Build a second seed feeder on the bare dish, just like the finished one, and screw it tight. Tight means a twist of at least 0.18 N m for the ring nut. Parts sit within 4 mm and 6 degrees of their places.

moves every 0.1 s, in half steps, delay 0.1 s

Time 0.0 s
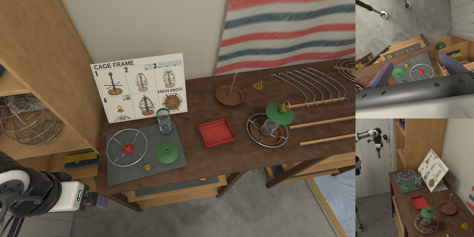C556 R441615264500600500400500494110e411594187

hold
B501499501
B504495502
B507489504
B511483507
B515478509
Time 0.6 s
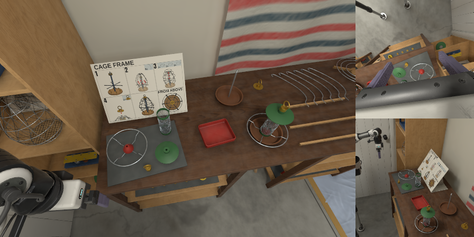C556 R442615265500600500400500494110e413594188

B518473511
B520469513
B523466514
B525463515
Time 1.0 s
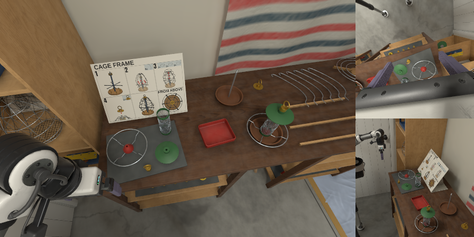C556 R451615272500600500401500490110e426594195

B527461517
B528460518
B528459517
B528458517
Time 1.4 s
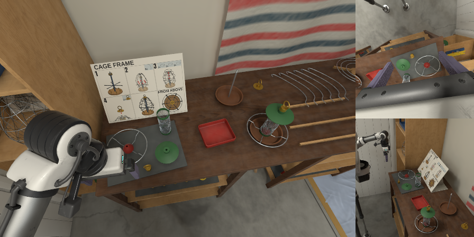C556 R461615282500600500401500485110e440594205

B528458517
B527460517
B526462516
B524465515
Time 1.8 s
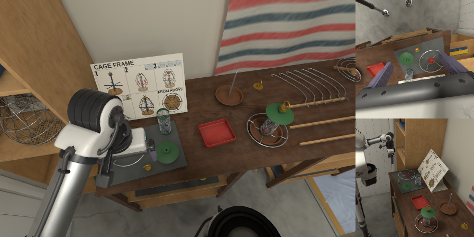C556 R471615294500600500402500480110e454594215

B522468514
B519472512
B516476510
B513481508
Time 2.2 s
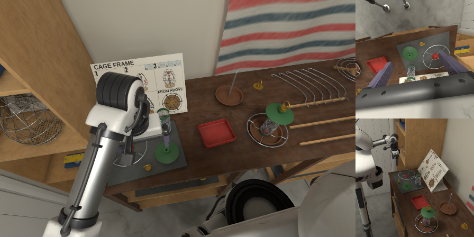C556 R478615303500600500403500476110e464594222

B509486506
B505492503
hold
hold
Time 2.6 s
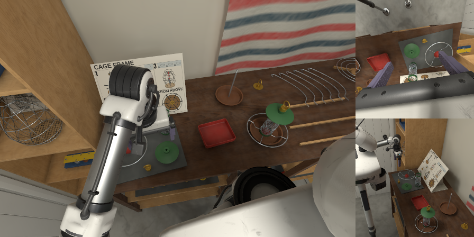C556 R481615306500600500403500474110e467594225

hold
hold
R499502502
R491510502e506490491
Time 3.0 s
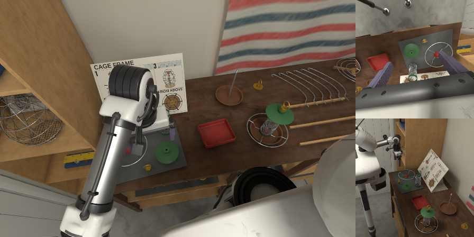C556 R481615306500600500403500474110e466594225

R478522504500504500500e515480481
R458544509500512500500e520476479
R440566515500520500460e517482482
R424580519500530500460e497514495
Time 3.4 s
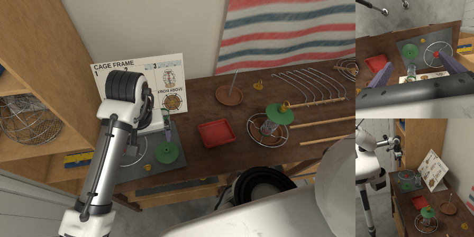C556 R474622307500600500402500480110e470590221

R416588521502538501460e481542509
R413592522502544501500e482536512
R416592521501546502500e483536516
R416592519501546502460
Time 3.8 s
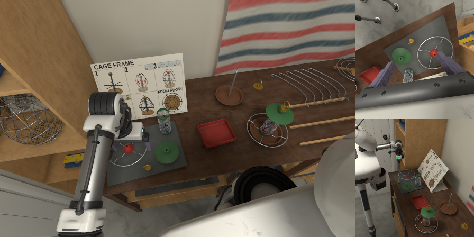C556 R456641312501600500400501509089e466598224

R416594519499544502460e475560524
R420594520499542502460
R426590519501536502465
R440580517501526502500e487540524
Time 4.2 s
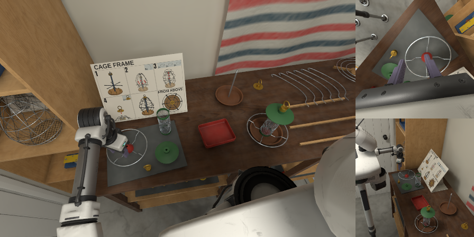C556 R441659315501600500407501537039e462608228

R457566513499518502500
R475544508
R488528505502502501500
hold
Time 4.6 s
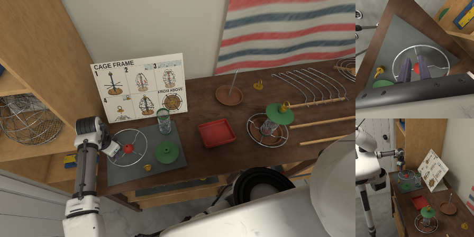C556 R431674318500600499413500550018e460616232

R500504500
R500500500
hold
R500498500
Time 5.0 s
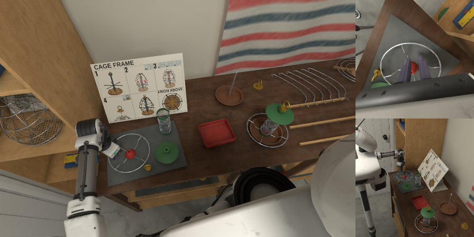C556 R430675318500600500413500550018e460616232

R503490497
R505484491
R513490476
R520500466
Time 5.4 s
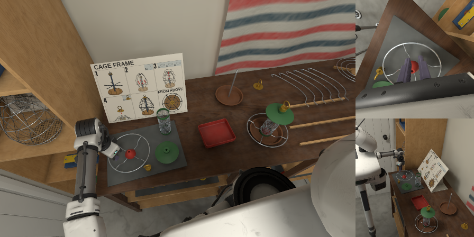C556 R432673315500600500413500550018e461615230

R516508471
R508512486
R503510495
R501504498
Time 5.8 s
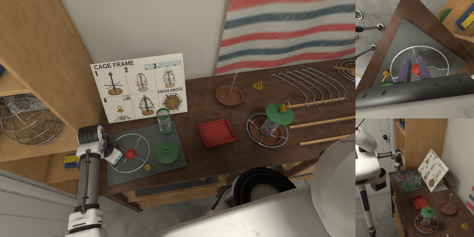C556 R434675311500600500413500550018e463617225

hold
hold
R500510500e500498500
R500522500
R499530502
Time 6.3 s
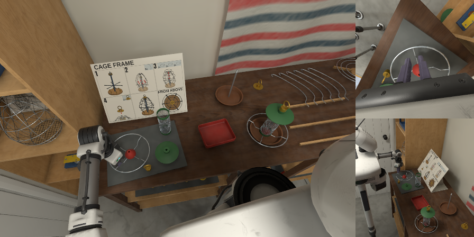C556 R434676311500600500413500550018e463617225

R499534502
R500530500
R501520498
hold
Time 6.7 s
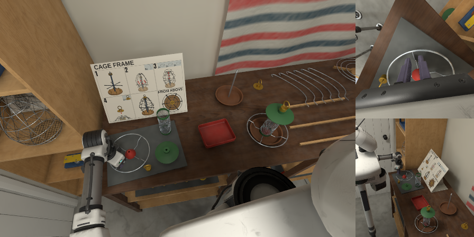C556 R434683311500600500413500550018e462621225

R500502500
R500500500500500500482
hold
hold
hold
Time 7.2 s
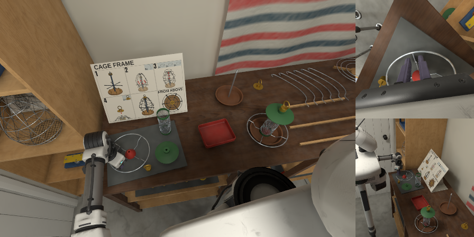C556 R434683311500600500413500550018e462621225

hold
hold
hold
hold
R500486500
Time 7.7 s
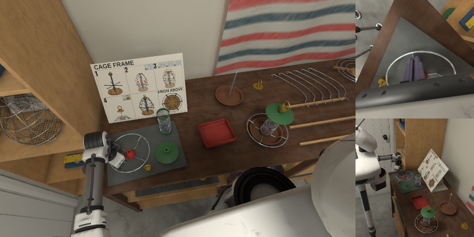C556 R434683311500600500413500550002e462621225

R500468500
R502440501
R505414503e501450502
R517396513
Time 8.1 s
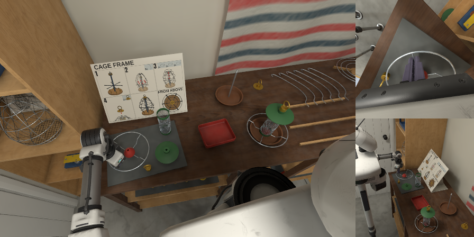C556 R434674311500600500413500550002e463614225

R533390523500502500500
R550398536e495444526
R567410545
R579424552501502498500e492450544
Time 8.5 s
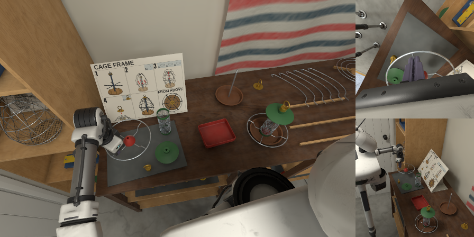C556 R443651317499600500414499550002e462602231

R588436559
R590444564500502500500
R594452565500502500500e492460566
R596460565501504498500
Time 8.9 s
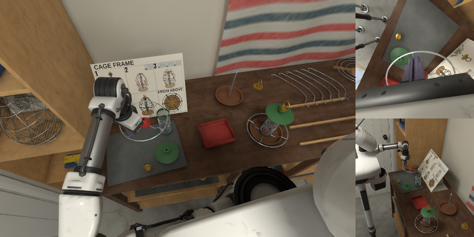C556 R462638330499600500414499552002e460593243

R598464568e500462577
R597470570501502498500
R599474570500502500500e507464589
R599480570
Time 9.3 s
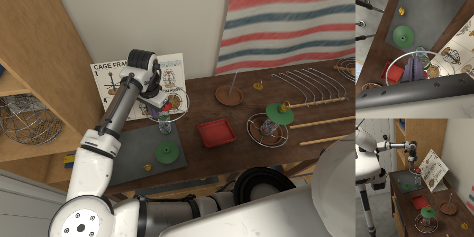C556 R480631343500600500415500553002e460587257

R600484568502504499500
R602486569e513502607
R602488569501502498500
R602492569500502500500
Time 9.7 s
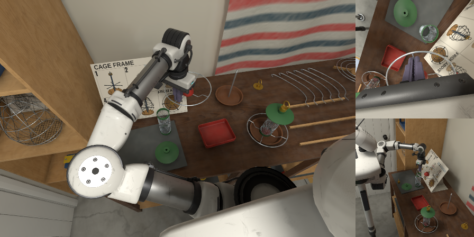C556 R505627360500600500417500555002e464583285

R601494571e545484601
R601496571502504499500e546506606
R601498571
R601502571
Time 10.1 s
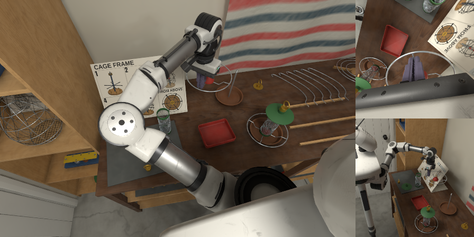C556 R527626376500600499418500557002e474583308

R599502570502502501500
R598504568
R592506564
R577508554e567502558
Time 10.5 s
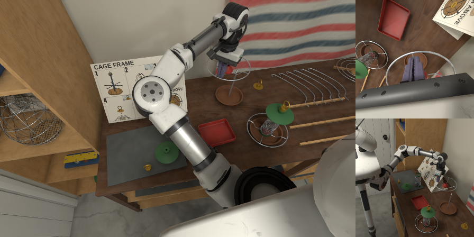C556 R548627391500600499418500558002e491584328

R559510541502502499500
R534512526
R515514512
R505510505
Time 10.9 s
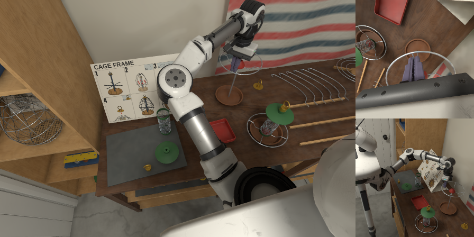C556 R560629399500600500419500558002e498585334

hold
hold
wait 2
R495504497
R491510494
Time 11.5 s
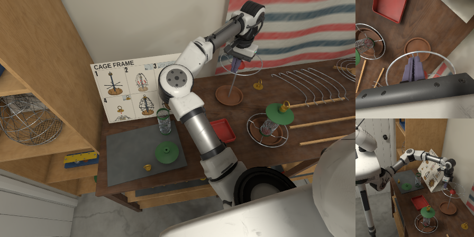C556 R560630399500600500419500558002e498586334

R493512494
R499510498
R500506500
hold
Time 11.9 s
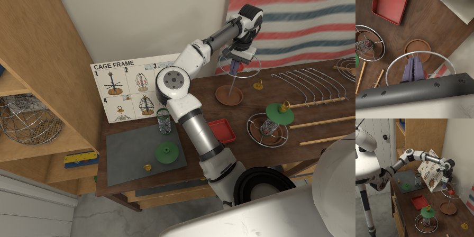C556 R559633398500600500419500558002e497587333

hold
hold
R500502500
R500504500
R500506500
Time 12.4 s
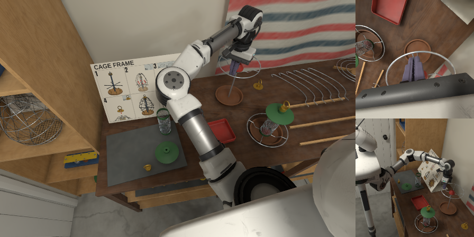C556 R559633398500600500419500558002e496587333

R500508500
R500508500e500498500
R500506500
R500506500
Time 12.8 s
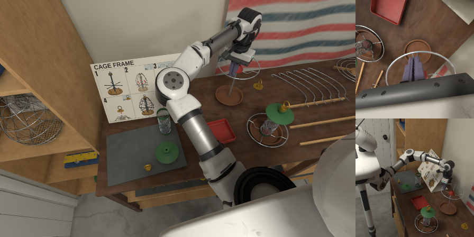C556 R559635398500600500419500558002e496588333

R500508500
R500510500
R500510500
R500508500
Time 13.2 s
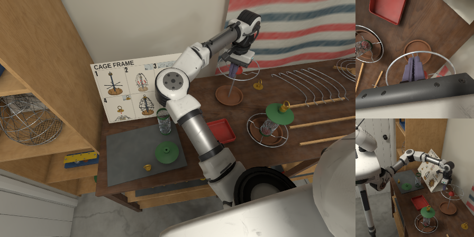C556 R559637398500600500419500558002e496588334

hold
hold
hold
R502510501
R502526499
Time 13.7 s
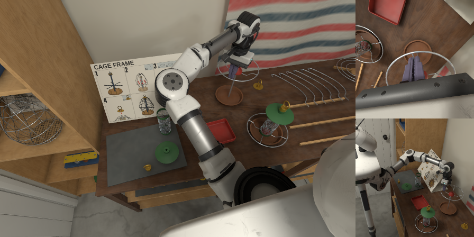C556 R559638398500600500419500558002e496589334

R502546501e495516503
R502562501
R500570500
R500570500
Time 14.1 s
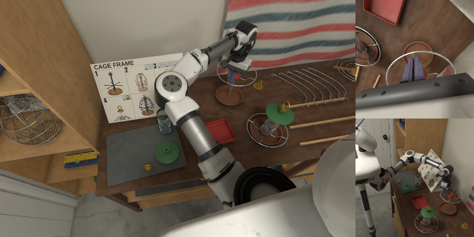C556 R559649398500600500419500558002e494595335

R502572501e496530507
R502572501
R502570501
R502572501e500534508
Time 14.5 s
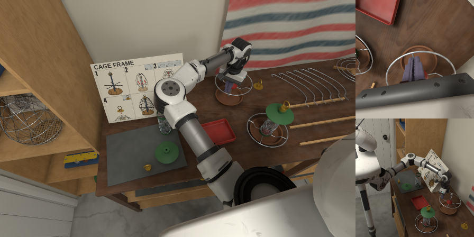C556 R559663398500600500419500558002e493600336

R502568501
R502560501
R502548501
R501534502
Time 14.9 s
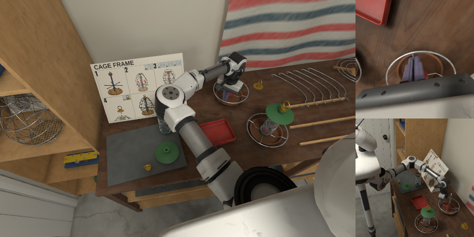C556 R559678398500600500419500558002e493608337

R502522501
R500512500e500500500
hold
hold
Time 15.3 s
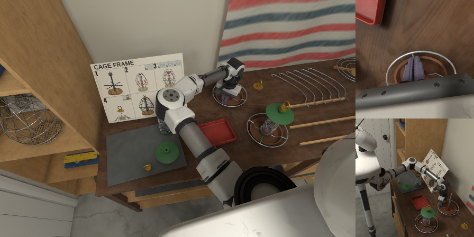C556 R559683398500600501419500558002e493610337

R501502502498500499514
R501502502500500500512
hold
hold
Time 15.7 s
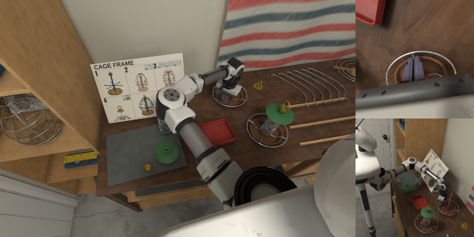C556 R559683398500600500419500558002e493610338

R498498499
R498484499
R496468499
R488444492
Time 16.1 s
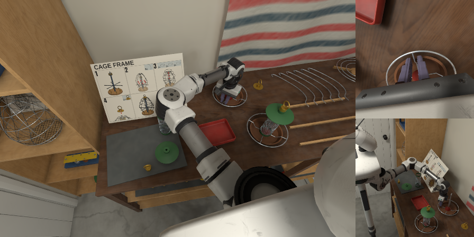C556 R559681398500600501419500558014e493609337

R473426484e478458475
R445420473
R421424462498500499540
R405434452498500499540e435462426
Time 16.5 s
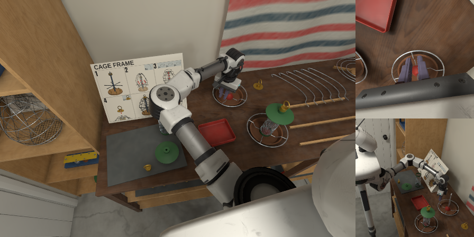C556 R553668395500600501419499558014e487602332

R400442448498500499540
R398448448500500500540e438472415
R396454449500500500540
R394458447498500501537e450484408
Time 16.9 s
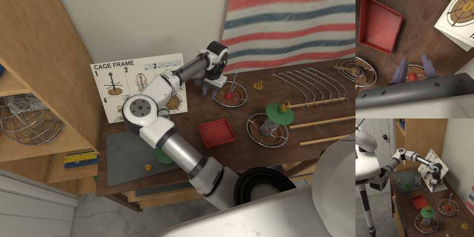C556 R529653382500600501419500558050e470594309

R393462444
R393464444e462490405
R395468445
R394476447500500500500e473500410
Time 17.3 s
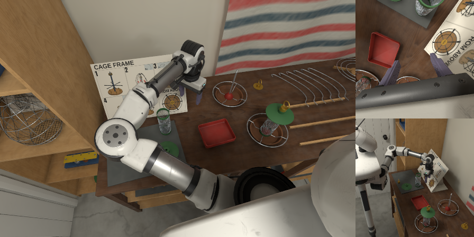C556 R506645370500600500419500558079e462592289

R398486448
R415498454e483508431
R435508466
R462518481
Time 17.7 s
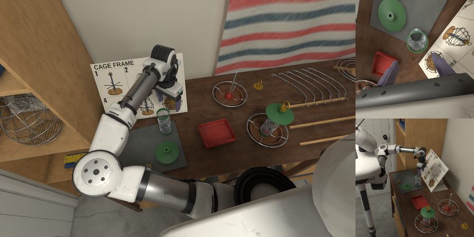C556 R486643360500600501419500558079e458594273

R483522493
R496514499
hold
hold
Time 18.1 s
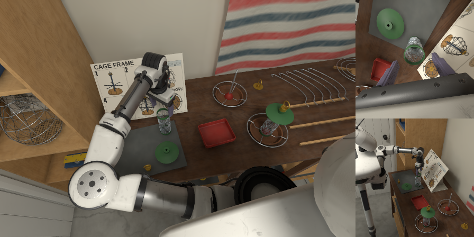C556 R482646358500600500419500558079e457596272

hold
R502512499
R502524499
R502536499e498512499
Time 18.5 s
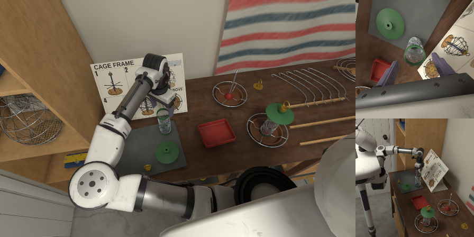C556 R483648358500600500419500558079e457598271

R500542500
R500536500
R500522500
R500510500
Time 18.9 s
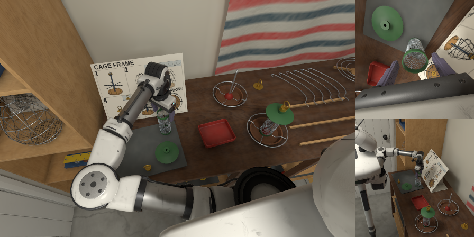C556 R483656358500600500419500558079e456601271

hold
hold
R500500500500500500470
hold
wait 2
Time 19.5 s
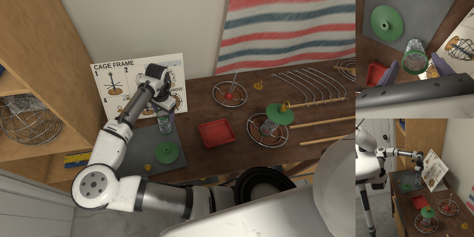C556 R483656358500600500419500558064e456601271

hold
hold
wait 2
R500486500
R503470503
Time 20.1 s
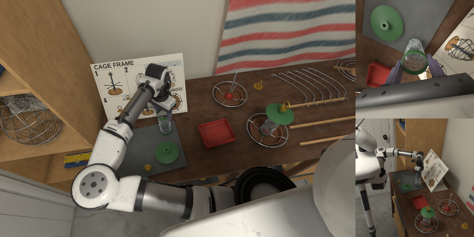C556 R483656358500600500419500558055e456601271

R526452517e510470523
R553442533
R574434547
R585434554e529456578
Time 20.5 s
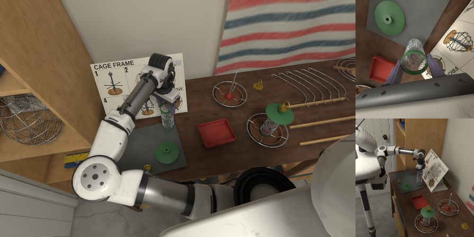C556 R490645363500600500419500558055e459594281

R593434556
R595436557e544458584
R594438559
R593440560e558462584
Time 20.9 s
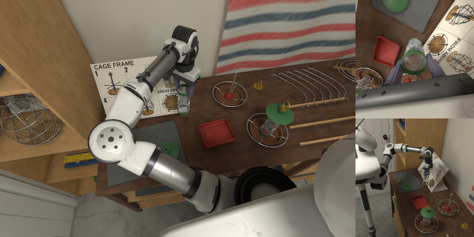C556 R510631375500600500419500558055e469585299

R596442559
R598442560e572468579
R598444560
R597442562e588472573
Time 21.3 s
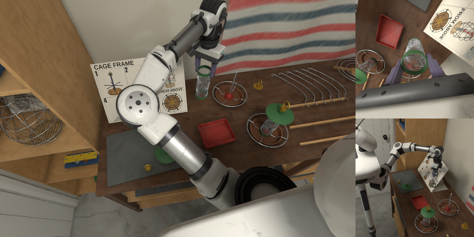C556 R531618388500600500419500558055e484578317

R597444562
R598446560
R596452559e608484560
R592458558
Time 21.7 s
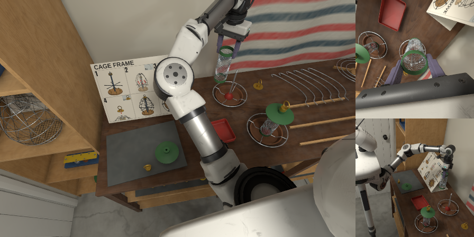C556 R552606402500600499419500558055e506574332

R582470551
R564486540
R537504524
R514514510
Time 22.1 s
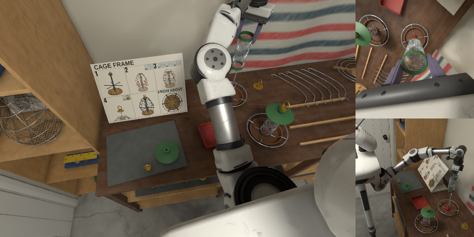C556 R567601411500600500419500558055e523574339

R501512502
hold
hold
R500500500
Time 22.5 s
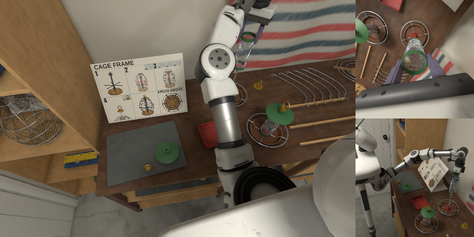C556 R569603412500600500419500558055e524575340

R500502500
R500516500e492500498
R498534499
R498560499
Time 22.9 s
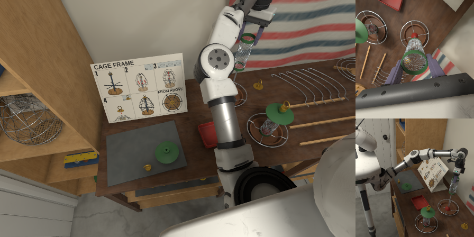C556 R569605412500600500419500558055e523575340

R500584500e465530505
R502600501
R502602499
R501604498e473542507
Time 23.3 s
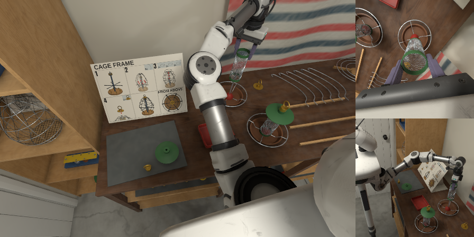C556 R569624412500600500419500558055e516582341

R500602500
R500596500e483540508
R500584500
R498566499
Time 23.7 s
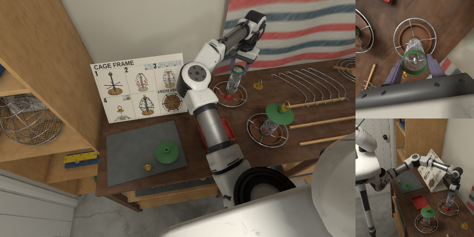C556 R569648412500600500419500558055e511593343

R498546499
R500528500
R500514500e499500502
R500506500
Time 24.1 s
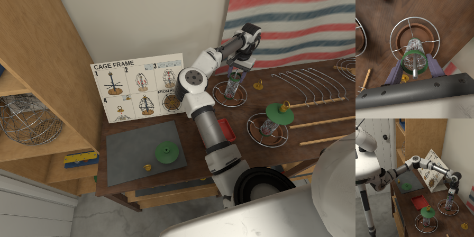C556 R569655412500600500419500558055e510597344

hold
hold
R500500500
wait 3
R500502500500500500519
hold
hold
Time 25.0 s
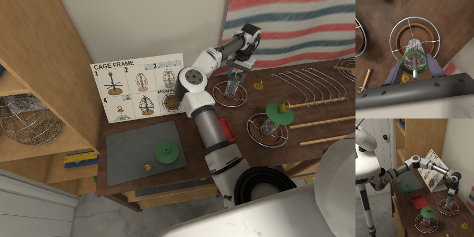C556 R569655412500600500419500558055e509596344

hold
hold
hold
R500498500
R500488500
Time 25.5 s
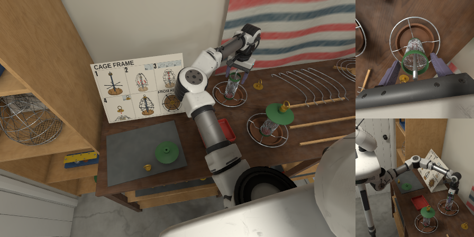C556 R569655412500600500419500558074e509596344

R498474499
R488458491
R477448479
R454458456e450468464
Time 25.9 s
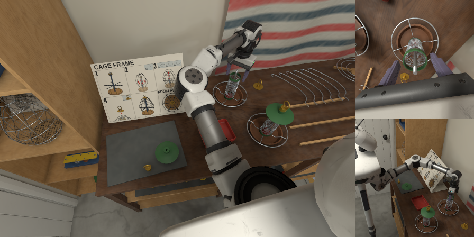C556 R568650411500600500419500558074e509594343

R431480432500500500474
R415500417e403482430
R410512411498500499500
R411518410e408496417
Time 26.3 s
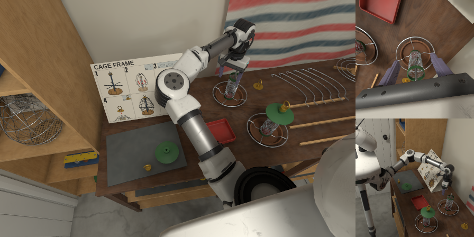C556 R555645398500600501419499558074e493589332

R411524410
R411526410e420504404
R409530409
R409532409e434512391
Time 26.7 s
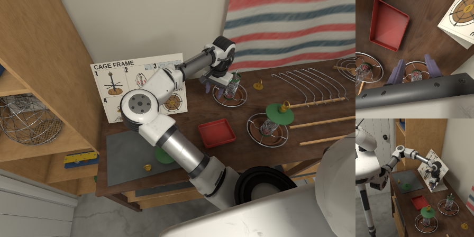C556 R536649379500600501419500558048e474589312

R411534410
R412534410
R412536410e460520379
R414538412
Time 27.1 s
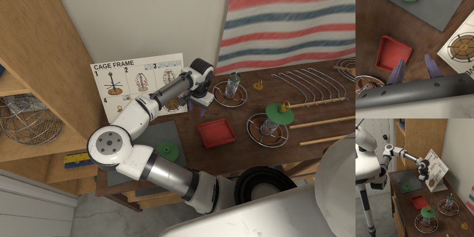C556 R516656359500600501419500558048e461593287

R415540415
R416542419e491526380
R418542422
R430538431
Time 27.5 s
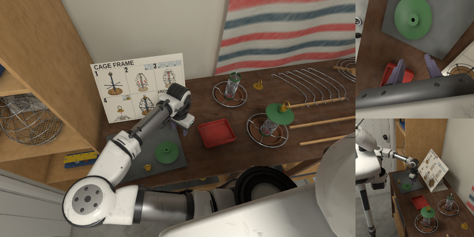C556 R496666338500600500419500558048e457600254

R447534444e508516424
R466530466
R484524483
R493514494
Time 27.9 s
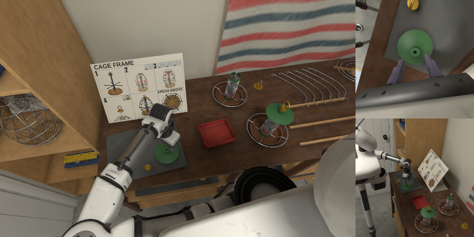C556 R486673328500600500419500558048e458603242

hold
R500500500
hold
hold
R500508500
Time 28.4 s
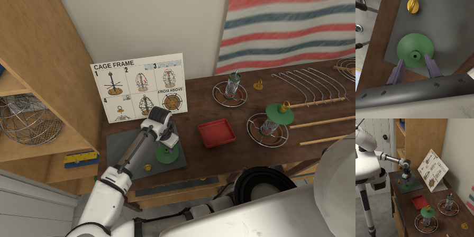C556 R485674328500600500419500558048e458604242

R499516502
R499526502
R500534500
R500530500
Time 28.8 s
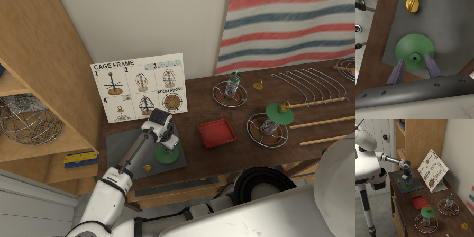C556 R485680328500600500419500558048e457607243

R500518500
R500510500
hold
hold
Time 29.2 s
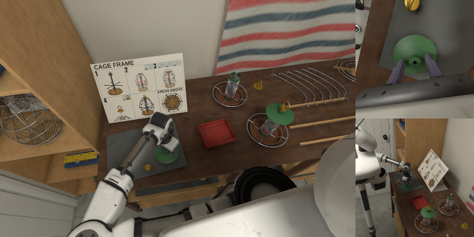C556 R485683328500600500419500558048e457608243

R500500500500500500460
R500500500500500500460
R500500500500500500460
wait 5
R500500500500500500462
hold
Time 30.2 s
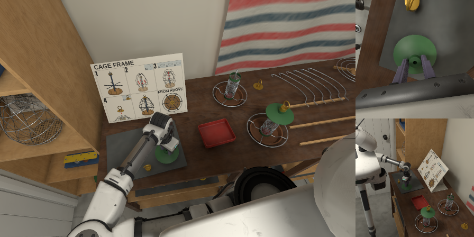C556 R485683328500600500419500558027e457608243

hold
hold
R500484500
R503468505e501478502
R522454525
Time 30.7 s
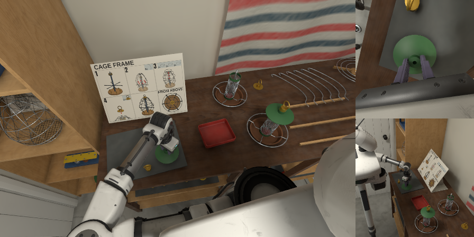C556 R485680328500600500419500558027e457606243

R545444547
R565438565e494466592
R575436576
R582436580
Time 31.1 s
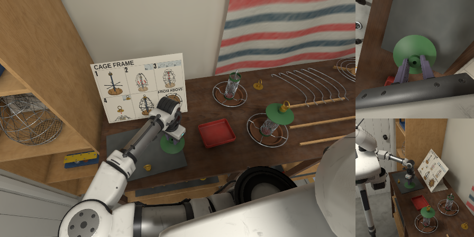C556 R496668339500600500419500558027e456599262

R582440580e518462617
R584442581
R583440583
R581442582e543466609
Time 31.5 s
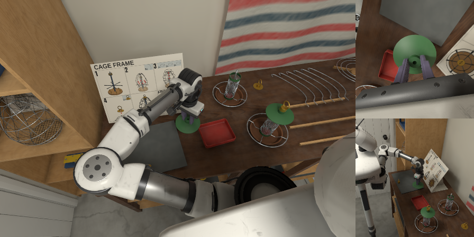C556 R514655357500600500419500558027e461592287

R581446582
R583446583e554496608
R583448583
R583450583
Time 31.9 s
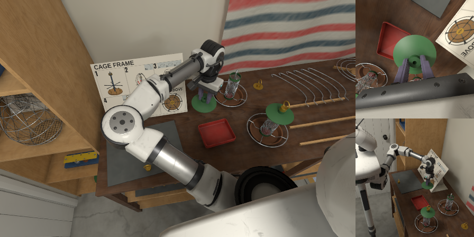C556 R532643375500600500419500558027e473589311

R584450581
R586454581
R587460586e595486579
R587468586
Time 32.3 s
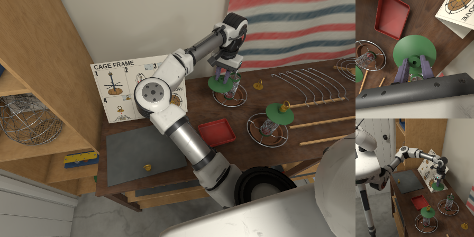C556 R550632393500600499419501558027e492586330

R583476583
R568498570e588506551
R548518552
R525526530
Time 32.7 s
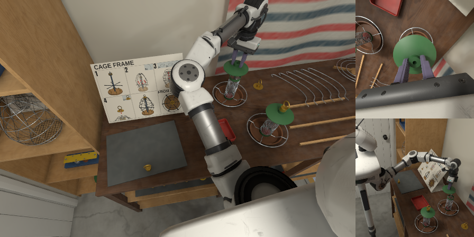C556 R567629409500600499419501558027e511587342

R507526512
R499516504
hold
hold
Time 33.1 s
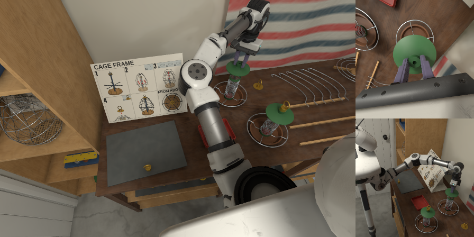C556 R569633412500600500419500558027e512589343

hold
R500500500
R500502500
R500506500
R500506500
R500506500
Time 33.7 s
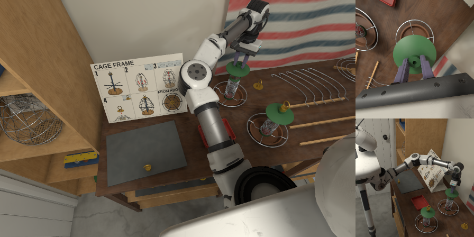C556 R569634412500600500419500558027e512589343

R500508500
R500510500
R500510500
R500510500
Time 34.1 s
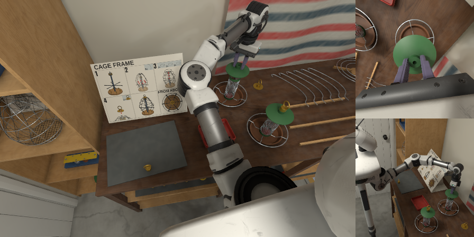C556 R569636412500600500419500558027e511590343

R500510500
R500510500
R500510500
R500510500
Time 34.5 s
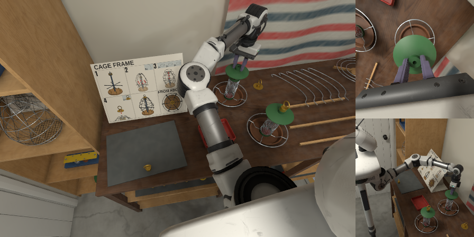C556 R569639412500600500419500558027e511592343

R502510501e500498500
R502510501
R502510499
R502512499
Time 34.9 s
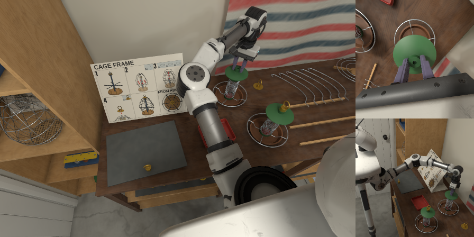C556 R569641412500600500419500558027e511592343

R502512501
R502512501
R502512501
R502512501
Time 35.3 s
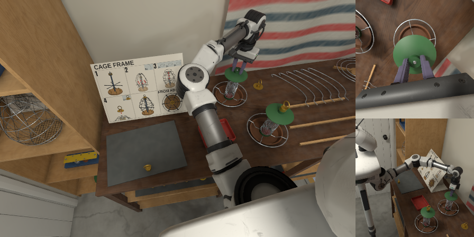C556 R569643412500600500419500558027e510593344

R502512501
R502510501
R502506501
hold
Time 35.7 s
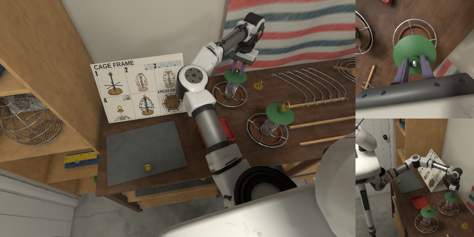C556 R569645412500600500419500558027e510594344

hold
R502502501500500500519
hold
hold
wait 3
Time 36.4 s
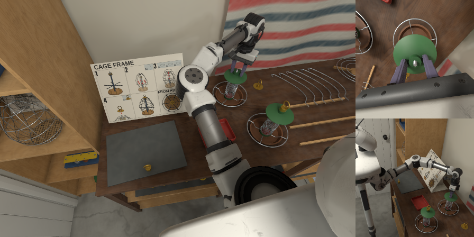C556 R569646412500600500419500558046e510594344

R500492500
R500480500
R492462492500496500500
R476448475500488500500e475466477
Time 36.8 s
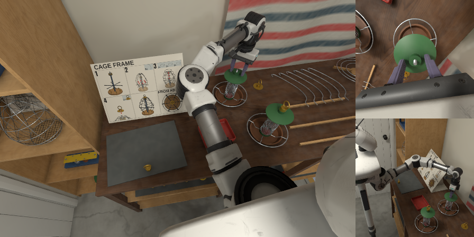C556 R569643412500600500418500558046e510593343

R450450453500478500500
R428468431500464500500e417466440
R413488416500454500500
R408504411498448499500
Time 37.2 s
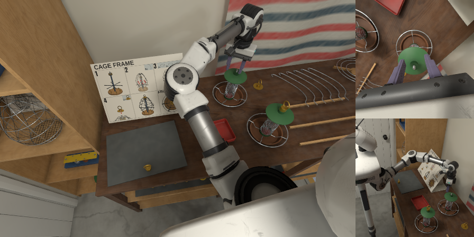C556 R557634400500600501408500540046e494585331

R411512410498442499500e404512418
R412518410498438499500
R412524412498434499500
R411526414498432499500e431492394
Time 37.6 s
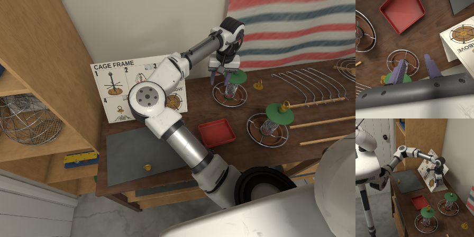C556 R538637381500600501400500497046e475587312

R411528414498430499500e435514395
R412530412498428499500e437532394
R411534414498426499500
R413534414498426499500
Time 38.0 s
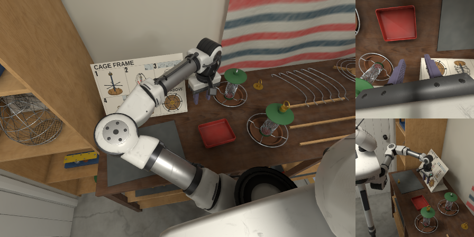C556 R519643362500600500416500447046e462590287

R413536414500428500500e474504373
R413536416500430500500
R413538414498432499500
R416542413498434499500e505510375
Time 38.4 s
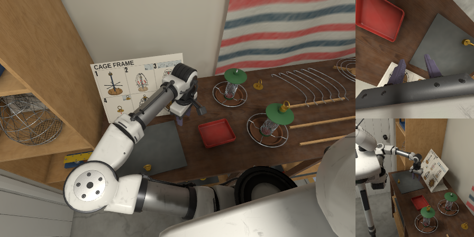C556 R500651343500600501455501410046e458592259

R415542415498438501500
R415542415499442502500
R417542417500448500500e525518391
R421544423500454500500
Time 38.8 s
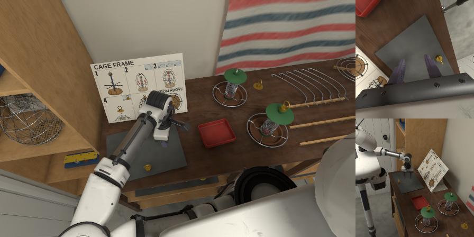C556 R482660325500600500500500400046e462596234

R430542431500462500500
R443538443500472500500
R460530462498484501500e516510465
R479524480498494501500
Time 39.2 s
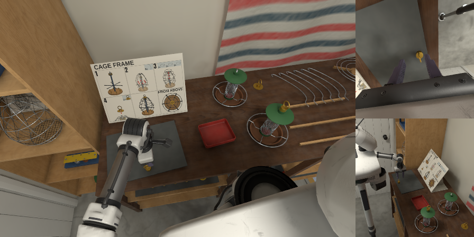C556 R469668312501600501524501403046e466600221

R491516494
R499508498
hold
hold
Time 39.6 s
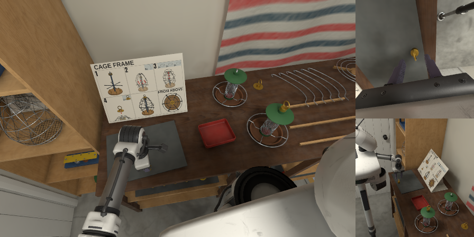C556 R466672309500600500527500404046e467601220

hold
R498516501
R494536500
R494556500e493524502
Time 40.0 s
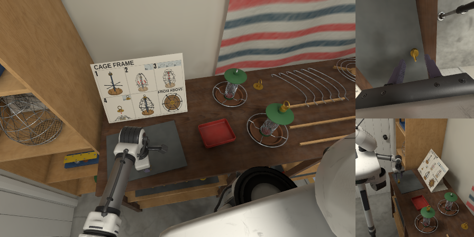C556 R465676309500600500527500404046e467603220

R496564499
R498552499
R500534500
hold
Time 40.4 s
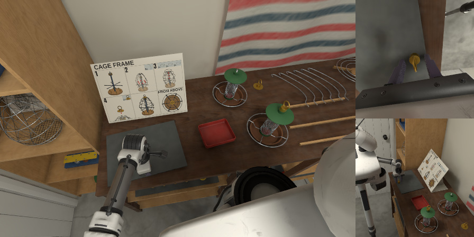C556 R465687309500600500527500404046e465609221

R502504501
hold
R500500500500500500460
R500500500500500500460
R500500500500500500460
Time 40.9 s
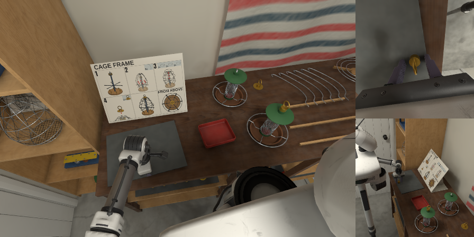C556 R465687309500600500527500404046e465609221

hold
R500500500500500500466
hold
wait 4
R500486500
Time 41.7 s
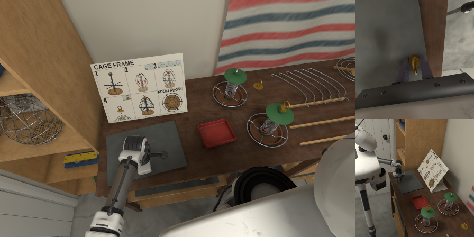C556 R465687309500600500527500404024e465609221

R503470503
R520450518500498500500e497470512
R538438537
R559436559500498500500
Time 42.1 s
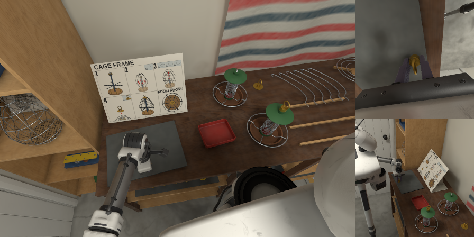C556 R468679312500600500528500404024e464604224

R575440574500496500500e474466582
R582446580500496500500
R581452582501494498500e478466606
R583456583501494498500
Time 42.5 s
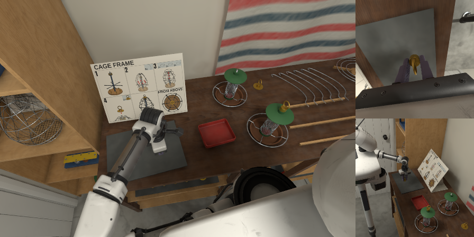C556 R484667328499600500530500405024e459596245

R585458583500494500500
R585462583500494500500e503472619
R583462585502494499500
R585464585502494499500
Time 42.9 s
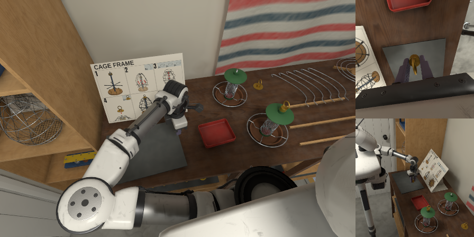C556 R502658346500600499535499406024e459590271

R587464586500494500500e530472618
R587466584500494500500
R587466584502494501500
R587466584502494501500e544510611
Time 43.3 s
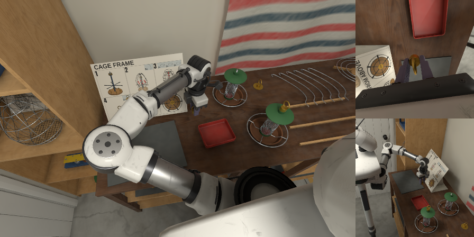C556 R521650364500600499539499408024e467585296

R587466586502494499500
R587470586
R587472586500500500500
R587472586
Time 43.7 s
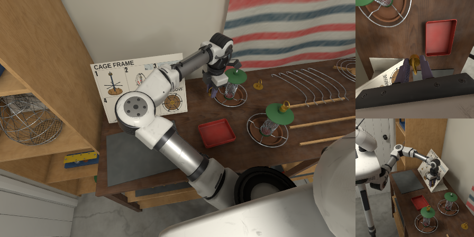C556 R537644381500600500542500409024e476586314

R587474586502498501500e590492582
R585474585502494501500
R580476580502492501500
R567484568502492501500
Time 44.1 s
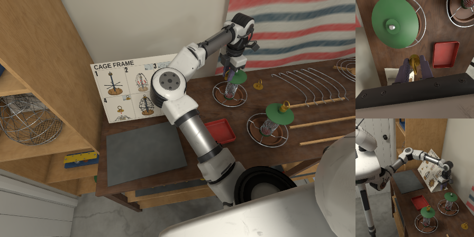C556 R559637401500600499545499411024e501586336

R551490555502494501500e571502536
R532500536
R514508516
R502508507
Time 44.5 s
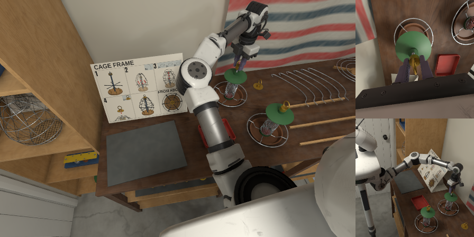C556 R569636411500600499548500412024e512587342

hold
hold
hold
R496502499
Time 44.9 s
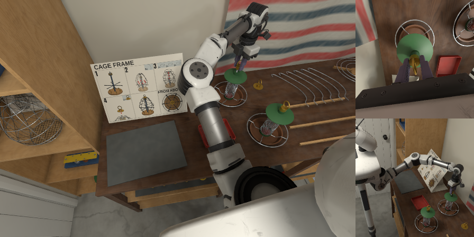C556 R569637412500600500548500412024e512588342

R494504498
R496506499
R498508499
R498508499
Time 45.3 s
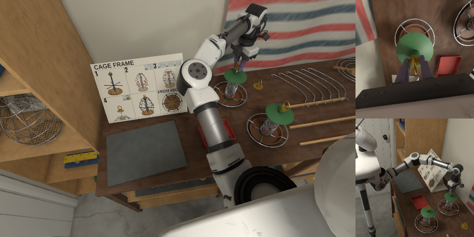C556 R568638412500600500548500412024e511588342

R500508500
R500508500
R500510500
R500508500
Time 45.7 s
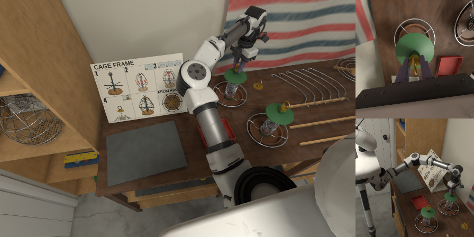C556 R568640412500600500548500412024e511589342

R498506499
hold
hold
R498506501500548500500e498506501
R498506501500598500500
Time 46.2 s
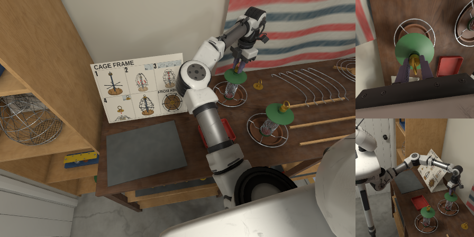C556 R568640412500600500535500406024e511590343

R499506502500616500500e497518505
R499506502500618500500
R499506502500620500500e499516504
R499506502500620500500
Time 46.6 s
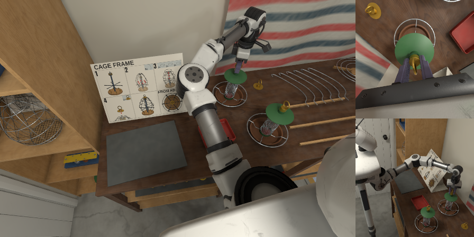C556 R568640412500600500451500413024e510593344

R501506502500620500500e499516504
R501506502500620500500
R501506502500618500500e499514504
R502506501500618500500
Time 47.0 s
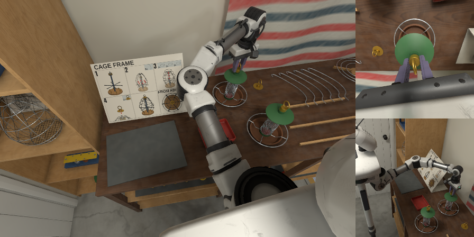C556 R568640412500600500404500472024e510596344

R502506501500620500500e499512502
R502506501500620500500
R502506501500620500500e499510502
R502506499500620500500
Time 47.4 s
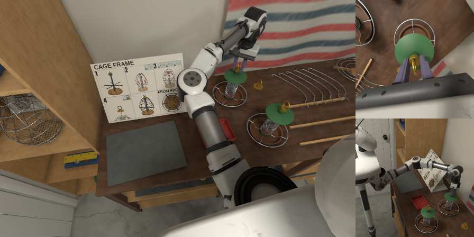C556 R569640412500600500424500565024e510598345

R501506498500620500500e498510501
R501506498500620500500
R501506498500620500500e498510501
R501506498500618500500
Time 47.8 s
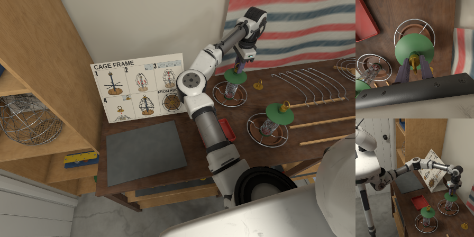C556 R569641412500600500503500600024e510600346

R501506498500618500500e498510501
R501506498500620500500
R498506499500620500500e498508499
R498506499500620500500
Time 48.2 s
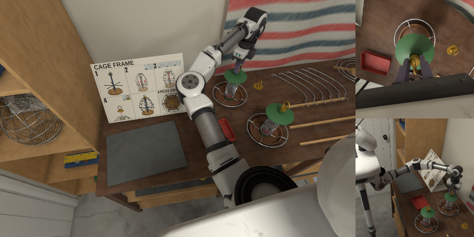C556 R569641411500600500579500562024e510602346

R498506499500620500500e498508501
R498506501500620500500
R498506501500620500500e498506499
R498506501500612500521
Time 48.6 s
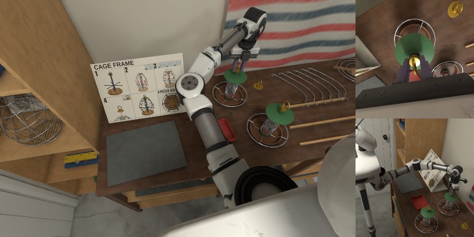C556 R569641411500600500597500478024e510603346

R499506502500570500500
R499504502500526500500
hold
hold
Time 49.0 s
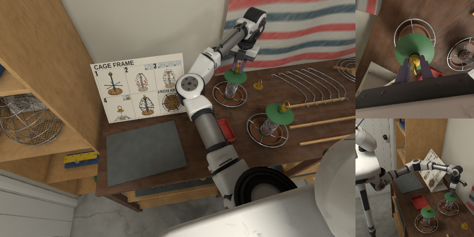C556 R568641412500600500586500449038e510604346

hold
hold
hold
hold
R501500498500452500500e499494498
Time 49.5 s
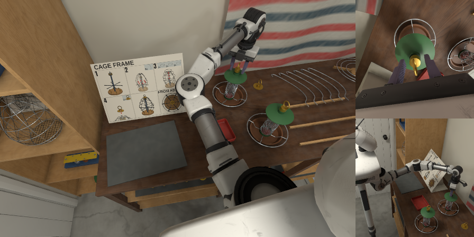C556 R568641412500600500586500449045e510604346

R501500498500402500500
R500498500500384500500e498492499
R499496502500382500500
R500496500500382500500e501490498
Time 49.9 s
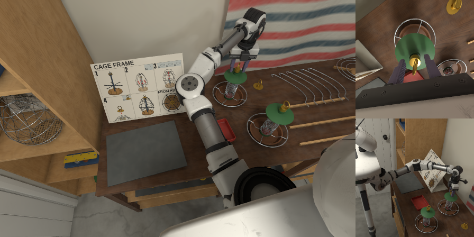C556 R568641411500600500599500514045e510603346

R500496500500382500500
R500494500500382500500e501488498
R502494501500384500500
R500494500500384500500e502486499
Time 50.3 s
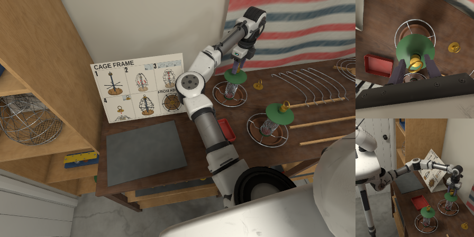C556 R568640412500600500552500586045e510601345

R500494500500382500500
R499494502500382500500e502486499
R502494501500382500500
R500494500500382500500e502486499
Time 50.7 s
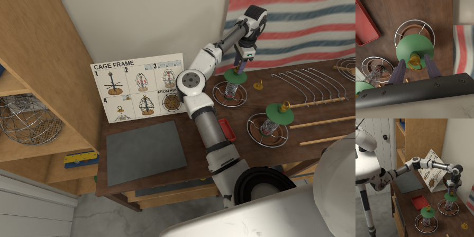C556 R568638412500600500467500594045e510598345

R500494500500382500500
R500494500500382500500e503484497
R500494500500384500500
R500496500500384500500e501484496
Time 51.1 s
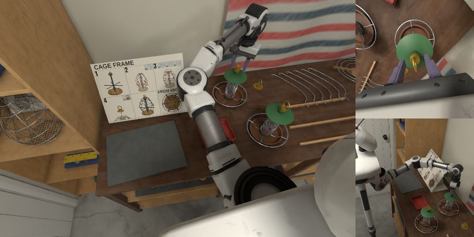C556 R569637412500600500406499534045e511595344

R500498500500382500500
R499498502500382500500e501486496
R500498500501382498500
R500498500501382498500e502484494
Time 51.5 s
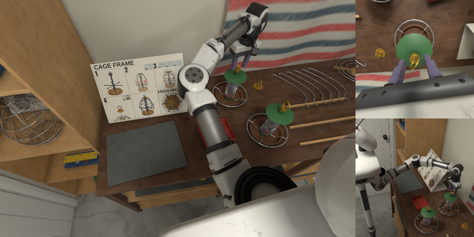C556 R569637412500600500414500449045e511592344

R500500500500382500500
R500498500500384500500e503482495
R500500500500384500500
R500500500500382500500e502482494
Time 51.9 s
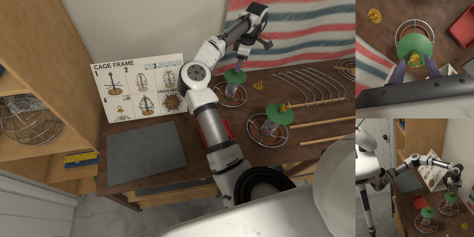C556 R569636412500600500484500401045e512589343

R502500501500390500460
R501500498500432500460
R500500500500476500460
R500500500
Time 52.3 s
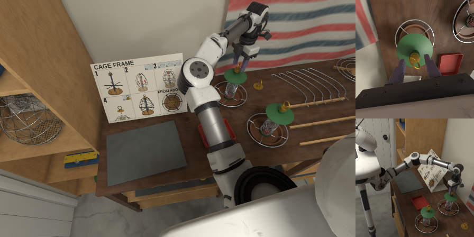C556 R569636412500600500546500411042e512587342

R500500500500500500466
hold
hold
hold
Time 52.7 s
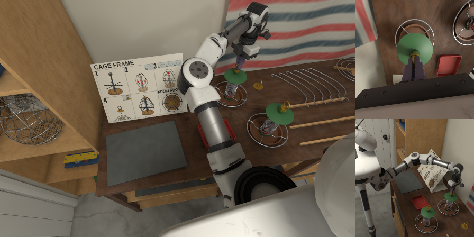C556 R569636412500600500546500411004e512587342

R500500500501508498500
R500502500501550498500e498504501
R500502500500594500500
R500502500500614500500e497516505
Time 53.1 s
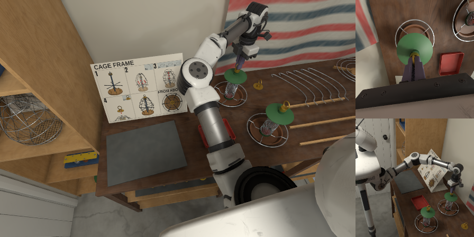C556 R569636412500600500523500403004e512588342

R500502500500618500500
R500502500500618500500e498516506
R500502500500618500500
R500502500500618500500e499514504
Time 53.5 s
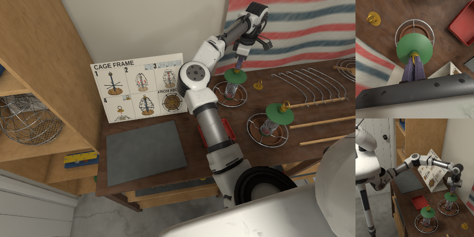C556 R569636412500600500448500414004e511591343

R500502500500618500500
R500502500500620500500e499514504
R500502500500620500500
R500502500500618500500e499512504
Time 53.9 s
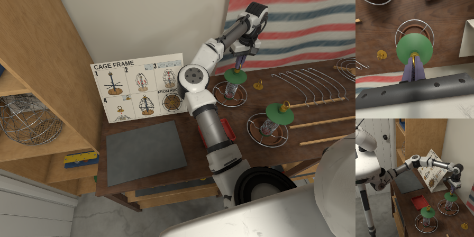C556 R569637412500600500401500486004e511594344

R500502500500618500500
R500504500500618500500e499510502
R500504500500618500500
R500504500500618500500e499510502
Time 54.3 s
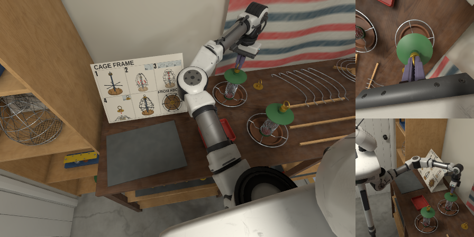C556 R569637412500600500427500568004e511597345

R500504500500620500500
R500504500500620500500e499508502
R500504500500618500500
R500504500500618500500e499508502
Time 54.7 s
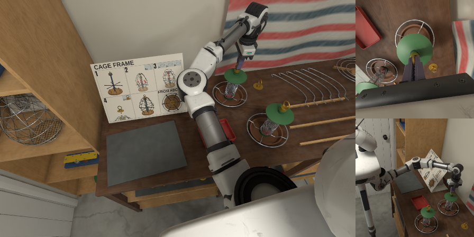C556 R569637412500600500518500598004e511599345

R500504500500618500500
R500504500500618500500e499508502
R500504500500620500500
R500504500500620500500e499506502
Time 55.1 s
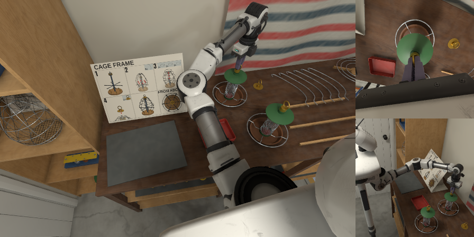C556 R569637412500600500588500548004e511601346

R500504500500618500500
R500504500500618500500e500506500
R500504500500610500540
R500502500500570500540
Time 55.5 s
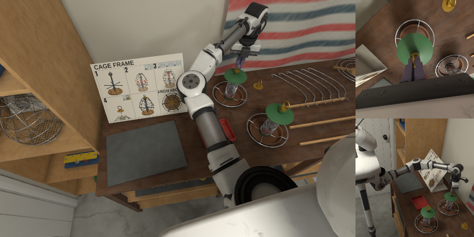C556 R569637412500600500593500463004e511602346

R500502500500526500540
R500502500500504500540
R500500500500500500529
hold
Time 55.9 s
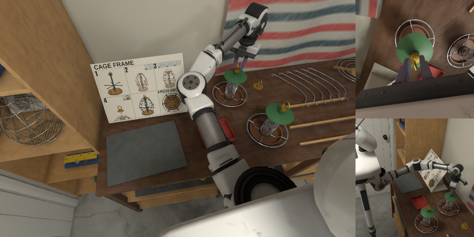C556 R569637412500600500583500444030e511603346

hold
hold
hold
R500500500500450500500e499492498
R500500500500402500500e498470493
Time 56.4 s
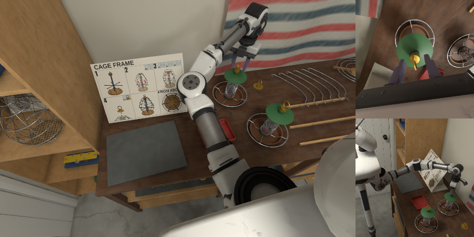C556 R569637412500600500590500457045e511602346

R499500502500384500500e496466491
R500498500500382500500
R500500500500382500500e499488498
R500502500500382500500
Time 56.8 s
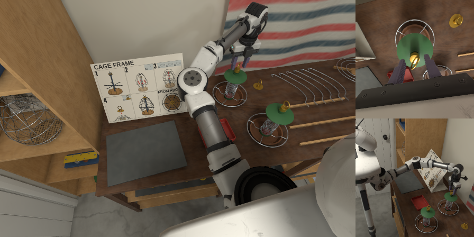C556 R569637412500600500591500542045e511597345

R500500500500382500500e499488496
R500500500500382500500
R500498500500382500500e501486496
R500500500500382500500
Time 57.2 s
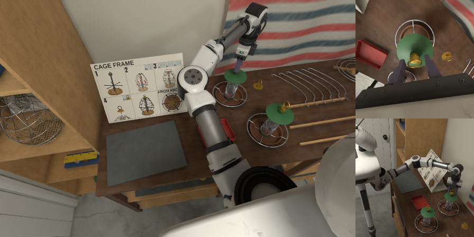C556 R569637412500600500536500593045e511595344

R500500500500384500500e501484496
R500500500500384500500
R500498500500382500500
R500500500500382500500
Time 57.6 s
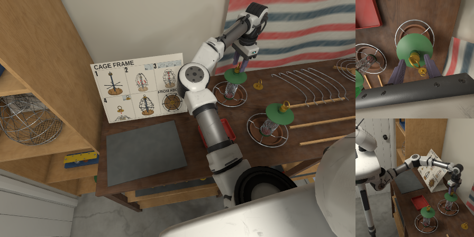C556 R569637412500600500442500581045e511592344

R500500500500382500500
R501500498500382500500e501486496
R498500499500382500500
R498498499500382500500e503480495
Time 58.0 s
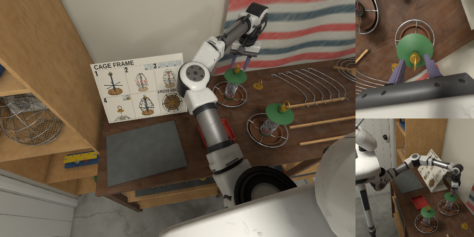C556 R569637412500600500400500506045e511590343

R500500500500382500500
R500498500500384500500e506480493
R500500500501384498500
R500500500501382498500
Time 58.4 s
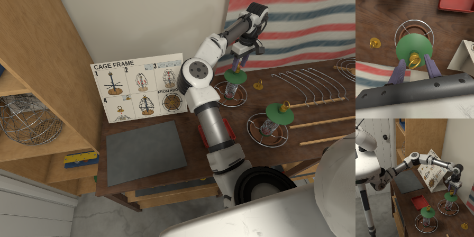C556 R568637412499600500424500435045e512587342

R500500500500382500500e499500502
R500500500500382500500
R500500500500382500500
R500500500500390500460
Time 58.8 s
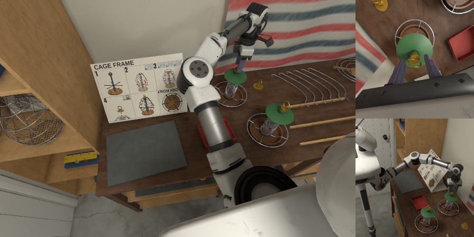C556 R569637412500600500513500401045e512585341

R500500500500432500460
R500500500500476500460
R500500500
hold
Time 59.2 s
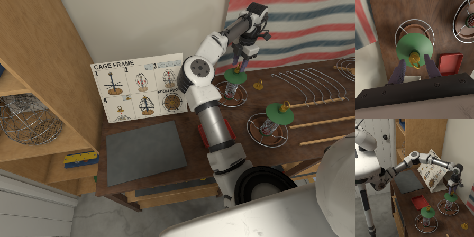C556 R568637412500600500543500410030e512585341

R500500500500500500470
hold
hold
R500500500500510500500
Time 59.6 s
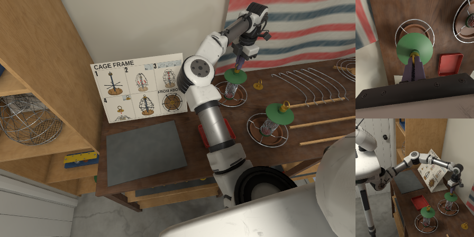C556 R568637412500600500543500410004e512585341

R500502500500550500500
R500502500500592500500e497516503
R500502500500612500500
R500502500500618500500e497518505
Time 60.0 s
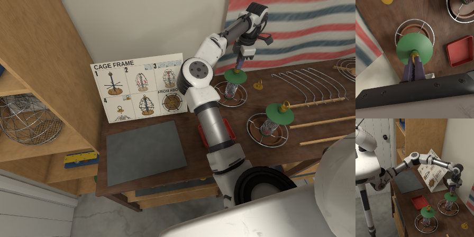C556 R568637412500600500487500401004e512588342

R501502498500618500500
R501502498500618500500e497516505
R500502500498618499500
R500502500498618499500e498516506
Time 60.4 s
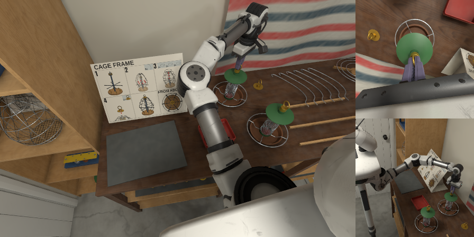C556 R568637412500600500415500447004e511592343

R501502498500618500500
R501502498500618500500e499512504
R501502498500618500500
R501502498500616500500e499512502
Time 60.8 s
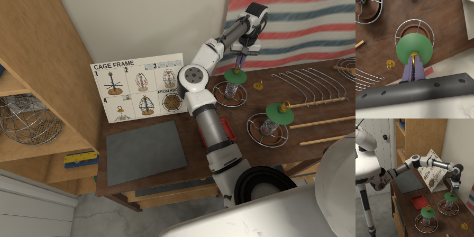C556 R569637412500600500405500532004e511595344

R501502498500616500500
R499502498500618500500e497510503
R499502498500618500500
R499502498500618500500e499510502
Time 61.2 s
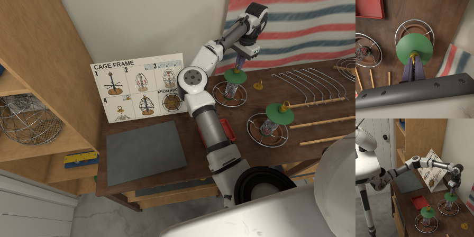C556 R569637412500600500464500593004e510597345

R498504499500618500500
R498504499500618500500e499510502
R498504499500616500500
R498504499500616500500e499508504
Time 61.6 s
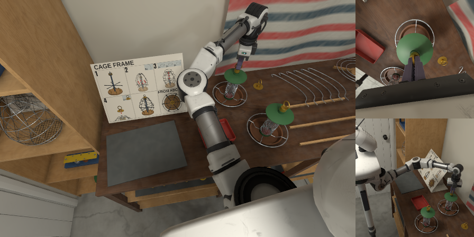C556 R569637412500600500549500587004e511599345

R500504500500618500500
R500504500500618500500e499506502
R498504499500618500500
R498504499500618500500e498506499
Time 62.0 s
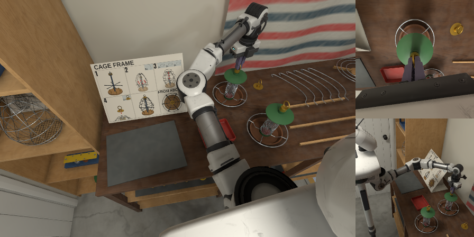C556 R569637412500600500599500517004e511601346

R500504500500618500500
R500504500500608500540
R500502500500568500540e498502499
R500502500500526500540
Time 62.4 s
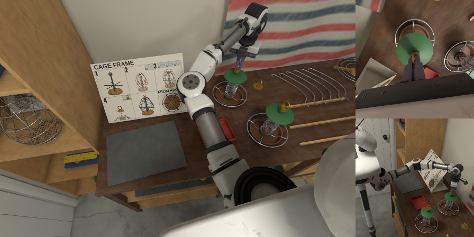C556 R569637412500600500586500450004e511602346

R500502500500504500540
R500500500500498500533
hold
hold
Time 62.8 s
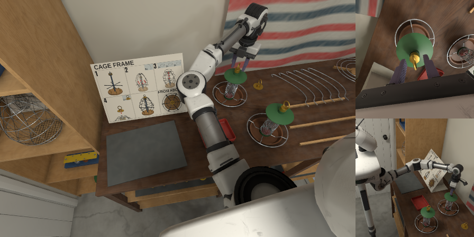C556 R569637411500600500584500446045e511602346

hold
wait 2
R500500500500452500500
R500500500500402500500e499496498
R499500502500384500500
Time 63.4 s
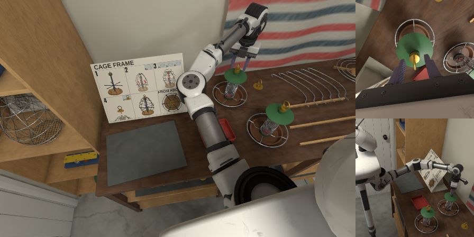C556 R569637412500600500598500479045e511601346

R499500502500384500500e499492498
R500500500500384500500
R501500498500382500500e499490498
R500500500500382500500
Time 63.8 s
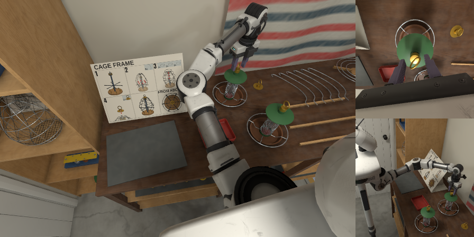C556 R569637412500600500579500561045e511600345

R500500500500382500500e499490498
R500500500500382500500
R500500500500382500500e501490498
R500500500500384500500
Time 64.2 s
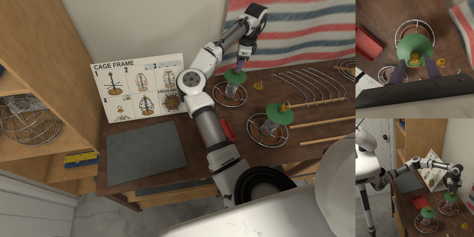C556 R569637412500600500502500600045e510598345

R500498500500384500500e501488498
R500500500500382500500
R500500500500382500500e502486499
R499500502500382500500
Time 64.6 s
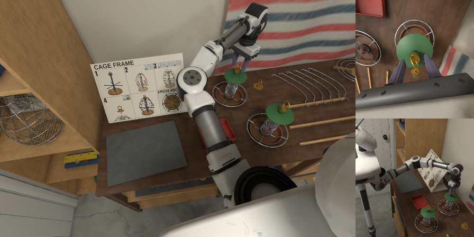C556 R569637412500600500432500574045e510597345

R499498502500382500500e503486497
R500500500500384500500
R500500500500384500500e501486496
R500500500501382498500
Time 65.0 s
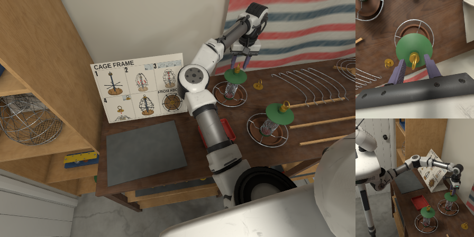C556 R568637412499600500400499495045e511594344

R500500500501382498500e501484496
R500502500500382500500
R500498500500382500500e503482495
R500500500500384500500
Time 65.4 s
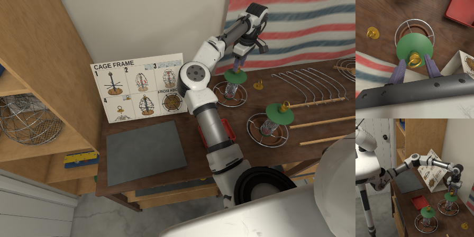C556 R569637412500600500450500413045e511590343

R500500500500384500500e502482494
R500500500500382500500
R501500498501390498460e502480492
R500502500501432498460
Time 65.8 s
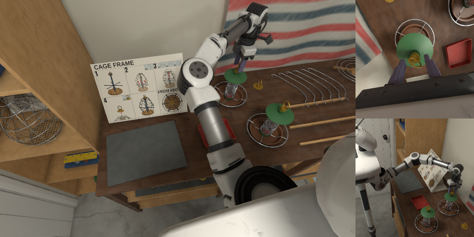C556 R569637412500600500533500406045e512586342

R500498500500476500460
R500498500500496500462
R500500500
hold
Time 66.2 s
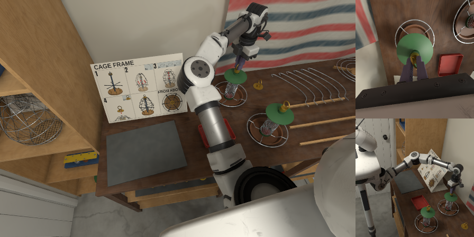C556 R569637412500600500543500410004e512585341

R500500500500508500500
R500502500500548500500
R500502500500590500500e497516505
R500502500500610500500
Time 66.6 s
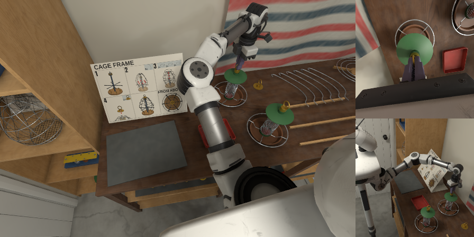C556 R569637412500600500520500402004e512586342

R500502500500614500500e497516505
R500502500500614500500
R500502500500616500500e497516505
R500502500500616500500
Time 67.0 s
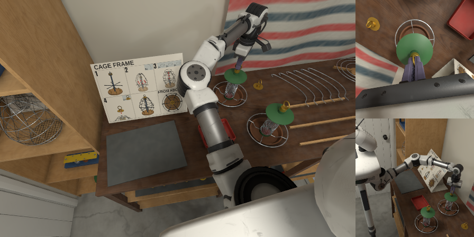C556 R569637412500600500431500427004e511591343

R500502500500614500500e499514504
R500502500500614500500
R500504500500614500500e499512504
R500504500500614500500
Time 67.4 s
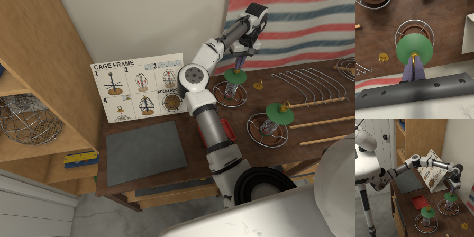C556 R569637412500600500400500505004e511594344

R500504500500614500500e499512504
R500504500500614500500
R500504500500614500500e499512502
R500504500500616500500
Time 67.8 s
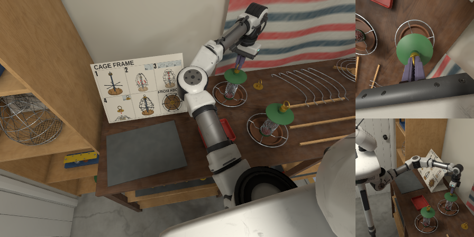C556 R569637412500600500438500578004e511596345

R500504500500616500500e499510502
R500504500500614500500
R500504500500614500500e499508502
R500504500500614500500
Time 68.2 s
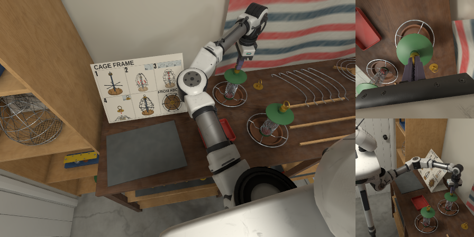C556 R569637412500600500519500598004e511599345

R500504500500614500500e499508502
R500504500500614500500
R500504500500614500500e499508502
R500504500500616500500
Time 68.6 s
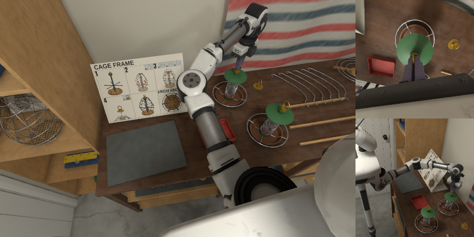C556 R569637412500600500586500550004e511600346

R500504500500616500500e499506502
R500504500500614500500
R500504500500606500540e500504500
R500502500500566500540
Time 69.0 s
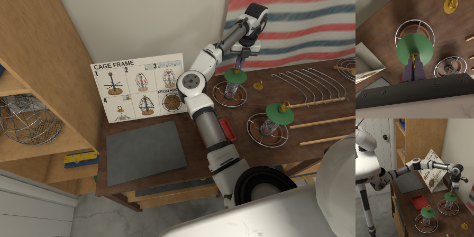C556 R569637412500600500595500469004e511601346

R500502500500524500540
R500502500500504500540
R500502500500500500540
R500500500500500500529
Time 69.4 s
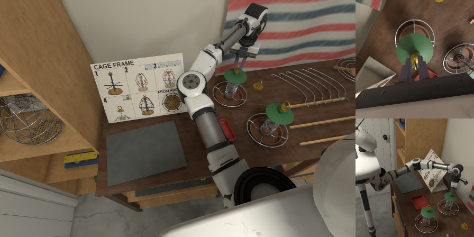C556 R569638412500600500591500459030e511602346

hold
hold
hold
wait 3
R500500500500452500500
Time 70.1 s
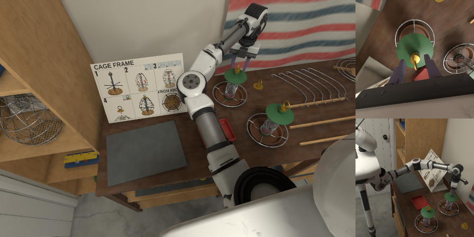C556 R569638412500600500591500459045e511602346

R500500500500404500500e498496499
R500500500500386500500
R500500500500384500500e499490498
R500500500500384500500
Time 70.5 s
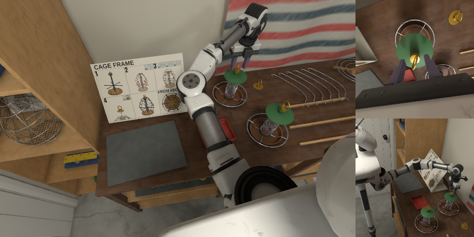C556 R569638412500600500594500535045e511601346

R499498502500386500500e499490498
R499500502500386500500
R500500500500386500500e501492498
R500502500500386500500
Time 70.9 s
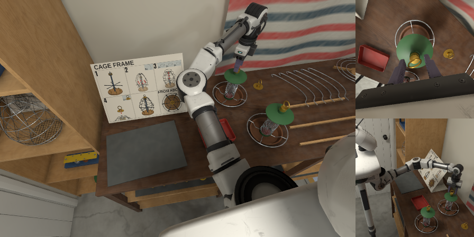C556 R569637412500600500535500594045e511599345

R500500500500384500500e501490496
R500498500500384500500
R500498500500394500460e501488498
R500500500500434500460
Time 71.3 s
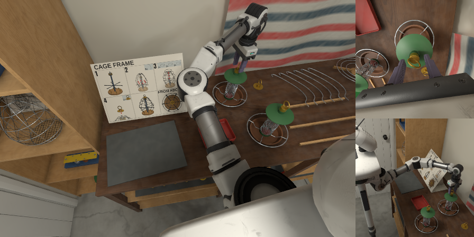C556 R568637412500600500461500592045e511598345

R500500500500476500460
R500502500500496500464
R500500500
hold
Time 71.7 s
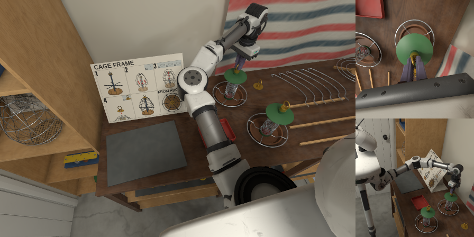C556 R569637412500600500444500583004e511597345

R499500502500506500500
R499504502500532500500
R500508500500560500500
R499510502500568500500e498508501
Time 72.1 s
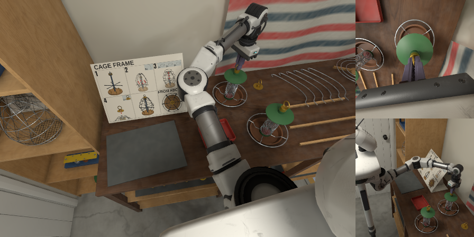C556 R569637412500600500463500593004e511598345

R499512502500558500500
R499512502500534500500
hold
hold
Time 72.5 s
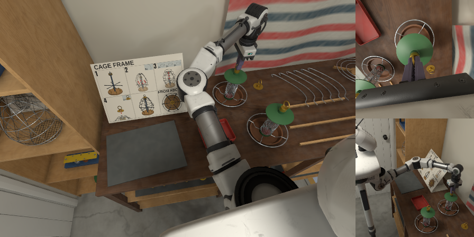C556 R569637412500600500488500599004e511598345

R499510502
R499508502500504500531
hold
hold
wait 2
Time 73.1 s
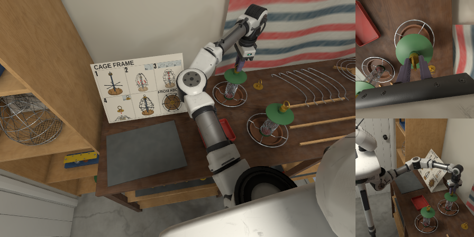C556 R569638412500600500489500599034e510599345

hold
R500498500500500500535
R500488500
R499474498
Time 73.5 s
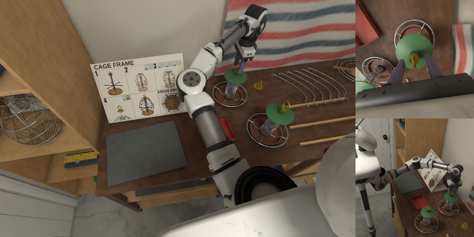C556 R569637412500600500490500599063e511598345

R498450493
R495430488e506462491
R495420472
R493420457
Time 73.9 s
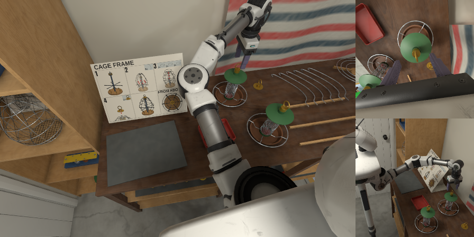C556 R568624409500600500490500599070e511591343

R494432455e485462479
R493448463
R495466474
R498480485
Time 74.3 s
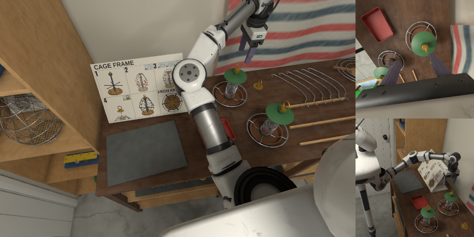C556 R566612401500600501490499599070e508585339

R500492492
hold
hold
hold
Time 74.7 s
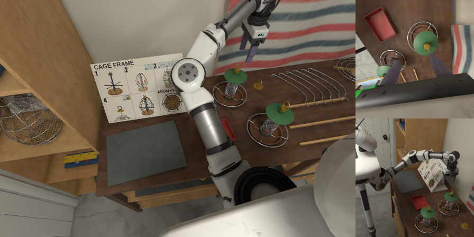C556 R566611400500600500490500599070e508585339

hold
hold
hold
hold
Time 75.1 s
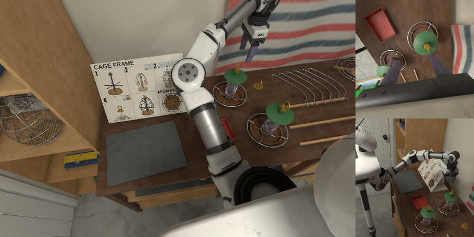C556 R566611400500600500490500599070e508585339

hold
hold
hold
hold
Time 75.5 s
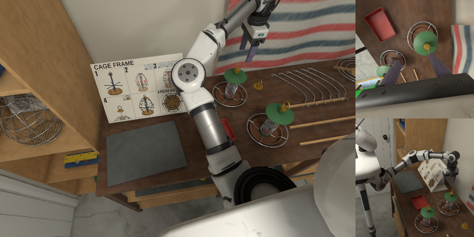C556 R566611400500600500490500599070e508585339

done
